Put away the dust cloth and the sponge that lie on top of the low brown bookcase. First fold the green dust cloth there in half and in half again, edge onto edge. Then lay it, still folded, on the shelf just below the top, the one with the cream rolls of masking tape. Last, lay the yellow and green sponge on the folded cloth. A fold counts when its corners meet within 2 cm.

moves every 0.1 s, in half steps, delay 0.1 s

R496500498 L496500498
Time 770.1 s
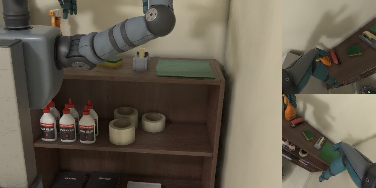C521 R503536540500600500508500600096t515488623i521606624m504606625r487607622l472604602e510535471 L430548579500600500493500400096t515512623i521394624m504394625r487393622l472396602e363517554

R501508512500498500500t500506501i500494501m500494500r500494500l500496502
R508522535500496500500t500511501i500489501m500488500r500488500l500491504
R515538558498494500500t500511501i500488501m500488500r500488500
R521548577498492500500t500512500i500488500m500488500r500488500l500496502
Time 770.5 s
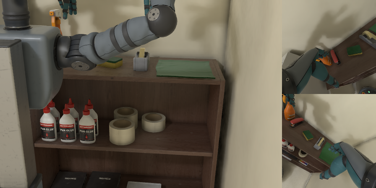C521 R505541547500600499505501600082t515498624i521594626m504595625r488595622l472596606e512536475 L430548579500600500493500400096t515512623i521394624m504394625r487393622l472396602e363517554

R522552587498492500500t500512500i500489500m500488500r500488500l501494503
R522554587500492500500t500512500i500490500m500488500r500488500l501489503
R522554585500492498500t500505500i500499500m500499500r500495500 L497498496
R522554585500492498500t501515499i500493500m500497500r500496500l500492500
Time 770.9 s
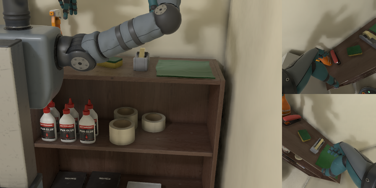C521 R511553567500600497498503600057t515511624i521583626m504583625r488582622l473586609e515536486 L430548579500600500493500400096t515512623i521394624m504394625r487393622l472396602e362517554

R522554587500492500500t500503500i500496500m500497500l500497500
R524554587500492500500t500507499i500495499m500495499l500498500
R524554587500492498500t499496500i500500499m500498500
R522552587502492498500i500501500
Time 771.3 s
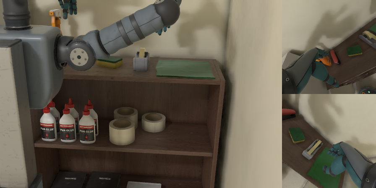C521 R516564584500600495493505600045t515519624i521578625m504580625r488580622l473582609e515533497 L430548579500600500493500400096t515512623i521394624m504394625r487393622l472396602e362517554

R520554587502492500500
R520556587500492500500
R514564580500492498500
R506574571
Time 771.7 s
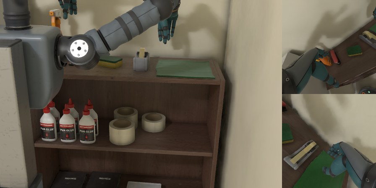C521 R522580606501600493486507599050t515515624i521579625m504580625r488580622l473582609e511534521 L430548579500600500493500400096t515512623i521394624m504394625r487393622l472396602e362517554

R499570554
R495554538
R493532521
hold
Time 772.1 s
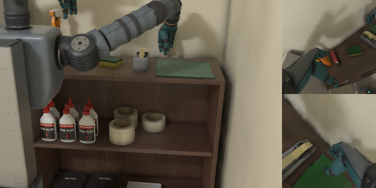C521 R522592615501600494486506599050t515515624i521579625m504580625r488580622l473582609e508540531 L430548579500600500493500400096t515512623i521394624m504394625r487393622l472396602e362517553

R494500497502500500500
R497498496
hold
hold
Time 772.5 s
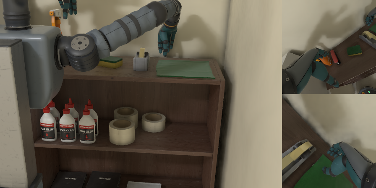C521 R522593615501600495486506599050t515515624i521579625m504580625r488580622l473582609e508540531 L430548579500600500493500400096t515512623i521394624m504394625r487393622l472396602e362517553

hold
hold
R493496495
hold
hold
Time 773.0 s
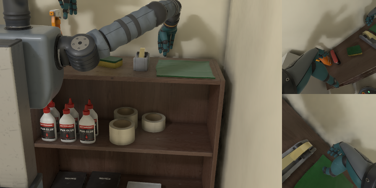C521 R522592615501600495485506599050t515515624i521579625m504580625r488580622l473582609e508540531 L430548579500600500493500400096t515512623i521394624m504394625r487393622l472396602e362517554

R497498496
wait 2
R495506495
R495516493
R495522493
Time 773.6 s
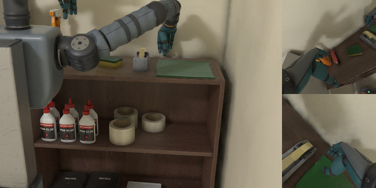C521 R521594615501600495485505599050t515515624i521579625m504580625r488580622l473582609e509540530 L430548579500600500493500400096t515512623i521394624m504394625r487393622l472396602e362517554

R495524493
R495522495
R495522495
R497514496
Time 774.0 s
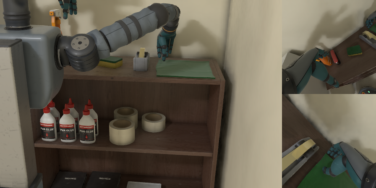C521 R521599615501600494486506599050t515515624i521579625m504580625r488580622l473582609e510542530 L430548579500600500493500400096t515512623i521394624m504394625r487393622l472396602e363517554

R497504496
hold
hold
R497500496
R497504496
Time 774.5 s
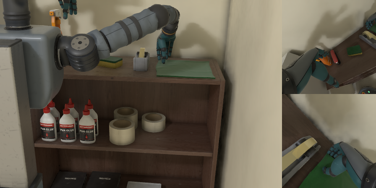C521 R521600614501600495486506599050t515515624i521579625m504580625r488580622l473582609e510542530 L430548579500600500493500400096t515512623i521394624m504394625r487393622l472396602e362517554

hold
hold
Rt500503500i500497500m500497500r500497500l500497500
Rt500505500i500495500m500495500r500495500l500495500
Rm500495500r500495500l500495500
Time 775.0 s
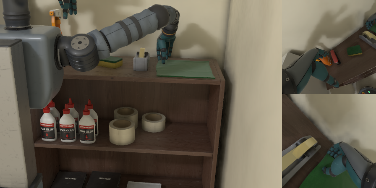C521 R521601614501600495486505599049t515515624i521579625m504579625r488579622l473581609e510542530 L430548579500600500493500400096t515512623i521394624m504394625r487393622l472396602e362517554

Rt500504500i500495500m500495500r500495500l500495500
Rt500504500i500495500m500495500r500495500l500495500
Ri500495500m500495500r500495500l500495500
Rt500504500i500495500m500495500r500495500l500495500
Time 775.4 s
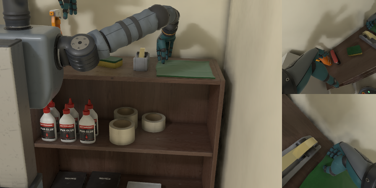C521 R521601614501600495486505599036t515521624i521572625m504571625r488571622l473573609e510542530 L430548579500600500493500400096t515512623i521394624m504394625r487393622l472396602e363517554

Rt500504500i500495500m500495500r500495500l500495500
Rt500504500i500495500m500495500r500495500l500495500
Rt500505500i500495500m500495500r500495500l500495500
Rt500505500i500495500m500495500r500495500l500495500
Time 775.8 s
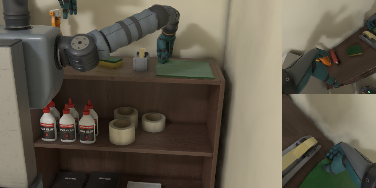C521 R521601614501600495486505599027t515524624i521567625m504566625r488566622l473567609e510542530 L430548579500600500493500400096t515512623i521394624m504394625r487393622l472396602e363517554

Rt500505500i500495500m500495500r500495500l500495500
Rt500505500i500495500m500495500r500494500l500495500
Rt500505500i500495500m500495500r500494500l500495500
Rt500506500i500495500m500495500r500494500l500495500
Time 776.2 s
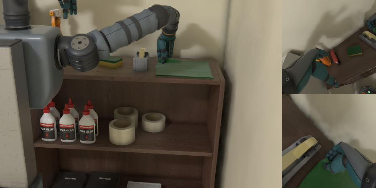C521 R521601614501600494486506599014t515530625i521559625m504559625r488558622l472560609e510542530 L430548579500600500493500400096t515512623i521394624m504394625r487393622l472396602e363517554

Rt500506500i500495500m500495500r500494500l500495500
Rt501506500i500495500m500495500r500494500l500495500
Rt501507500i500494500m500494500r500494499l500495500
Rt501508499i500494499m500494499l500494500
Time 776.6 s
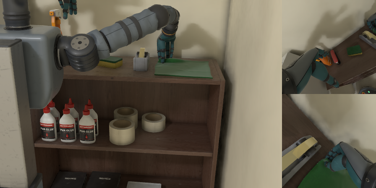C521 R521601614501600494486506599005t514534625i521554626m504553626r487550622l472554609e510542530 L430548579500600500493500400096t515512623i521394624m504394625r487393622l472396602e363517554

Rt501506499i500494499m500496499
Rt501512497i500494498m500496498r500499500
Rt501515496i499493498m500496498
Rm500495498
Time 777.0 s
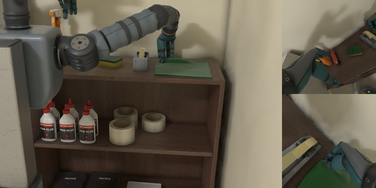C521 R521601614501600495486506599002t514534626i521552626m503551626r487547621l472548609e510542530 L430548579500600500493500400096t515512623i521394624m504394625r487393622l472396602e363517554

hold
Ri500493498
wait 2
R497482490504502500500t501515496
R496464481506506499500
R495452475510510499500i499493498e507470463
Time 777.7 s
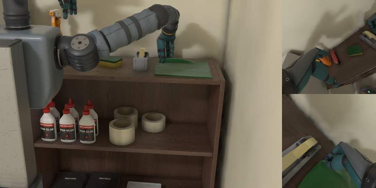C521 R521598613501600496487504599002t514534626i522551626m503551627r487547621l472548609e511540526 L430548579500600500493500400096t515512623i521394624m504394625r487393622l472396602e363517554

R492452469512514497500
R491454459516518498500
R492456449518522498500e520488420
R491464444521524496500
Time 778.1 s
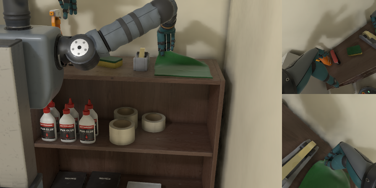C521 R520589606503600507499493600001t514535626i522552626m503551627r487547621l472548609e514535510 L430548579500600500493500400096t515512623i521394624m504394625r487393622l472396602e362517554

R488472446523524497500
R489484444523526497500
R489500440523526497500e491484428
R489512438522524499500e494500433
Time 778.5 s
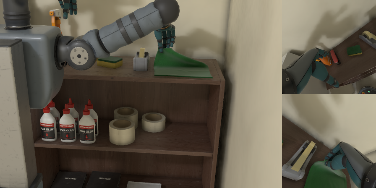C521 R519584595509597523517476595001t513536626i522552626m503551627r487547621l472548609e514531492 L430548579500600500493500400096t515512623i521394624m504394625r487393622l472396602e362517554

R489520438520524498500
R490520446518522498500
R493518459516518498500
R495512473510514499500
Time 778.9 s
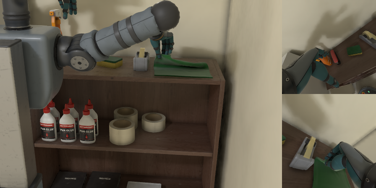C521 R517588584514592537532461586001t513536626i522552626m503552627r487547621l472548609e514537479 L430548579500600500493500400096t515512623i521394624m504394625r487393622l472396602e363517554

R495504487
hold
hold
hold
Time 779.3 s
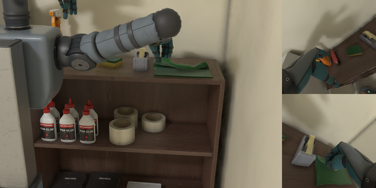C521 R516589582516591539535458584001t513536626i522552626m503552627r487547621l472548609e514538478 L430548579500600500493500400096t515512623i521394624m504394625r487393622l472396602e363517554

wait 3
R498500498
hold
R498498498
hold
hold
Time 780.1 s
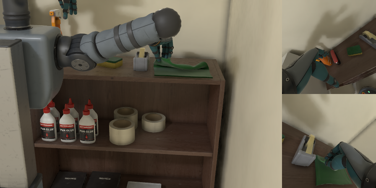C521 R516589581516591538535458584001t513536626i522552626m503552627r487547621l472548609e514538478 L430548579500600500493500400096t515512623i521394624m504394625r487393622l472396602e363517554

R493504491502496500500
R488510484502490500500
R488516484500492500500
R493522491
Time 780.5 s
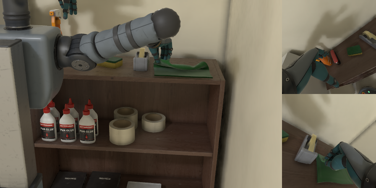C521 R515591580514591540532458585001t513536626i522552626m503552627r487547621l472548609e514538477 L430548579500600500493500400096t515512623i521394624m504394625r487393622l472396602e363517554

R497526496
R496524498
R496514498
hold
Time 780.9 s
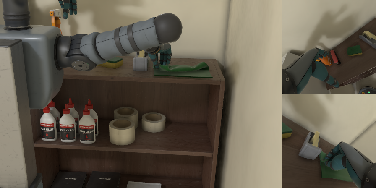C521 R515596579514591539532458585001t513536626i522552626m503552627r487547621l472548609e515542477 L430548579500600500493500400096t515512623i521394624m504394625r487393622l472396602e363517554

hold
hold
R498500498500498498500
Rt502508497i499497499m501499498r500504501l499505501
R498498498500500500500t502498498i500510501m501509498r499514501l498513501
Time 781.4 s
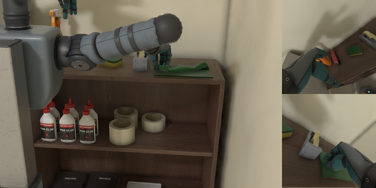C521 R515596579514591539531458585001t513536626i522552626m503552627r487547621l472549609e515542477 L430548579500600500493500400096t515512623i521394624m504394625r487393622l472396602e363517554

Rt502490499i499515500m501515499r500516501l500519500
Rt502488500i499516500m501512499r500516500l501519500
Ri500511499m500509500r501510499l503507499
Rt500496500i500504499r500506499l501504499
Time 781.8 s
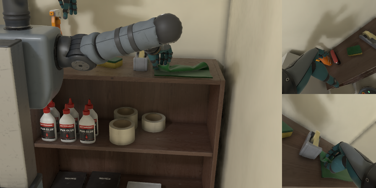C521 R515596579514591539531458585026t515526625i521568626m504566625r487566622l472570610e515541477 L430548579500600500493500400096t515512623i521394624m504394625r487393622l472396602e363517554

Ri500500499
Rr500501500
hold
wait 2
R496496498
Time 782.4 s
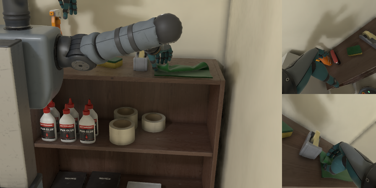C521 R515596579514591539531458585030t515524625i521569625m504569626r488570622l472572609e515541477 L430548579500600500493500400096t515512623i521394624m504394625r487393622l472396602e363517554

R496482500
R498464500
R502454500
R506454503
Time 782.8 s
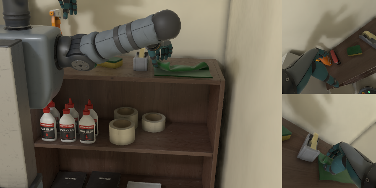C521 R515590580514591539531458585030t515524625i521569625m504569626r488570622l472572609e513537476 L430548579500600500493500400096t515512623i521394624m504394625r487393622l472396602e363517554

R517466508492496501500
R531478514483490504500
R532488516483490504500
R532488518490494501500e481458544
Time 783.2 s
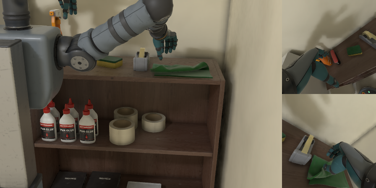C521 R521585582511595531527468591030t515524625i521569625m504569626r488570622l472572609e506522483 L430548579500600500493500400096t515512623i521394624m504394625r487393622l472396602e363517554

R530492516492494501500e529536512
R525498511490492503500e548566502
R527500511486490502500e540558517
R540498521482486502500e539558541
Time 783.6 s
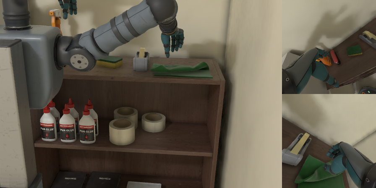C521 R527584585508597525523474594030t515524625i521569625m504569626r488570622l472572609e511528485 L430548579500600500493500400096t515512623i521394624m504394625r487393622l472396602e363517554

R549498528477484503500e537562561
R547498524477486503500
R542498517481488504500
R539496515484490502500
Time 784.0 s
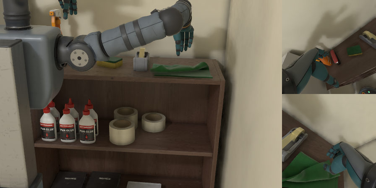C521 R539584591502600507512493599030t515524625i521569625m504569626r488570622l472572609e518540499 L430548579500600500493500400096t515512623i521394624m504394625r487393622l472396602e362517554

R540502517486490502500
R542512521488490503500
R540522523490492501500
R532530520
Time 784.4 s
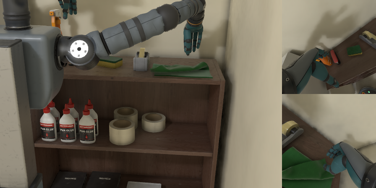C521 R548587595499600497505503600030t515524625i521569625m504569626r488570622l472572609e515540516 L430548579500600500493500400096t515512623i521394624m504394625r487393622l472396602e362517554

R523530511
R510516501
hold
hold
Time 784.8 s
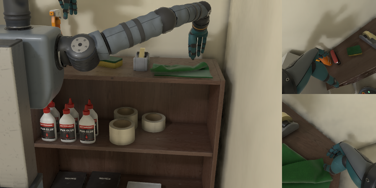C521 R552591597499600497505503600030t515524625i521569625m504569626r488570622l472572609e515543521 L430548579500600500493500400096t515512623i521394624m504394625r487393622l472396602e362517553

hold
hold
hold
hold
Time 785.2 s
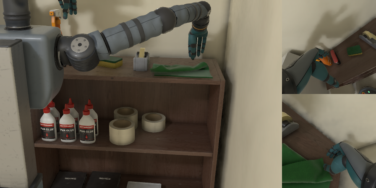C521 R552591597500600497505503600030t515524625i521569625m504569626r488570622l472572609e515543521 L430548579500600500493500400096t515512623i521394624m504394625r487393622l472396602e362517554

R495498493
hold
hold
hold
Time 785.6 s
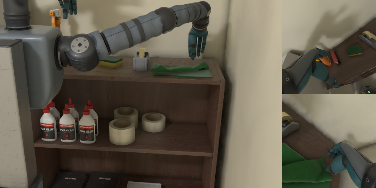C521 R552591597500600497505503600030t515524625i521569625m504569626r488570622l472572609e515543520 L430548579500600500493500400096t515512623i521394624m504394625r487393622l472396602e362517554

R494512497
R494524497
R494530497
R494528497
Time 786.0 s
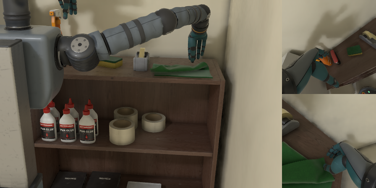C521 R551596597500600496505504600030t515524625i521569625m504569626r488570622l472572609e516545520 L430548579500600500493500400096t515512623i521394624m504394625r487393622l472396602e362517554

R493528495
R493526495
R495516495
hold
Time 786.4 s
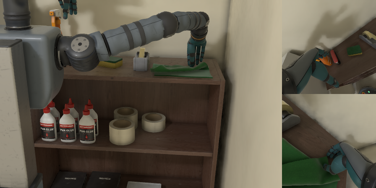C521 R551601597500600497505503600030t515524625i521569625m504569626r488570622l472572609e516546519 L430548579500600500493500400096t515512623i521394624m504394625r487393622l472396602e362517554

hold
hold
Rt500503500i500497500m500497500r500497500l500497500
Rt500505500i500495500m500494500r500495500l500495500
Rt500505500i500495500r500495500l500495500
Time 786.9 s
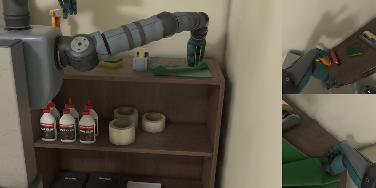C521 R551601597500600497505503600026t515526625i521566625m504566626r488567622l472569609e516546519 L430548579500600500493500400096t515512623i521394624m504394625r487393622l472396602e363517554

Rt500506500i500495500m500494500r500495500l500495500
Rt500506500i500495500m500494500r500495500l500495500
Rt500506500i500495500m500494500r500495500l500495500
R496502498t501506500i500495500m500494500r500495500l501495500
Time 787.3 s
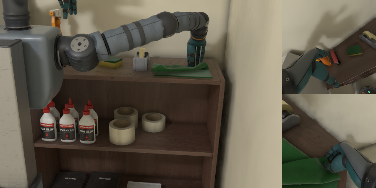C521 R551601597500600497505503600016t514530625i521561625m504560626r488561622l472563609e516546519 L430548579500600500493500400096t515512623i521394624m504394625r487393622l472396602e363517554

Rt501507500i500495500m500494500r500495500l501495500
Rt500508500i500494500m500494500r500495500l500495500
Rt500508499i500494500m500494499r500495500l500495500
Rt500509499i500494499m500494499r500495500l500495500
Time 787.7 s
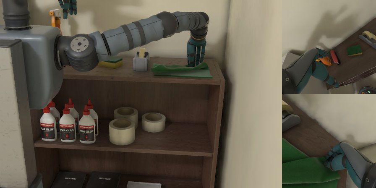C521 R551601597500600497505503600002t514536626i521554626m504551626r487554622l472556609e516546520 L430548579500600500493500400096t515512623i521394624m504394625r487393622l472396602e363517554

Rt501509499i500493499m500495500r500495500l500495500
Rt501507498i500497499m500499499r500494500l500495500
Rt501513496i499494498m501497498
Rt501514496i499493498m501496498
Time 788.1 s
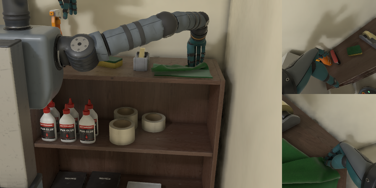C521 R551601597500600497505503600000t515537626i521552626m504550626r487548622l472550609e516546520 L430548579500600500493500400096t515512623i521394624m504394625r487393622l472396602e363517554

Rt501514496
hold
hold
R497486490502498500500
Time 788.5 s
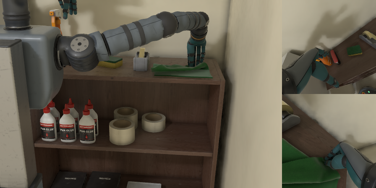C521 R551601597500600497505503600000t515537626i521551626m504550626r487547622l472549609e516546520 L430548579500600500493500400096t515512623i521394624m504394625r487393622l472396602e363517554

R498470486506498501500
R498460484508498499500
R496460483506500499500
R495474487
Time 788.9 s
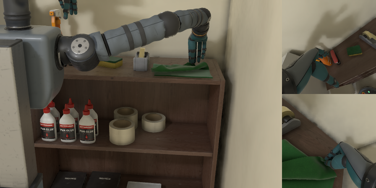C521 R551594595500600501504499600000t515537626i521551626m504549626r487547622l472549609e517545514 L430548579500600500493500400096t515512623i521394624m504394625r487393622l472396602e362517554

hold
hold
hold
hold
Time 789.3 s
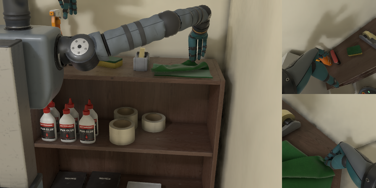C521 R551593595500600501504499600000t515537626i521551626m504549626r487547622l472549609e517545514 L430548579500600500493500400096t515512623i521394624m504394625r487393622l472396602e362517554

hold
hold
hold
hold
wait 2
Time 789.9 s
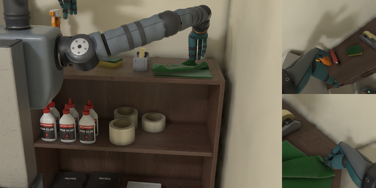C521 R551593595500600501504499600000t515537626i521551626m504549626r487547622l472549609e517545514 L430548579500600500493500400096t515512623i521394624m504394625r487393622l472396602e362517554

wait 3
Rt501503499i500499500m500502500r500502500
Ri500500499r500504500l500504500
Rt501504499
Rt501506498i500499499m500500499
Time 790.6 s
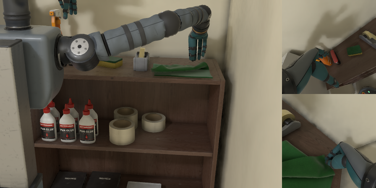C521 R551593595500600501504499600000t514540625i521550625m504550626r487549622l472551609e517545514 L430548579500600500493500400096t515512623i521394624m504394625r487393622l472396602e362517554

Rt501505499
hold
hold
Rt501504498i500501500
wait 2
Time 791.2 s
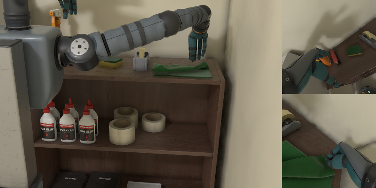C521 R551593595500600501504499600000t514540625i521549625m504550625r487551622l472553609e517545514 L430548579500600500493500400096t515512623i521394624m504394625r487393622l472396602e362517554

Rt501506498
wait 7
Ri501501500
hold
Rt500505498
Ri500502500
hold
Rt501505498i500501500
Ri501504501
R494498497500492498500t501500500i501506501m500504501r500505500l499504501
R492498497500484496500t500488501i502516502m500511501r500514501l499512501
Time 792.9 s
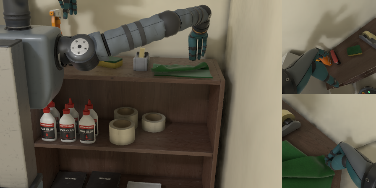C521 R551593595500600501503499600000t514540624i522550625m504550625r487551622l472553609e517545514 L430548579500600500493500400096t515512623i521394624m504394625r487393622l472396602e362517554

R492500497501478492500t500478500i502524501m500522501r500522500l500521500
R492500497499472490500t500479500i500521500m500516500l501518499
R492500499499468490500t500488500i498514499m500513500r500511499
R490500499499468490500i498505499l501505499
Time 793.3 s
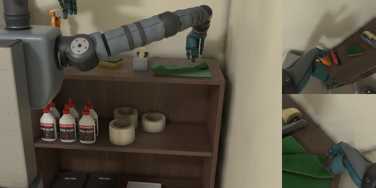C521 R551593595506600501484500599037t514519624i523573627m504570626r487573622l472575610e517546517 L430548579500600500493500400096t515512623i521394624m504394625r487393622l472396602e362517554

R490500497499468490500m500504500
R490500497499468490500t501500500
R490500497499468490500
R490498499499468490500t501501500i500499500
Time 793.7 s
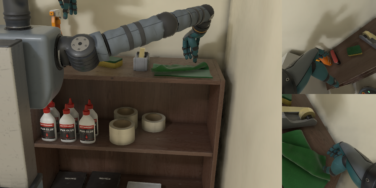C521 R550593596513599503461502592044t515517625i521576626m504575626r487576621l473578609e515547522 L430548579500600500493500400096t515512623i521394624m504394625r487393622l472396602e362517554

R490500497501474492500
R490500497501480494500
hold
R495498495
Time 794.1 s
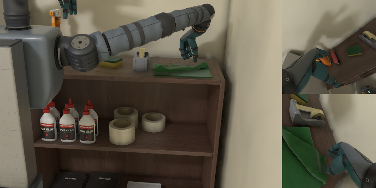C521 R549594596518598506445505583042t515518625i521575626m504575626r487576621l473578609e514548526 L430548579500600500493500400096t515512623i521394624m504394625r487393622l472396602e362517554

R495498495500500500500
hold
R495500495
R495510495
R495524495
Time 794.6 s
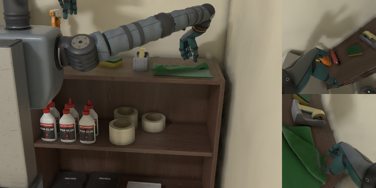C521 R549594596518598506445505583042t515518625i521575626m504575626r487576621l473578609e514548525 L430548579500600500493500400096t515512623i521394624m504394625r487393622l472396602e362517554

R495532495
R497530496
R495520495
hold
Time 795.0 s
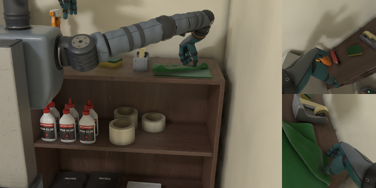C521 R549600596518598506445505583042t515518625i521575626m504575626r487576621l473578609e515550524 L430548579500600500493500400096t515512623i521394624m504394625r487393622l472396602e362517554

hold
hold
Ri500501500
Rt500506500i500494500m500494500r500495500l500494500
hold
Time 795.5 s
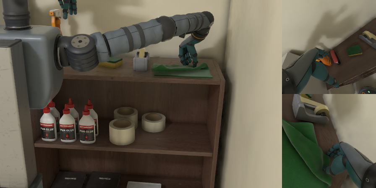C521 R549600596518598506445505583043t515517625i521574626m504575626r487576621l473578609e515550524 L430548579500600500493500400096t515512623i521394624m504394625r487393622l472396602e363517554

Ri500494500m500494500r500495500l500494500
Rt501506500i500493500m500494500r500495500l500495500
Rt501505500i500493500m500494500r500495500l500495500
Rt501505500i500492500m500494500r500495500l500495500
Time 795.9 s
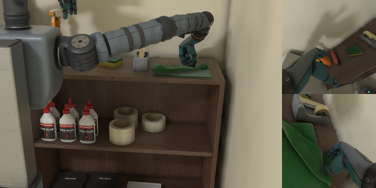C521 R549600597517598507445504583028t515524625i521568626m504566626r487568621l472569609e515550524 L430548579500600500493500400096t515512623i521394624m504394625r487393622l472396602e363517554

Rt500506499i500492499m500494499r500495500l500495500
Rt500506500i500491499m500494500r500495500l500495500
Ri500492499m500495500r500495500l500495500
Rt500504500i500494500m500495500r500495500l500495500
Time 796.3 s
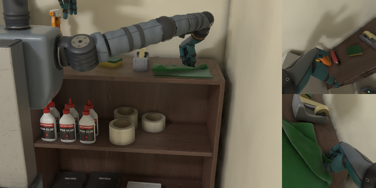C521 R549601596517598507445504583013t515531625i521558626m504559626r487562622l472563609e515551524 L430548579500600500493500400096t515512623i521394624m504394625r487393622l472396602e363517554

Rt500506500i500494500m500494500r500495500l500495500
Rt500506500i500494500m500495500r500495500l500495500
Rt500506500i500493499m500494500r500495500l500495500
Rt500508499i500493498m500494499r500495500l500495500
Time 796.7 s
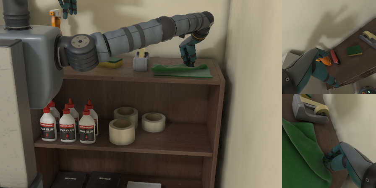C521 R549601596517598507445504583005t515534626i521553627m504553626r487555622l472556609e515550524 L430548579500600500493500400096t515512623i521394624m504394625r487393622l472396602e363517554

Rt500507498i500495498m500498499r500493500l501493500
Rt501512496i499492497m500497498r500494500
Rt501514496i499491497m500496498
hold
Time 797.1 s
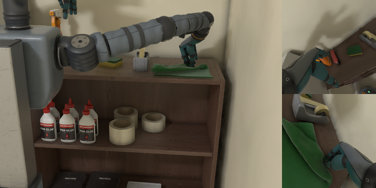C521 R549601596518598506445504583003t515535625i521553626m504552626r487548622l473549609e515550524 L430548579500600500493500400096t515512623i521394624m504394625r487393622l472396602e363517554

hold
hold
R499482490502504500500
R502464484504508502500
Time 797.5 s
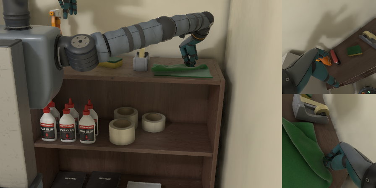C521 R549600596518598506446504584002t515534626i521552626m504551626r487547622l473548609e516550523 L430548579500600500493500400096t515512623i521394624m504394625r487393622l472396602e363517554

R504456480505512505500t501512496
R505456476507514507500t501510498i499493498m501497499
R512458471511518509500
R518462468515524512500t501511497
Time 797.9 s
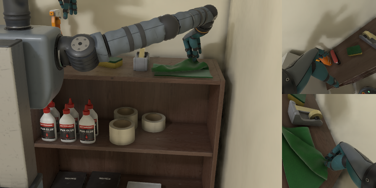C521 R552590592513599511455496589003t514534626i521552626m504551627r487547622l473548609e518548515 L430548579500600500493500400096t515512623i521394624m504394625r487393622l472396602e362517554

R523468462514528514500
R523476458514530514500
R519490456516530514500
R515502458516528514500
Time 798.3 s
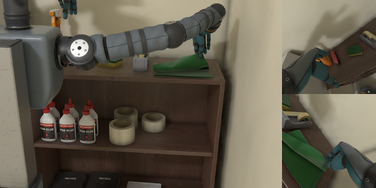C521 R557586584506598521477481596002t513534626i521551626m504552627r487547622l473548609e522555502 L430548579500600500493500400096t515512623i521394624m504394625r487393622l472396602e362517554

R510508465513524512500m500496498
R505506472509518509500
R500504484
R497500494502502500500
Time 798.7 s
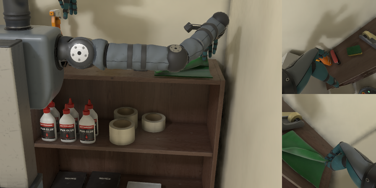C521 R560587579502596528492473596002t513534625i521551626m504552627r487547622l473548609e522568495 L430548579500600500493500400096t515512623i521394624m504394625r487393622l472396602e362517554

hold
R497498496
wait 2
R494510485506500501500
R493522477512502503500
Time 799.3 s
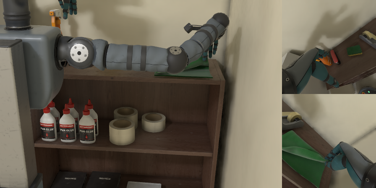C521 R560587579503596529492472596002t513534625i521551626m504552627r487547622l473548609e522571495 L430548579500600500493500400096t515512623i521394624m504394625r487393622l472396602e362517554

R493526475514502504500
R494526479514502502500
R494526483510502501500
R493524487508502501500
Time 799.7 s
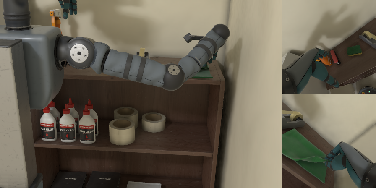C521 R559593575501592538495462592002t513534625i521551626m504552627r487547622l473548609e519584491 L430548579500600500493500400096t515512623i521394624m504394625r487393622l472396602e362517554

R495514493
R497504496
R496498498500500500500
hold
Rm500496498l499501500
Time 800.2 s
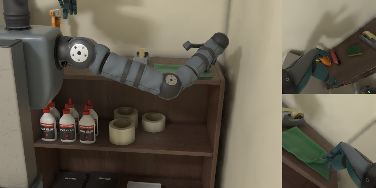C521 R559596574502591541495460591002t513534625i521551626m504552627r487547622l473548609e518586490 L430548579500600500493500400096t515512623i521394624m504394625r487393622l472396602e362517554

Rt502504499i500501500m500503499r499507501l498507501
Rt502493500i500514501m500511500r499520502l498518502
Rt502485499i500522500m500520499r498528501l499523501
Rt502484499i499519499m500515499r500518499l501518499
Rt501490499i500512498m500511499r502509498l502509499
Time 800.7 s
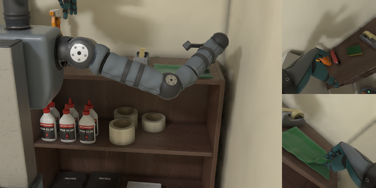C521 R559596574502591540495460591028t515525625i521567626m504567626r486570623l471569611e518586490 L430548579500600500493500400096t515512623i521394624m504394625r487393622l472396602e362517554

Rl502506499
Ri500502500m500503500
Rr500501500
hold
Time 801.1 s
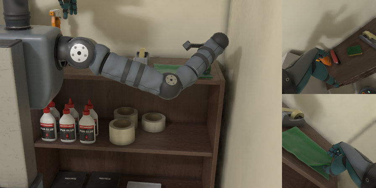C521 R559596574502591541495460591042t515518624i521575626m504575626r488575622l473578609e518586490 L430548579500600500493500400096t515512623i521394624m504394625r487393622l472396602e362517554

Rt500501500
hold
R498496498
R498478500
R496458500
R498450502
R500452504500502500500
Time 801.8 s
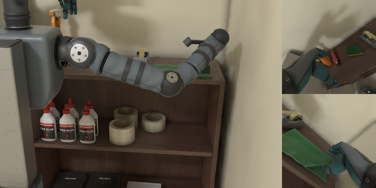C521 R559590574502591541495460591041t515519624i521575626m504575626r488575622l473578609e520582492 L430548579500600500493500400096t515512623i521394624m504394625r487393622l472396602e362517554

R498470502498514504500
R498488500495524507500
R498498498493530509500
R498498500493534509500
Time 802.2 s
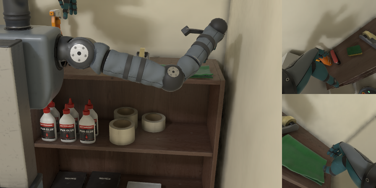C521 R559585575503593538508462592041t515519624i521575626m504575626r488575622l473578609e520581491 L430548579500600500493500400096t515512623i521394624m504394625r487393622l472396602e362517554

R498498500491534509500
R498498500491534509500
R498500500493534509500
R498500500493534509500
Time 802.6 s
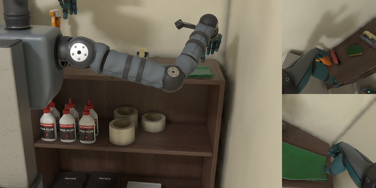C521 R560585575505595530535470589041t515519624i521575626m504575626r488575622l473578609e520580490 L430548579500600500493500400096t515512623i521394624m504394625r487393622l472396602e362517554

R498500500491534509500
R500500500491534509500
R500500500493534509500
R500500502493534509500
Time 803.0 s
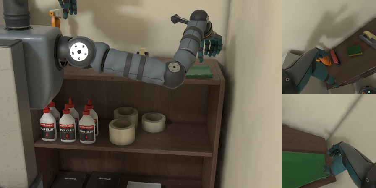C521 R560586575505597523559479578041t515519624i521575626m504575626r488575622l473578609e521576492 L430548579500600500493500400096t515512623i521394624m504394625r487393622l472396602e362517554

R500500500491534509500
R500502500491534509500
R500502500493534509500
R500500500493534509500
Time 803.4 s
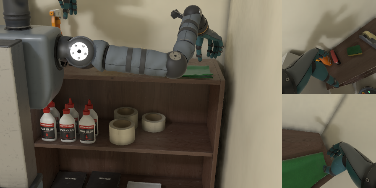C521 R561586576503599516577487563041t515519624i521575626m504575626r488575622l473578609e522570494 L430548579500600500493500400096t515512623i521394624m504394625r487393622l472396602e362517554

R500500500491534509500
R498500498491534509500
R500502498493534509500
R500506500493534509500
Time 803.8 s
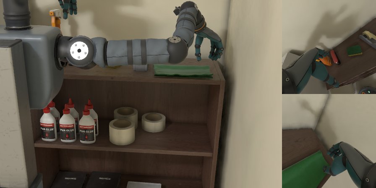C521 R561587576499600509592498538041t515519624i521575626m504575626r488575622l473578609e522557500 L430548579500600500493500400096t515512623i521394624m504394625r487393622l472396602e362517554

R500508500491534509500
R502508498491534509500
R502510498493534509500
R500510498493532509500
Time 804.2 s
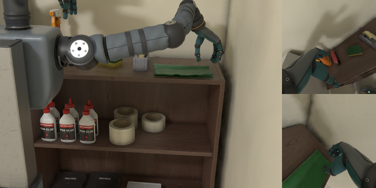C521 R562589576493600503599507512041t515519624i521575626m504575626r488575622l473578609e520548508 L430548579500600500493500400096t515512623i521394624m504394625r487393622l472396602e362517554

R498508498493526507500
R498506498495520505500
hold
R497498496500502500500
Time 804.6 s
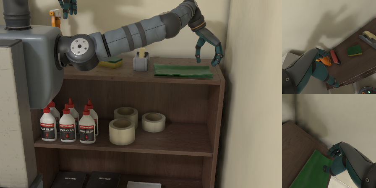C521 R562592576488599501599512494041t515519624i521575626m504575626r488575622l473578609e517545514 L430548579500600500493500400096t515512623i521394624m504394625r487393622l472396602e362517554

hold
hold
R468496498500500496500
R438494499499502490500
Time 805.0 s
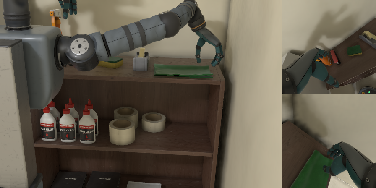C521 R562591576488599501599512493041t515519624i521575626m504575626r488575622l473578609e518545513 L430548579500600500493500400096t515512623i521394624m504394625r487393622l472396602e362517554

R414492498498502486500e504504486
R398492498498502484500
R391492499500502484500
R391494499498500484500
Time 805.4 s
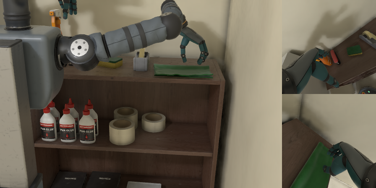C521 R543590577500600500600500492041t515519624i521575626m504575626r488575622l473578609e518544511 L430548579500600500493500400096t515512623i521394624m504394625r487393622l472396602e362517554

R399500500498500484500
R405506503498500484500e471456543
R421508503498500486500e464450544
R439508501497500490500e465458540
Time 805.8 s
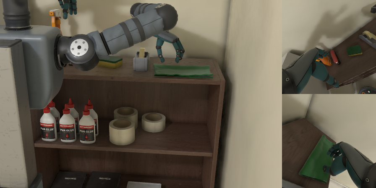C521 R522590578514599499599486492041t515519624i521575626m504575626r488575622l473578609e512535518 L430548579500600500493500400096t515512623i521394624m504394625r487393622l472396602e363517554

R466506498498500496500e477476523
R488502497e491494509
hold
R498498498
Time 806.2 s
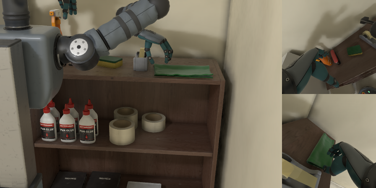C521 R516592578517598498598483492041t515519624i521575626m504575626r488575622l473578609e510532521 L430548579500600500493500400096t515512623i521394624m504394625r487393622l472396602e363517553

hold
hold
R496498500
R498496502
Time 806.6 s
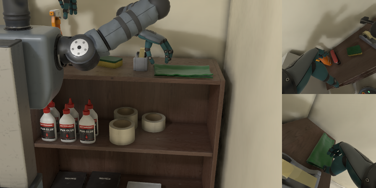C521 R516591578517599498598483492041t515519624i521575626m504575626r488575622l473578609e510532521 L430548579500600500493500400096t515512623i521394624m504394625r487393622l472396602e363517553

hold
hold
hold
R497510496
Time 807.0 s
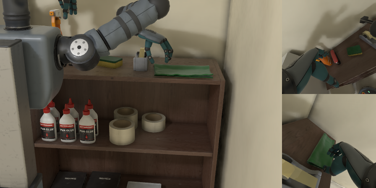C521 R516591579517599498598483492041t515519624i521575626m504575626r488575622l473578609e509532521 L430548579500600500493500400096t515512623i521394624m504394625r487393622l472396602e363517554

R497522496
R498528496
R499528494
R499526494
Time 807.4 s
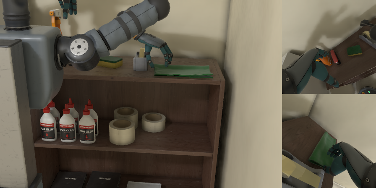C521 R516597578517599498598483492041t515519624i521575626m504575626r488575622l473578609e510534522 L430548579500600500493500400096t515512623i521394624m504394625r487393622l472396602e363517554

R498524496
hold
R496502498
hold
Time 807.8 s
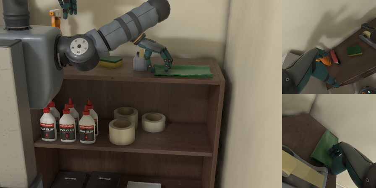C521 R516600578517599499598483492040t515520624i521575626m504575626r488575622l473578609e510535523 L430548579500600500493500400096t515512623i521394624m504394625r487393622l472396602e363517554

hold
Rt500504501i500494500m500494500r500495500l500496500
hold
Rt500504500i500494500m500494500r500495500l500496500
Rt500506500i500494500m500494500r500495500l500496500
Rt500506500i500494500m500494500r500495500l500496500
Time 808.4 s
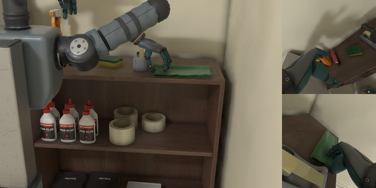C521 R516600578517599499598483492030t515523625i521569626m504568626r488570622l473573609e510535523 L430548579500600500493500400096t515512623i521394624m504394625r487393622l472396602e363517554

Rt500505500i500494500m500494500r500495500l500495500
Rt500506500i500493500m500494500r500495500l500495500
Rt500506500i500493500m500494500r500495500l500495500
Rt500506499i500493499m500494499r500495500l500495500
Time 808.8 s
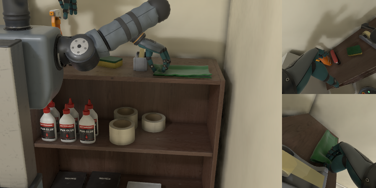C521 R516600578517599498598483492016t515530625i521561626m504561626r488563622l473567609e510535523 L430548579500600500493500400096t515512623i521394624m504394625r487393622l472396602e363517554

Rt500506499i500492499m500493499r500495500l500495500
Rt500506500i500493500m500494500r500495500l500495500
Ri500494500m500494500r500495500l500494500
Rt500506500i500492498m500494499r500495500l500494500
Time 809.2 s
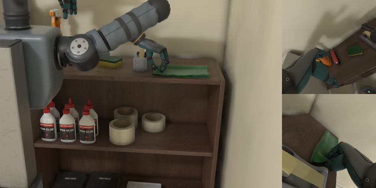C521 R516600578517599498598483492005t515535625i521555627m504555626r488557622l472560609e510535523 L430548579500600500493500400096t515512623i521394624m504394625r487393622l472396602e363517554

Rt500508499m500493499r500495500l500494500
Rt500507498m500497498r500493500l500492500
Rt500512497i499491497m501495498
Rt500513496i499490497
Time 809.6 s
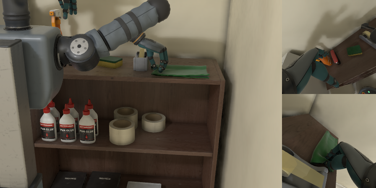C521 R516600578517599498598483492003t515535626i522553626m503552626r487549622l472551610e510535523 L430548579500600500493500400096t515512623i521394624m504394625r487393622l472396602e363517554

hold
hold
R502488496500500502500
R506474497502500504500
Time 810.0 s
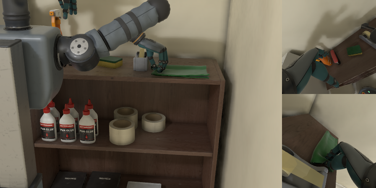C521 R517599578516599498598484492001t515536626i522552626m504552627r487547622l472549610e510535522 L430548579500600500493500400096t515512623i521394624m504394625r487393622l472396602e363517554

R510466497501502506500
R511464495501502506500
R509466495501500506500
R506470497
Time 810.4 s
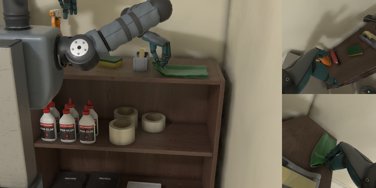C521 R519592577511599499599489491001t515536626i522552626m504552627r487547622l472549610e512534518 L430548579500600500493500400096t515512623i521394624m504394625r487393622l472396602e363517553

R502482498500500502500
hold
hold
hold
hold
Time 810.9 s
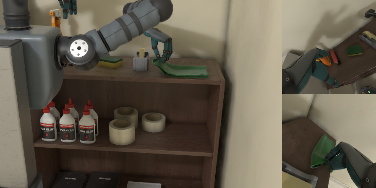C521 R520590578510599499599490491001t515536626i522552626m504552627r487547622l472549610e512534517 L430548579500600500493500400096t515512623i521394624m504394625r487393622l472396602e363517554

hold
R498498496
hold
R498500496
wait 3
R513486495501500508500
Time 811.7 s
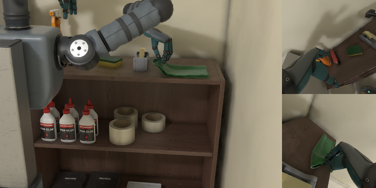C521 R520590577510599499599490491001t515536626i522552626m504552627r487547622l472549610e512534517 L430548579500600500493500400096t515512623i521394624m504394625r487393622l472396602e363517554

R529472495502500516500
R539464495502500520500
R545462493501500522500
R549470494503500525500m500496498
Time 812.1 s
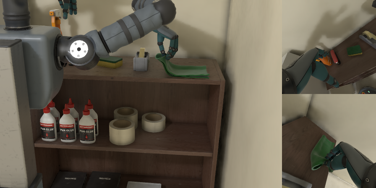C521 R526584577497600500600503491001t515536626i522552626m504551627r487547622l472549610e515536511 L430548579500600500493500400096t515512623i521394624m504394625r487393622l472396602e363517554

R553482494503500525500
R553496492503500525500
R551508492501500522500
R549516492502502518500
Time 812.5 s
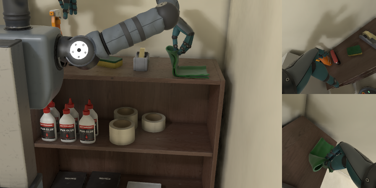C521 R538582575477597502597523492001t515535626i522551626m504551626r487547622l472549610e516539510 L430548579500600500493500400096t515512623i521394624m504394625r487393622l472396602e363517554

R547518494502502516500
R541518493502500516500
R533516494503500512500
R519508496501500506500
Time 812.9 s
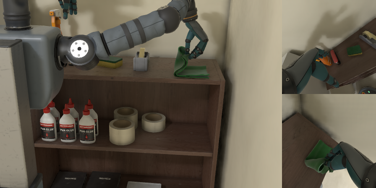C521 R548586575464593503593536491001t515535626i522551626m504551626r487547622l472549610e517542512 L430548579500600500493500400096t515512623i521394624m504394625r487393622l472396602e362517554

hold
hold
hold
hold
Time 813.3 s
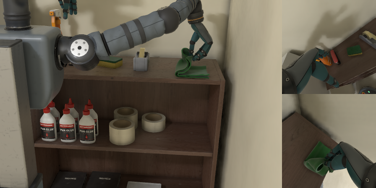C521 R550586575463593503592537492001t515535626i522551626m504551626r487547622l472549610e517541513 L430548579500600500493500400096t515512623i521394624m504394625r487393622l472396602e362517554

hold
R513502493500500502500
R529504491502500504500
R535504490502500504500
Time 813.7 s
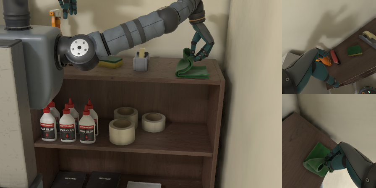C521 R553587574461592504592539492001t515535626i522551626m504551626r488547622l472549610e516542514 L430548579500600500493500400096t515512623i521394624m504394625r487393622l472396602e362517554

R531502492500500504500
R517500494
hold
hold
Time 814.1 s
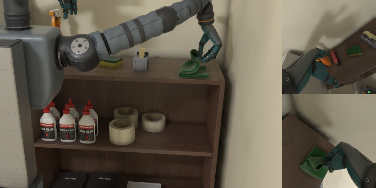C521 R558588573459591503591541492001t515535626i522551626m504551626r488547622l472549610e515542518 L430548579500600500493500400096t515512623i521394624m504394625r487393622l472396602e362517554

hold
hold
hold
R502506496
R509514495502502502500
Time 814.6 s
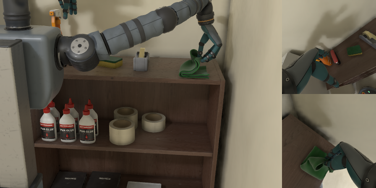C521 R558588573460591503591541492001t515535626i522551626m504551626r488547622l472549610e515542518 L430548579500600500493500400096t515512623i521394624m504394625r487393622l472396602e362517554

R511520495502500504500
R509522495
R504520497500500502500
R503518494
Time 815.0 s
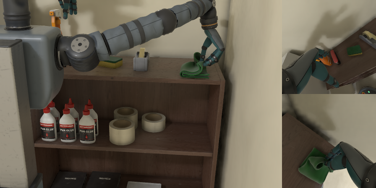C521 R561592573458591504590542492001t515535626i522551626m504551626r488547622l472549610e515544521 L430548579500600500493500400096t515512623i521394624m504394625r487393622l472396602e362517554

R500510496502500502500
hold
R495498495
hold
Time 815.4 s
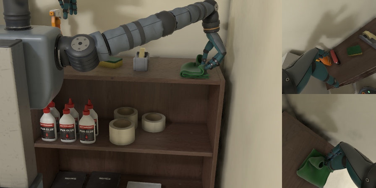C521 R562595573456590504589544492001t515535626i522551626m504551626r488547622l472549610e515546522 L430548579500600500493500400096t515512623i521394624m504394625r487393622l472396602e362517554

hold
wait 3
R493498495
hold
hold
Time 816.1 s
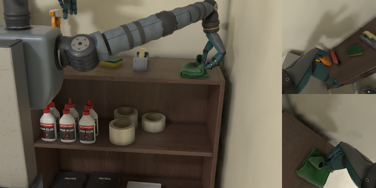C521 R562594573456590505589544492001t515535626i522551626m504551626r488547622l472549610e515546521 L430548579500600500493500400096t515512623i521394624m504394625r487393622l472396602e362517554

hold
R495500495
Rt501510497i499495498m500499499r500502500l499502500
Rt500498499i500508501m500510500r499511501l498510501
Rt500486499i499518501m500524501r499522502l499522501
Rt500481499i499523499m500525500r500522500l500523500
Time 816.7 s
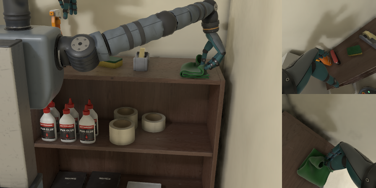C521 R562595573456590504589544492007t515535625i522556626m504557626r487554622l471556610e515546521 L430548579500600500493500400096t515512623i521394624m504394625r487393622l472396602e362517554

Rm500515499r501514499
Ri500509499r501508498l501509499
Rr500506499l502506499
hold
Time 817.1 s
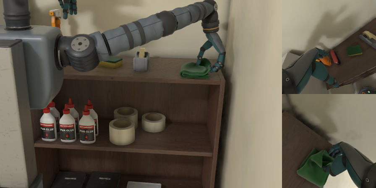C521 R562595573456590504589544492045t515517624i521576625m504577626r488574622l471577610e515546521 L430548579500600500493500400096t515512623i521394624m504394625r487393622l472396602e362517554

hold
hold
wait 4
R495488495498500496500
R493470495499500490500
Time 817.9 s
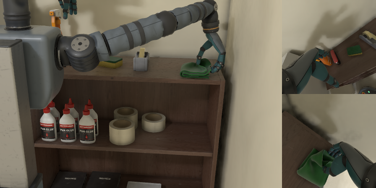C521 R562594573456590504590544491045t515516624i521576625m504577625r487577621l473580609e515545521 L430548579500600500493500400096t515512623i521394624m504394625r487393622l472396602e362517554

R490456497500498484500
R490452497498498482500
R490458499498494484500
R487472505499484488500
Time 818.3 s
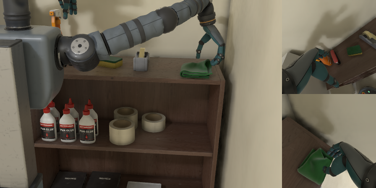C521 R561585573468595503594533492045t515516624i521576625m504577625r487577621l473580609e515541517 L430548579500600500493500400096t515512623i521394624m504394625r487393622l472396602e362517554

R489484507501474494500
R491492505502468498500
R489494505502466498500
R489494507502464498500
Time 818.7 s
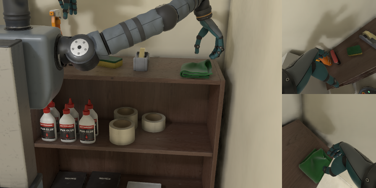C521 R560583575472596497595528512045t515516624i521576625m504577625r487577621l473580609e516541514 L430548579500600500493500400096t515512623i521394624m504394625r487393622l472396602e362517554

R489494507502464498500
R487496508502464498500
R487498508502464498500
R489498509502466498500
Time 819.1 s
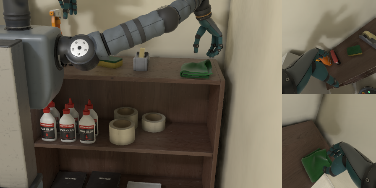C521 R558582577475596491588527539045t515516624i521576625m504577625r487577621l473580609e517541513 L430548579500600500493500400096t515512623i521394624m504394625r487393622l472396602e362517554

R489498507502466498500
R487500507502464498500
R487500507500464498500
R487502508500464498500
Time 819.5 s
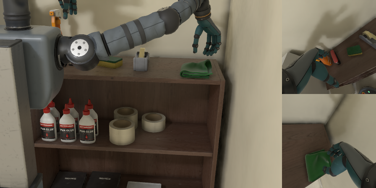C521 R556582579479597485575525561045t515516624i521576625m504577625r487577621l473580609e517542513 L430548579500600500493500400096t515512623i521394624m504394625r487393622l472396602e362517554

R487504508502464498500
R487506508502466498500
R487508508502466498500
R487506508502464498500
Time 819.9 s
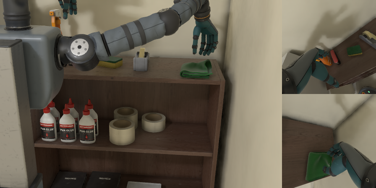C521 R555583582486597481556524580045t515516624i521576625m504577625r487577621l473580609e517543514 L430548579500600500493500400096t515512623i521394624m504394625r487393622l472396602e362517554

R487508507502464498500
R487508507502464498500
R487510507502466498500
R485508508502466498500
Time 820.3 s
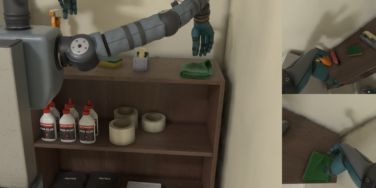C521 R553585584492598479532522592045t515516624i521576625m504577625r487577621l473580609e517545516 L430548579500600500493500400096t515512623i521394624m504394625r487393622l472396602e362517554

R487506507502468498500
R490506503500476500500
R492502499500486500500
R494500497
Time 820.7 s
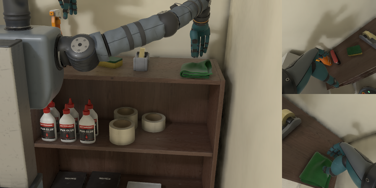C521 R551587586497598479512521597045t515516624i521576625m504577625r487577621l473580609e516545518 L430548579500600500493500400096t515512623i521394624m504394625r487393622l472396602e362517554

R495498495502498500500
hold
hold
R494512497
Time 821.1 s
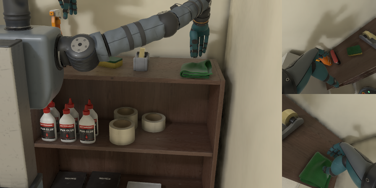C521 R551587586498598480510520597045t515516624i521576625m504577625r487577621l473580609e517546518 L430548579500600500493500400096t515512623i521394624m504394625r487393622l472396602e362517554

R494524497
R495528495
R495528495
R494526497
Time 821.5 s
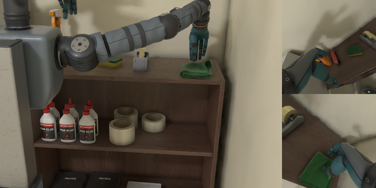C521 R551592586498598479510521597045t515516624i521576625m504577625r487577621l473580609e518548516 L430548579500600500493500400096t515512623i521394624m504394625r487393622l472396602e362517554

R495526495
R495526495
R494524497
R494514497
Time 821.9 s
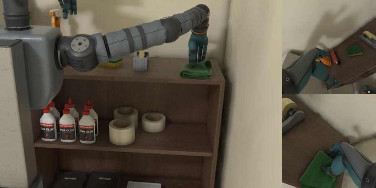C521 R551599586498598479510521597045t515516624i521576625m504577625r487577621l473580609e518550515 L430548579500600500493500400096t515512623i521394624m504394625r487393622l472396602e362517554

hold
Rt500501500
hold
Ri500501500
Rt501503500i500497500m500497500r500497500l500497500
Rt501505500i500495500m500495500r500495500l500495500
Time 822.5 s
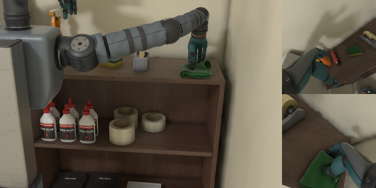C521 R550600586498598480510521597044t515517624i521576625m504576625r487577621l473579609e519550515 L430548579500600500493500400096t515512623i521394624m504394625r487393622l472396602e362517554

Ri500495500m500495500l500495500
Rt500505500i500495500m500495500r500495500l500495500
Ri500495500m500495500r500495500l500495500
Rt500505500i500495500m500495500r500495500l500495500
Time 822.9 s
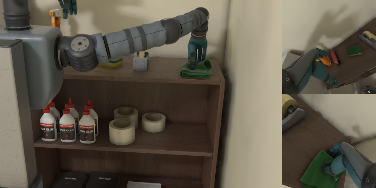C521 R550600586498598479510521597034t515521625i521569625m504570626r487570621l473572609e519550515 L430548579500600500493500400096t515512623i521394624m504394625r487393622l472396602e362517554

Rt500505500i500495500m500494500r500495500l500495500
Rt500506500i500495500m500494500r500495500l500495500
Rt500506500i500494500m500494500r500495500l500495500
Rt500506500i500494500m500494500r500495500l500495500
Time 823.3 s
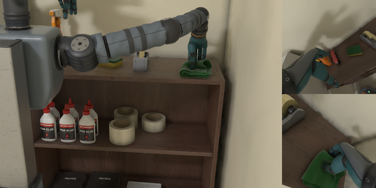C521 R550600586498598479510521597023t515524625i521563626m504562626r487563621l473566609e519550515 L430548579500600500493500400096t515512623i521394624m504394625r487393622l472396602e362517554

Rt500507500i500494500m500494500r500495500l500495500
Rt500508499i500493499m500494499r500495500l500495500
Rt500509499i500493499m500494499r500495500l500495500
Rt500504499i500493500m500494500r500495500l500495500
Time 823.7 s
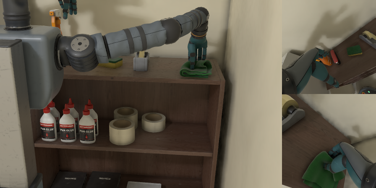C521 R550600586498598480510521597015t514527625i521557626m504557626r487558622l472560609e519550515 L430548579500600500493500400096t515512623i521394624m504394625r487393622l472396602e362517554

Ri500494500m500494500r500495500l500495500
Ri500492498m500494499r500495500l500495500
Rt501507499i500495499m500497499r500494500l500494500
Rt501512498i499494498m500498498r500494500l500495500
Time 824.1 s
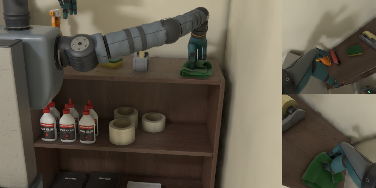C521 R550600586498598480510521597011t514526625i522552626m504552626r487551622l472552609e519550515 L430548579500600500493500400096t515512623i521394624m504394625r487393622l472396602e362517554

Rt501517496i499492497m501497498
Rm501496498
hold
Ri499494498m500496499
Rt502516496
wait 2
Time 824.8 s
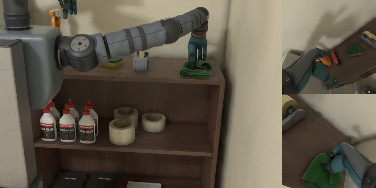C521 R550600586498598480510521597008t514527625i521550625m504551626r487547622l472549609e519550515 L430548579500600500493500400096t515512623i521394624m504394625r487393622l472396602e362517554

R495482489504500498500
R494464485508500499500
R492456481510500499500
R488452480510500499500
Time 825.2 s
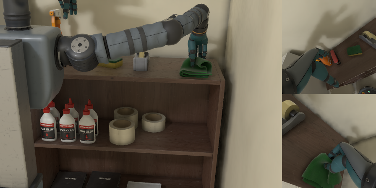C521 R550594584498599485510516598008t514528625i521550626m504551626r487547622l472549609e520550510 L430548579500600500493500400096t515512623i521394624m504394625r487393622l472396602e362517554

R487448476512500497500
R487444474516502498500
R487442470516502500500
R486444468516502498500
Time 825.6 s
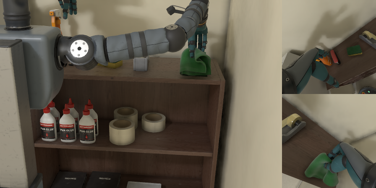C521 R548582580500600496512504599008t514528625i521550626m504551626r487547622l472549609e522555501 L430548579500600500493500400096t515512623i521394624m504394625r487393622l472396602e362517554

R487452472514502498500
R488460478512500499500
R492478487
hold
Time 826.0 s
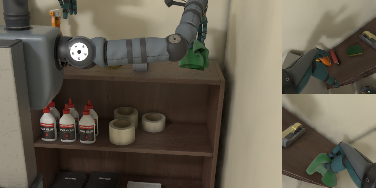C521 R546573576501600505512495599008t514528625i521550626m504551626r487547622l472549609e522560497 L430548579500600500493500400096t515512623i521394624m504394625r487393622l472396602e362517554

R498498498500500500500
hold
hold
hold
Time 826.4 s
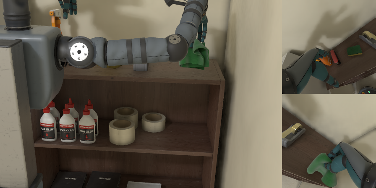C521 R546573576501600505512495599008t514528625i521550626m504551626r487547622l472549609e522559497 L430548579500600500493500400096t515512623i521394624m504394625r487393622l472396602e362517554

hold
hold
hold
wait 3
R494500469506500499500
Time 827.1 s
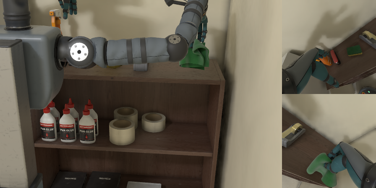C521 R546573576501600505512495599008t514528625i521550626m504551626r487547622l472549609e522559497 L430548579500600500493500400096t515512623i521394624m504394625r487393622l472396602e362517554

R488500436512500497500e500576470
R485500410518500498500e490600465
R483504393520500498500e480604463
R481520393523500497500
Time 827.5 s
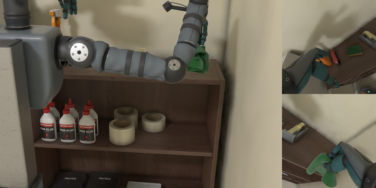C521 R544574559502598519512481597007t514529625i521550626m504551626r487547622l472549609e520580490 L430548579500600500492500400096t515512623i521394624m504394625r487393622l472396602e362517554

R481542403523500497500
R484570432514500500500e448592464
R489592460504498500500e447572455
R490602481500498500500e444564463
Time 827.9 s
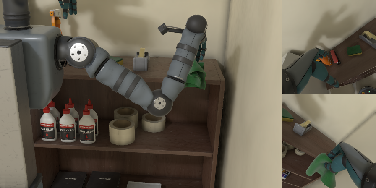C521 R541588544504595530512470595007t514529625i521551626m504552626r487547622l472549609e509602482 L430548579500600500493500400096t515512623i521394624m504394625r487393622l472396602e362517554

R491604493
R492606499502500500500
R492606499
R492604497
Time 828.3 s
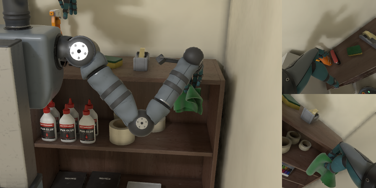C521 R539612544504595531512469594007t514529625i521551626m504552626r487547622l472549609e495614478 L430548579500600500493500400096t515512623i521394624m504394625r487393622l472396602e362517554

R492604497
R492606497502500498500
R492606499
R494602503502500500500
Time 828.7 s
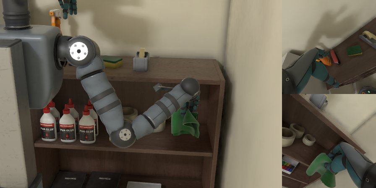C521 R538636544504595531512468594007t514529625i521551626m504552626r487547622l472549609e483622477 L430548579500600500493500400096t515512623i521394624m504394625r487393622l472396602e363517554

R495596505
R497592510
R498586516
R499572526
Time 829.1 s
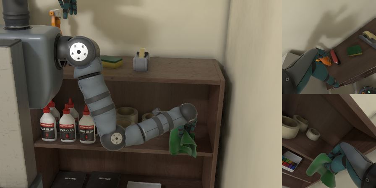C521 R538658547503595532512468594007t514529625i521551626m504552626r487547622l472549609e478625481 L430548579500600500493500400096t515512623i521394624m504394625r487393622l472396602e363517554

R501556538
R504534553e508508547
R504512563
R504502569
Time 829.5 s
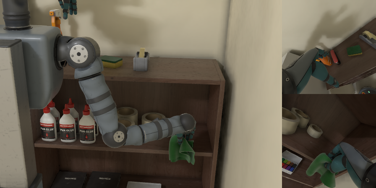C521 R539666558503595532512468594007t514529625i521551626m504552626r487547622l472549609e479627490 L430548579500600500493500400096t515512623i521394624m504394625r487393622l472396602e363517554

R504502569
R506504567
R504506567
R503510561
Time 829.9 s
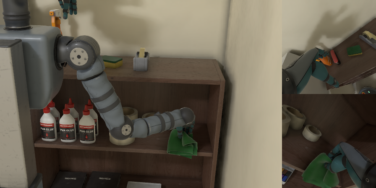C521 R540668574503595532512468594007t514529625i521551626m504552626r487547622l472549609e484625501 L430548579500600500493500400096t515512623i521394624m504394625r487393622l472396602e363517554

R502516551
R502520547
R503522545
R501522540
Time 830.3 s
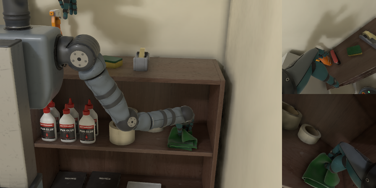C521 R541673585503595532512468594007t514529625i521551626m504552626r487547622l472549609e487622510 L430548579500600500493500400096t515512623i521394624m504394625r487393622l472396602e363517554

R502520536
R500516534
R500510530
R500504516
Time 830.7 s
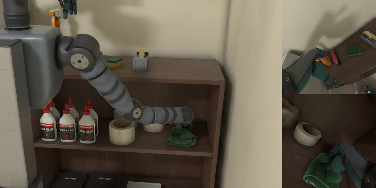C521 R542677593504595532512468594007t515529625i521551626m504552626r487547622l472549609e491617519 L430548579500600500493500400096t515512623i521394624m504394625r487393622l472396602e363517554

hold
hold
R496500498t501514497r500501500
Rt501507498i500501500m500504499r499508501l498507501
Rt501494499i500517501m500517500r498522502l497519502
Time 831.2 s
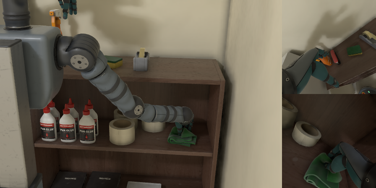C521 R542677594504595532512468594007t514529625i521551626m504552627r487548622l472549609e491617520 L430548579500600500493500400096t515512623i521394624m504394625r487393622l472396602e363517554

Rt500485500i500526501m500529501r499528501l499527501
Rt500483500i499524499m500521499r500522499l502524499
Rt500484500i500515498m500511498r502511498
Rt500486499r502506499l502507498
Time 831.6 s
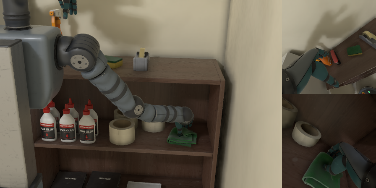C521 R543677594504595532512468594044t515519624i521577627m504579626r486577623l471579610e491617520 L430548579500600500493500400096t515512623i521394624m504394625r487393622l472396602e363517554

R497500496t501488500
Rt501490500
hold
hold
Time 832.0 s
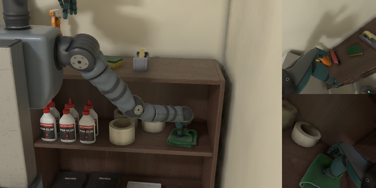C521 R543677594504595532512468594054t515512624i521581625m504580625r488581622l472583609e491617520 L430548579500600500493500400096t515512623i521394624m504394625r487393622l472396602e363517554

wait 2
Rt500495501
R497500496
R497486496
R496472498t500496500
R496462498
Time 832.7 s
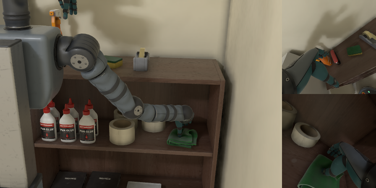C521 R543674594504595532512468594057t515508625i521581625m504580625r488581622l472583609e490618518 L430548579500600500493500400096t515512623i521394624m504394625r487393622l472396602e363517554

R497458496t500502500
R495458489t500505500
R494458479
R494460463
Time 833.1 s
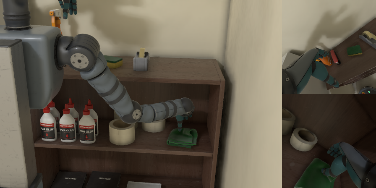C521 R542665592504595532512468594054t515512624i521581625m504580625r488581622l472583609e489620514 L430548579500600500493500400096t515512623i521394624m504394625r487393622l472396602e363517554

R496464449e488514466
R496472451t500501500
R495480461
R496488479
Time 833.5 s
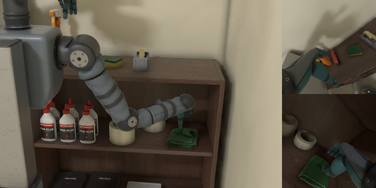C521 R541659582504595532512468594053t515513624i521581625m504580625r488581622l472583609e486623506 L430548579500600500493500400096t515512623i521394624m504394625r487393622l472396602e363517554

hold
R498498498
hold
R499496494t500497500i500503500m500503500r500503500l500503500
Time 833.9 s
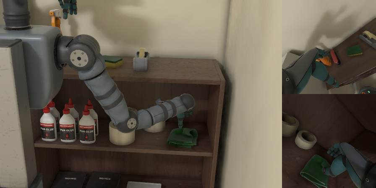C521 R541659582504595532512468594052t515513624i521581625m504580625r488581622l472583609e486623505 L430548579500600500493500400096t515512623i521394624m504394625r487393622l472396602e363517554

R495492471t500492500i500508500m500509500r500509500l500507500
R493488445500502498500t500486500i500513500m500514500r500514500l501509499
R490484418t500485500i500513500m500514500r500514499l501510497
R490480402500502500500t500490500i500509500m500509500l500508497
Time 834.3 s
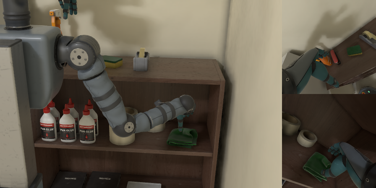C521 R540656570505595532512468594080t515499625i521594626m504594625r488595622l473594607e483625497 L430548579500600500493500400096t515512623i521394624m504394625r487393622l472396602e363517554

R488480396
R488478396500502502500
R490464402500502502500e478498445
R490446414500504500500
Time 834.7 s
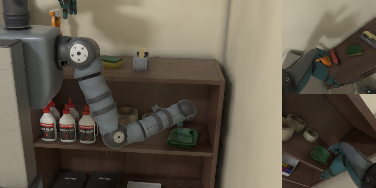C521 R538650548505595532514467593088t515495625i521598625m504598625r488598621l472599605e478626482 L430548579500600500493500400096t515512623i521394624m504394625r487393622l472396602e363517554

R489424438
R490406463498504502500 L495500495
R492396483 L477500487e479492491
R493394495498504502500 L458498477e458484481
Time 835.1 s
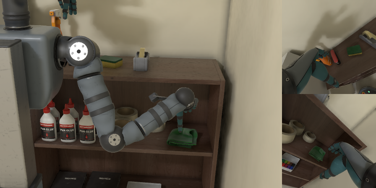C521 R537631539506595531517468593088t515495625i521598626m504598625r488598621l472599605e480623475 L429548578500600500492500400096t515512623i521394624m504394625r487393622l472396602e361517553

R492392497498504502500 L445498469e450488482
R492392497 L442500467
R492392499500504500500 L442498467
R492394501498504500500 L441498469
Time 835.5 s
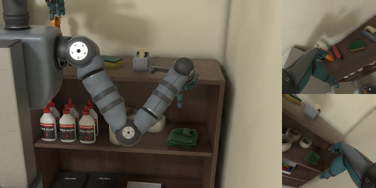C521 R535607538507595530520469593088t515495625i521598625m504598625r488599621l472599605e493615475 L416548572500600500493500400096t515512623i521394624m504394625r487393622l472396602e348516550

R487396507498504502500 L441500469e447494471
R480400514498506502500e565438510 L444500467e448492465
R464410532496508502500e560430505 L447498469e455500474
R449426552494508501500e557426515 L455500474
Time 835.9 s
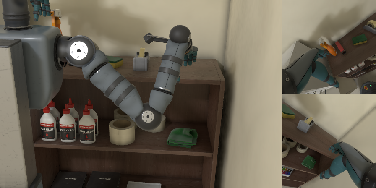C521 R531585542507596527525472593088t515495625i521598625m504598625r488599621l472599605e507601477 L405548565500600500493500400096t515512623i521394624m504394625r487393622l472396602e336515544

R440446567494510503500e551428526 L474500485
R433462574494512503500
R432470576494510503500
R430474576494510503500 L498500498
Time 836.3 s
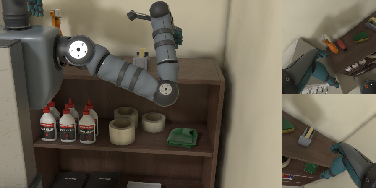C521 R519577557508598521532478592088t515495625i521598625m504598625r488599621l472599605e516588482 L401548564500600500493500400096t515512623i521394624m504394625r487393622l472396602e334516543

R425478574496510503500
R421482571496510503500
R419488569496510502500
R416494564498508502500
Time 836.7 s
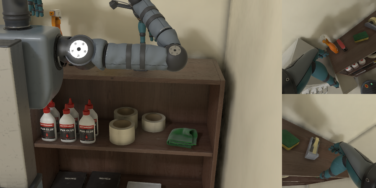C521 R501572575508599514540484590088t515495625i521598625m504598625r488599621l472599605e522559497 L401548564500600500493500400096t515512623i521394624m504394625r487393622l472396602e334516543

R414500562500508502500
R412502560502508502500
R410504558500506502500
R410508558500506502500e445434588
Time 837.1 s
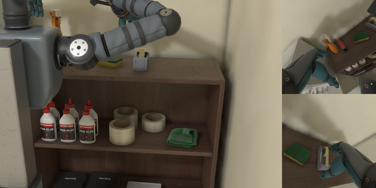C521 R482573589508599512545485588088t515495625i521598625m504598625r488599621l472599605e515538514 L401548564500600500493500400096t515512623i521394624m504394625r487393622l472396602e334516543

R417522552500506502500
R428536546500504502500
R448542532
R465540520
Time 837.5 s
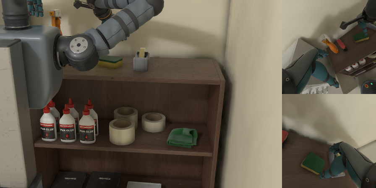C521 R467581600507599511548487587088t515495625i521598625m504598625r488599621l472599605e504531530 L401548564500600500493500400096t515512623i521394624m504394625r487393622l472396602e334516543

R483522508
R494506499
hold
hold
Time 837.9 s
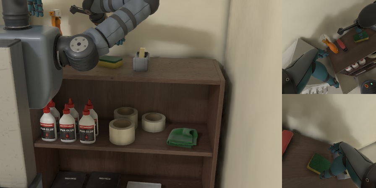C521 R464584601507599512548486587088t515495625i521598626m504598625r488599621l472599605e502531533 L401548564500600500493500400096t515512623i521394624m504394625r487393622l472396602e334516542

hold
hold
R502498498
L497498496
R500500498
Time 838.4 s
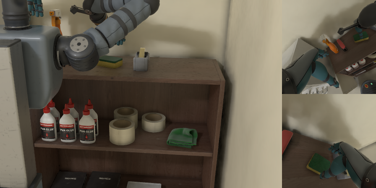C521 R465584602507599512548486587088t515495625i521598626m504598625r488599621l472599605e503531532 L401548564500600500493500400096t515512623i521394624m504394625r487393622l472396602e334516542

hold
hold
hold
R498518498
R496538498
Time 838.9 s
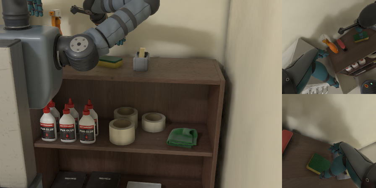C521 R465584602507599512548486587088t515495625i521598625m504598625r488599621l472599605e503532533 L401547563500600500493500400096t515512623i521394624m504394625r487393622l472396602e334516542

R496546498
R496546500e502522516
R494542497
R496538498
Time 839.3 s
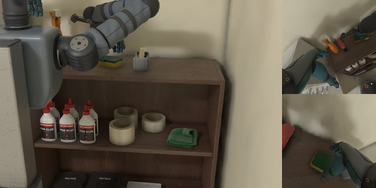C521 R464595602507599512548487587088t515495625i521598625m504598625r488599621l472599605e503536536 L401547564500600500493500400096t515512623i521394624m504394625r487393622l472396602e334516542

R498522498
hold
hold
hold
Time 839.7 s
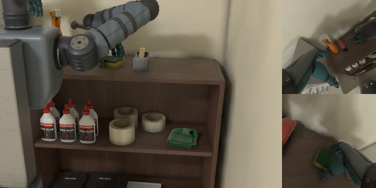C521 R464599602507599512548486587088t515495625i521598626m504598625r488599621l472599605e503537537 L401547563500600500493500400096t515512623i521394624m504394625r487393622l472396602e334516542

Rt500505500i500495500m500494500r500493500l500496502
Rt500511500i500489500m500489500r500488500l500491504
Rt500511500i500489500m500488500r500487500l500490503
R498500498t500510500i500489500m500488500r500487500l500489502
Rt500510500i500489500m500489500r500494500l500489500
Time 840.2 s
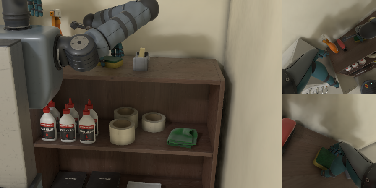C521 R464599602507599512548486587066t515506625i521587626m504586625r488585621l472588609e503537537 L401547563500600500493500400096t515512623i521394624m504394625r487393622l472396602e334516542

Rt500510500i500496500m500495500r500495500l500495500
Ri500495500m500495500r500495500l500497500
Rt500501500i500498500m500498500r500493500l500496500
Rt500506499i500494499m500496499r500494500l500495500
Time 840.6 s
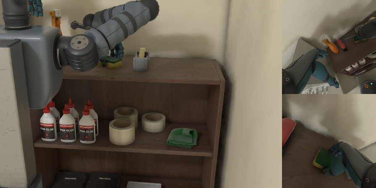C521 R464599602507599512548486587054t516511625i521580626m504580626r488579621l472580609e503537537 L401547563500600500493500400096t515512623i521394624m504394625r487393622l472396602e334516542

Rt500513499i499491499m500495499r500495500l500496500
Rt500515498i499491499m500495499
Rt500515498i500491499m500494499r500495500l500497500
Rt500514498i500491499m500493499r500494500l500496500
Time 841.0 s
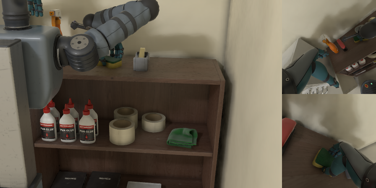C521 R464599602507599512548486587045t516516624i520575625m504576625r487575622l472575609e503537537 L401547563500600500493500400096t515512623i521394624m504394625r487393622l472396602e334516542

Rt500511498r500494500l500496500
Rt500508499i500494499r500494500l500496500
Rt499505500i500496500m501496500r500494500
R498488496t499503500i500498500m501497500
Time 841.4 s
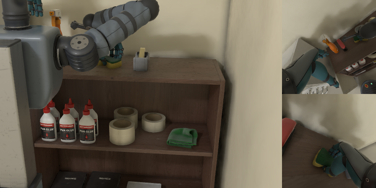C521 R464599602507599512548486587039t516518624i521572625m504573625r487571622l472570609e503537537 L401547563500600500493500400096t515512623i521394624m504394625r487393622l472396602e334516542

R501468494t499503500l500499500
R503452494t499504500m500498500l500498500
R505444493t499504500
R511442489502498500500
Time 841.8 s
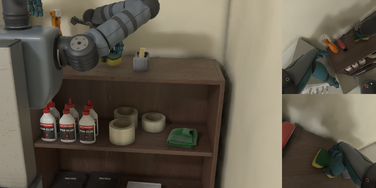C521 R465591601507599512548486587044t516513625i521573625m504572625r487569622l472568609e503533533 L401547563500600500493500400096t515512623i521394624m504394625r487393622l472396602e334516542

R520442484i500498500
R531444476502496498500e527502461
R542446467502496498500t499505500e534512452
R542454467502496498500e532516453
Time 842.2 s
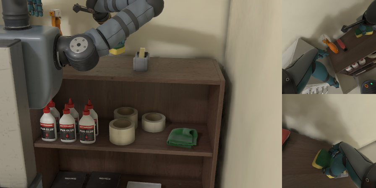C521 R470579597507599514546485588046t516512625i521573626m504572625r487569622l472567609e509533524 L401547563500600500493500400096t515512623i521394624m504394625r487393622l472396602e334516542

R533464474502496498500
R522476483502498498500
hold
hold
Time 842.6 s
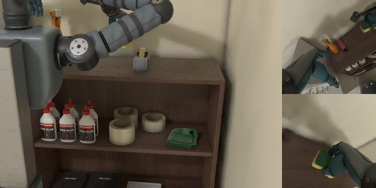C521 R477572592507599516544483588047t516511625i521573626m504572625r487569622l472567609e513536517 L401547563500600500493500400096t515512623i521394624m504394625r487393622l472396602e334516542

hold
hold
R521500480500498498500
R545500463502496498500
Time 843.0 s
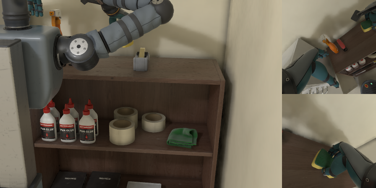C521 R478572592508599515543483588047t516511625i521573626m504572625r487569622l472567609e514537516 L401547564500600500493500400096t515512623i521394624m504394625r487393622l472396602e334516542

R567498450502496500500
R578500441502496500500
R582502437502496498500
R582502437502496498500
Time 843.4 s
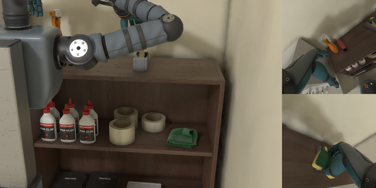C521 R493572581507598518540481589047t516511625i521573626m504572625r487569622l472567609e522555500 L401547563500600500492500400096t515512623i521394624m504394625r487393622l472396602e334516542

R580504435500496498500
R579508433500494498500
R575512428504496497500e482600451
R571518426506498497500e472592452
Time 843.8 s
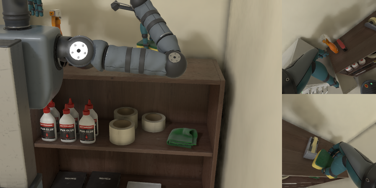C521 R511574567507598520537479591047t516511625i521573626m504572625r487569622l472567609e520579488 L401547563500600500493500400096t515512623i521394624m504394625r487393622l472396602e334516542

R568526422504500497500
R564530421507500495500
R559538425507500495500
R555548430506498497500
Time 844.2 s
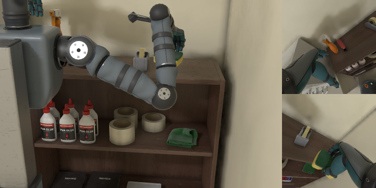C521 R526580550510596526535472589047t516511625i521573626m504572625r487569622l472567609e510598480 L401547563500600500493500400096t515512623i521394624m504394625r487393622l472396602e334516543

R545566445504498497500
R531584461
R517596480
R507602493
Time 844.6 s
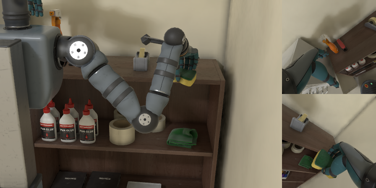C521 R535597539511595529534469589047t516511625i521573626m504572625r487569622l472567609e496612475 L401547563500600500493500400096t515512623i521394624m504394625r487393622l472396602e334516543

R502602498
R502602500
R502604498
R502602498
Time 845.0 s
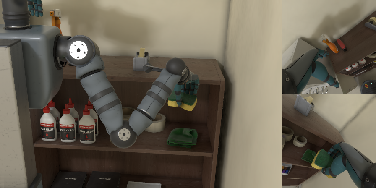C521 R536620539511595528534470589047t516511625i521573626m504572625r487569622l472567609e481621473 L401547563500600500493500400096t515512623i521394624m504394625r487393622l472396602e334516543

R502602500
R501600506
R504596521
R505586539
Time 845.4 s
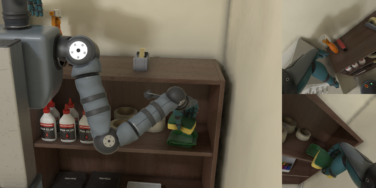C521 R537643541511595528534470589047t516511625i521573626m504572625r487569622l472567609e472625475 L401547563500600500493500400096t515512623i521394624m504394625r487393622l472396602e334516543

R505566559498502502500
R505546575496502502500e513514560
R506532583494502501500e518510569
R506524587494502501500
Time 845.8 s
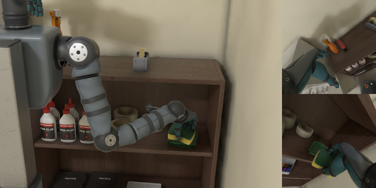C521 R539658555510596526535472589047t516511625i521573626m504572625r487569622l472567609e474628488 L401548564500600500493500400096t515512623i521394624m504394625r487393622l472396602e334516543

R506520583496502500500
R503520577496502500500
R503520563494502503500
R502520549489504505500
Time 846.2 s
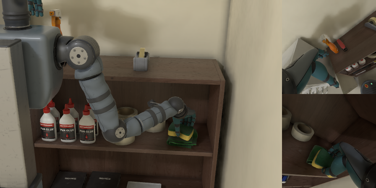C521 R540663573509597521536477590047t516511625i521573626m504572625r487569622l472567609e479627501 L401547563500600500493500400096t515512623i521394624m504394625r487393622l472396602e334516542

R503520541487504505500
R502518534490502503500
R500510518494500501500
R498502504
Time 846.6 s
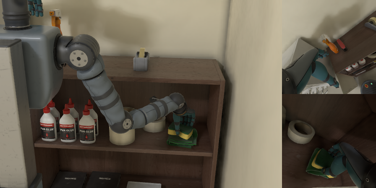C521 R541667581506599513539486591047t516511625i521573626m504572625r487569622l472567609e482625508 L401547563500600500493500400096t515512623i521394624m504394625r487393622l472396602e334516542

hold
hold
R498508500
R498518504
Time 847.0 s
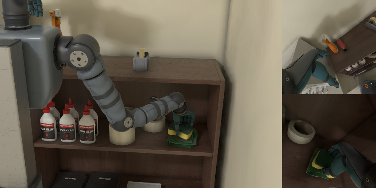C521 R541668582506599512539486591047t516511625i521573626m504572625r487569622l472567609e482624509 L401547563500600500493500400096t515512623i521394624m504394625r487393622l472396602e334516542

R498520504
R498518504
R498510502
hold
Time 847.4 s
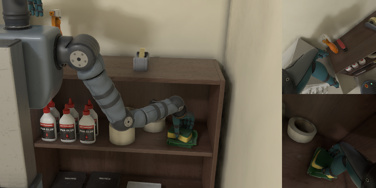C521 R541672583505599512539487591047t516511625i521573626m504572625r487569622l472567609e482624510 L401547564500600500493500400096t515512623i521394624m504394625r487393622l472396602e334516542

hold
Ri500498500m500499500l500501500
Rt499502499i500504500m500505500r500504500l500506501
Rt499494500i500513501m500515501r500513501l500517501
Rt500490500i500519500m500520500r501519500l500524498
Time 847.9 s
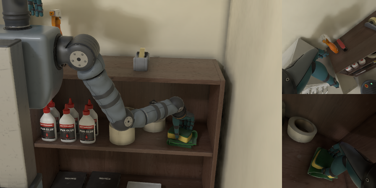C521 R541673583506599512539486591057t515508625i521580626m504579626r487575623l472576611e482624510 L401547563500600500493500400096t515512623i521394624m504394625r487393622l472396602e334516542

R498498498t500491500i500515499m500516499r501515500l500517497
Rr500514498l501508498
R498494498502500500500r500508499l501504498
R499478494508500497500r500504499l500503499
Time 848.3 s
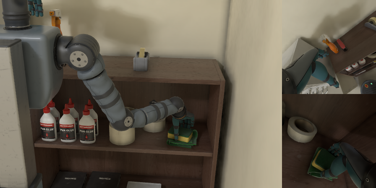C521 R541672583505599513539486591081t515499625i521594625m504595625r487594622l472593608e482624510 L401547563500600500493500400096t515512623i521394624m504394625r487393622l472396602e334516542

R497462490515498494500
R496454481519496492500t500501500l500501500
R496452467519496492500e482512464
R495460441513496495500e484510450
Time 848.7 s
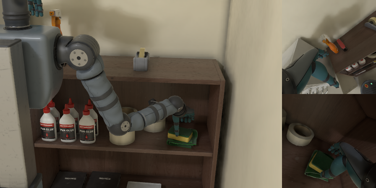C521 R541663579511596526536472589080t515499625i521595625m504595625r488595622l472596607e479627503 L401547563500600500493500400096t515512623i521394624m504394625r487393622l472396602e334516542

R496472415504494498500e492506435
R498476403502492500500e494500429
R496478403502492500500 L498500498
R495478405500492500500
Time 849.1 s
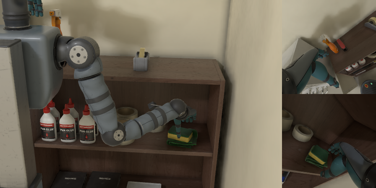C521 R541657560511595529531469590080t515500625i521595625m504595625r488595622l472596607e476627487 L401547563500600500493500400096t515512623i521394624m504394625r487393622l472396602e334516542

R495478407500492502500
R496482419500494502500
R497486439500496500500
R498492468
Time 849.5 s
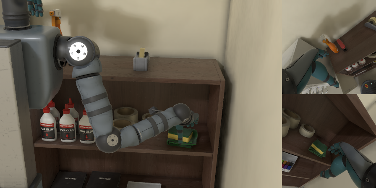C521 R540653543509595530527469591080t515500625i521595625m504595625r488595622l472596607e475625475 L401547563500600500493500400096t515512623i521394624m504394625r487393622l472396602e334516543

R499498490
R498500498
hold
hold
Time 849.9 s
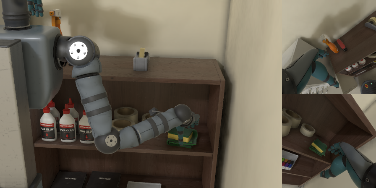C521 R540653541509595530527469591080t515500625i521595625m504595625r488595622l472596607e475624475 L401548564500600500493500400096t515512623i521394624m504394625r487393622l472396602e334516543

hold
hold
hold
hold
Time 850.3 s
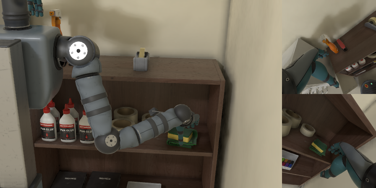C521 R540653541509595530527469591080t515500625i521595625m504595625r488595622l472596607e475624475 L401547563500600500493500400096t515512623i521394624m504394625r487393622l472396602e334516543

hold
hold
hold
hold
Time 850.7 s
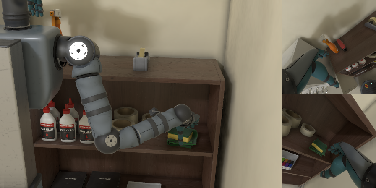C521 R540653541509595529527469591080t515500625i521595625m504595625r488595622l472596607e475624475 L401547564500600500493500400096t515512623i521394624m504394625r487393622l472396602e334516543

done
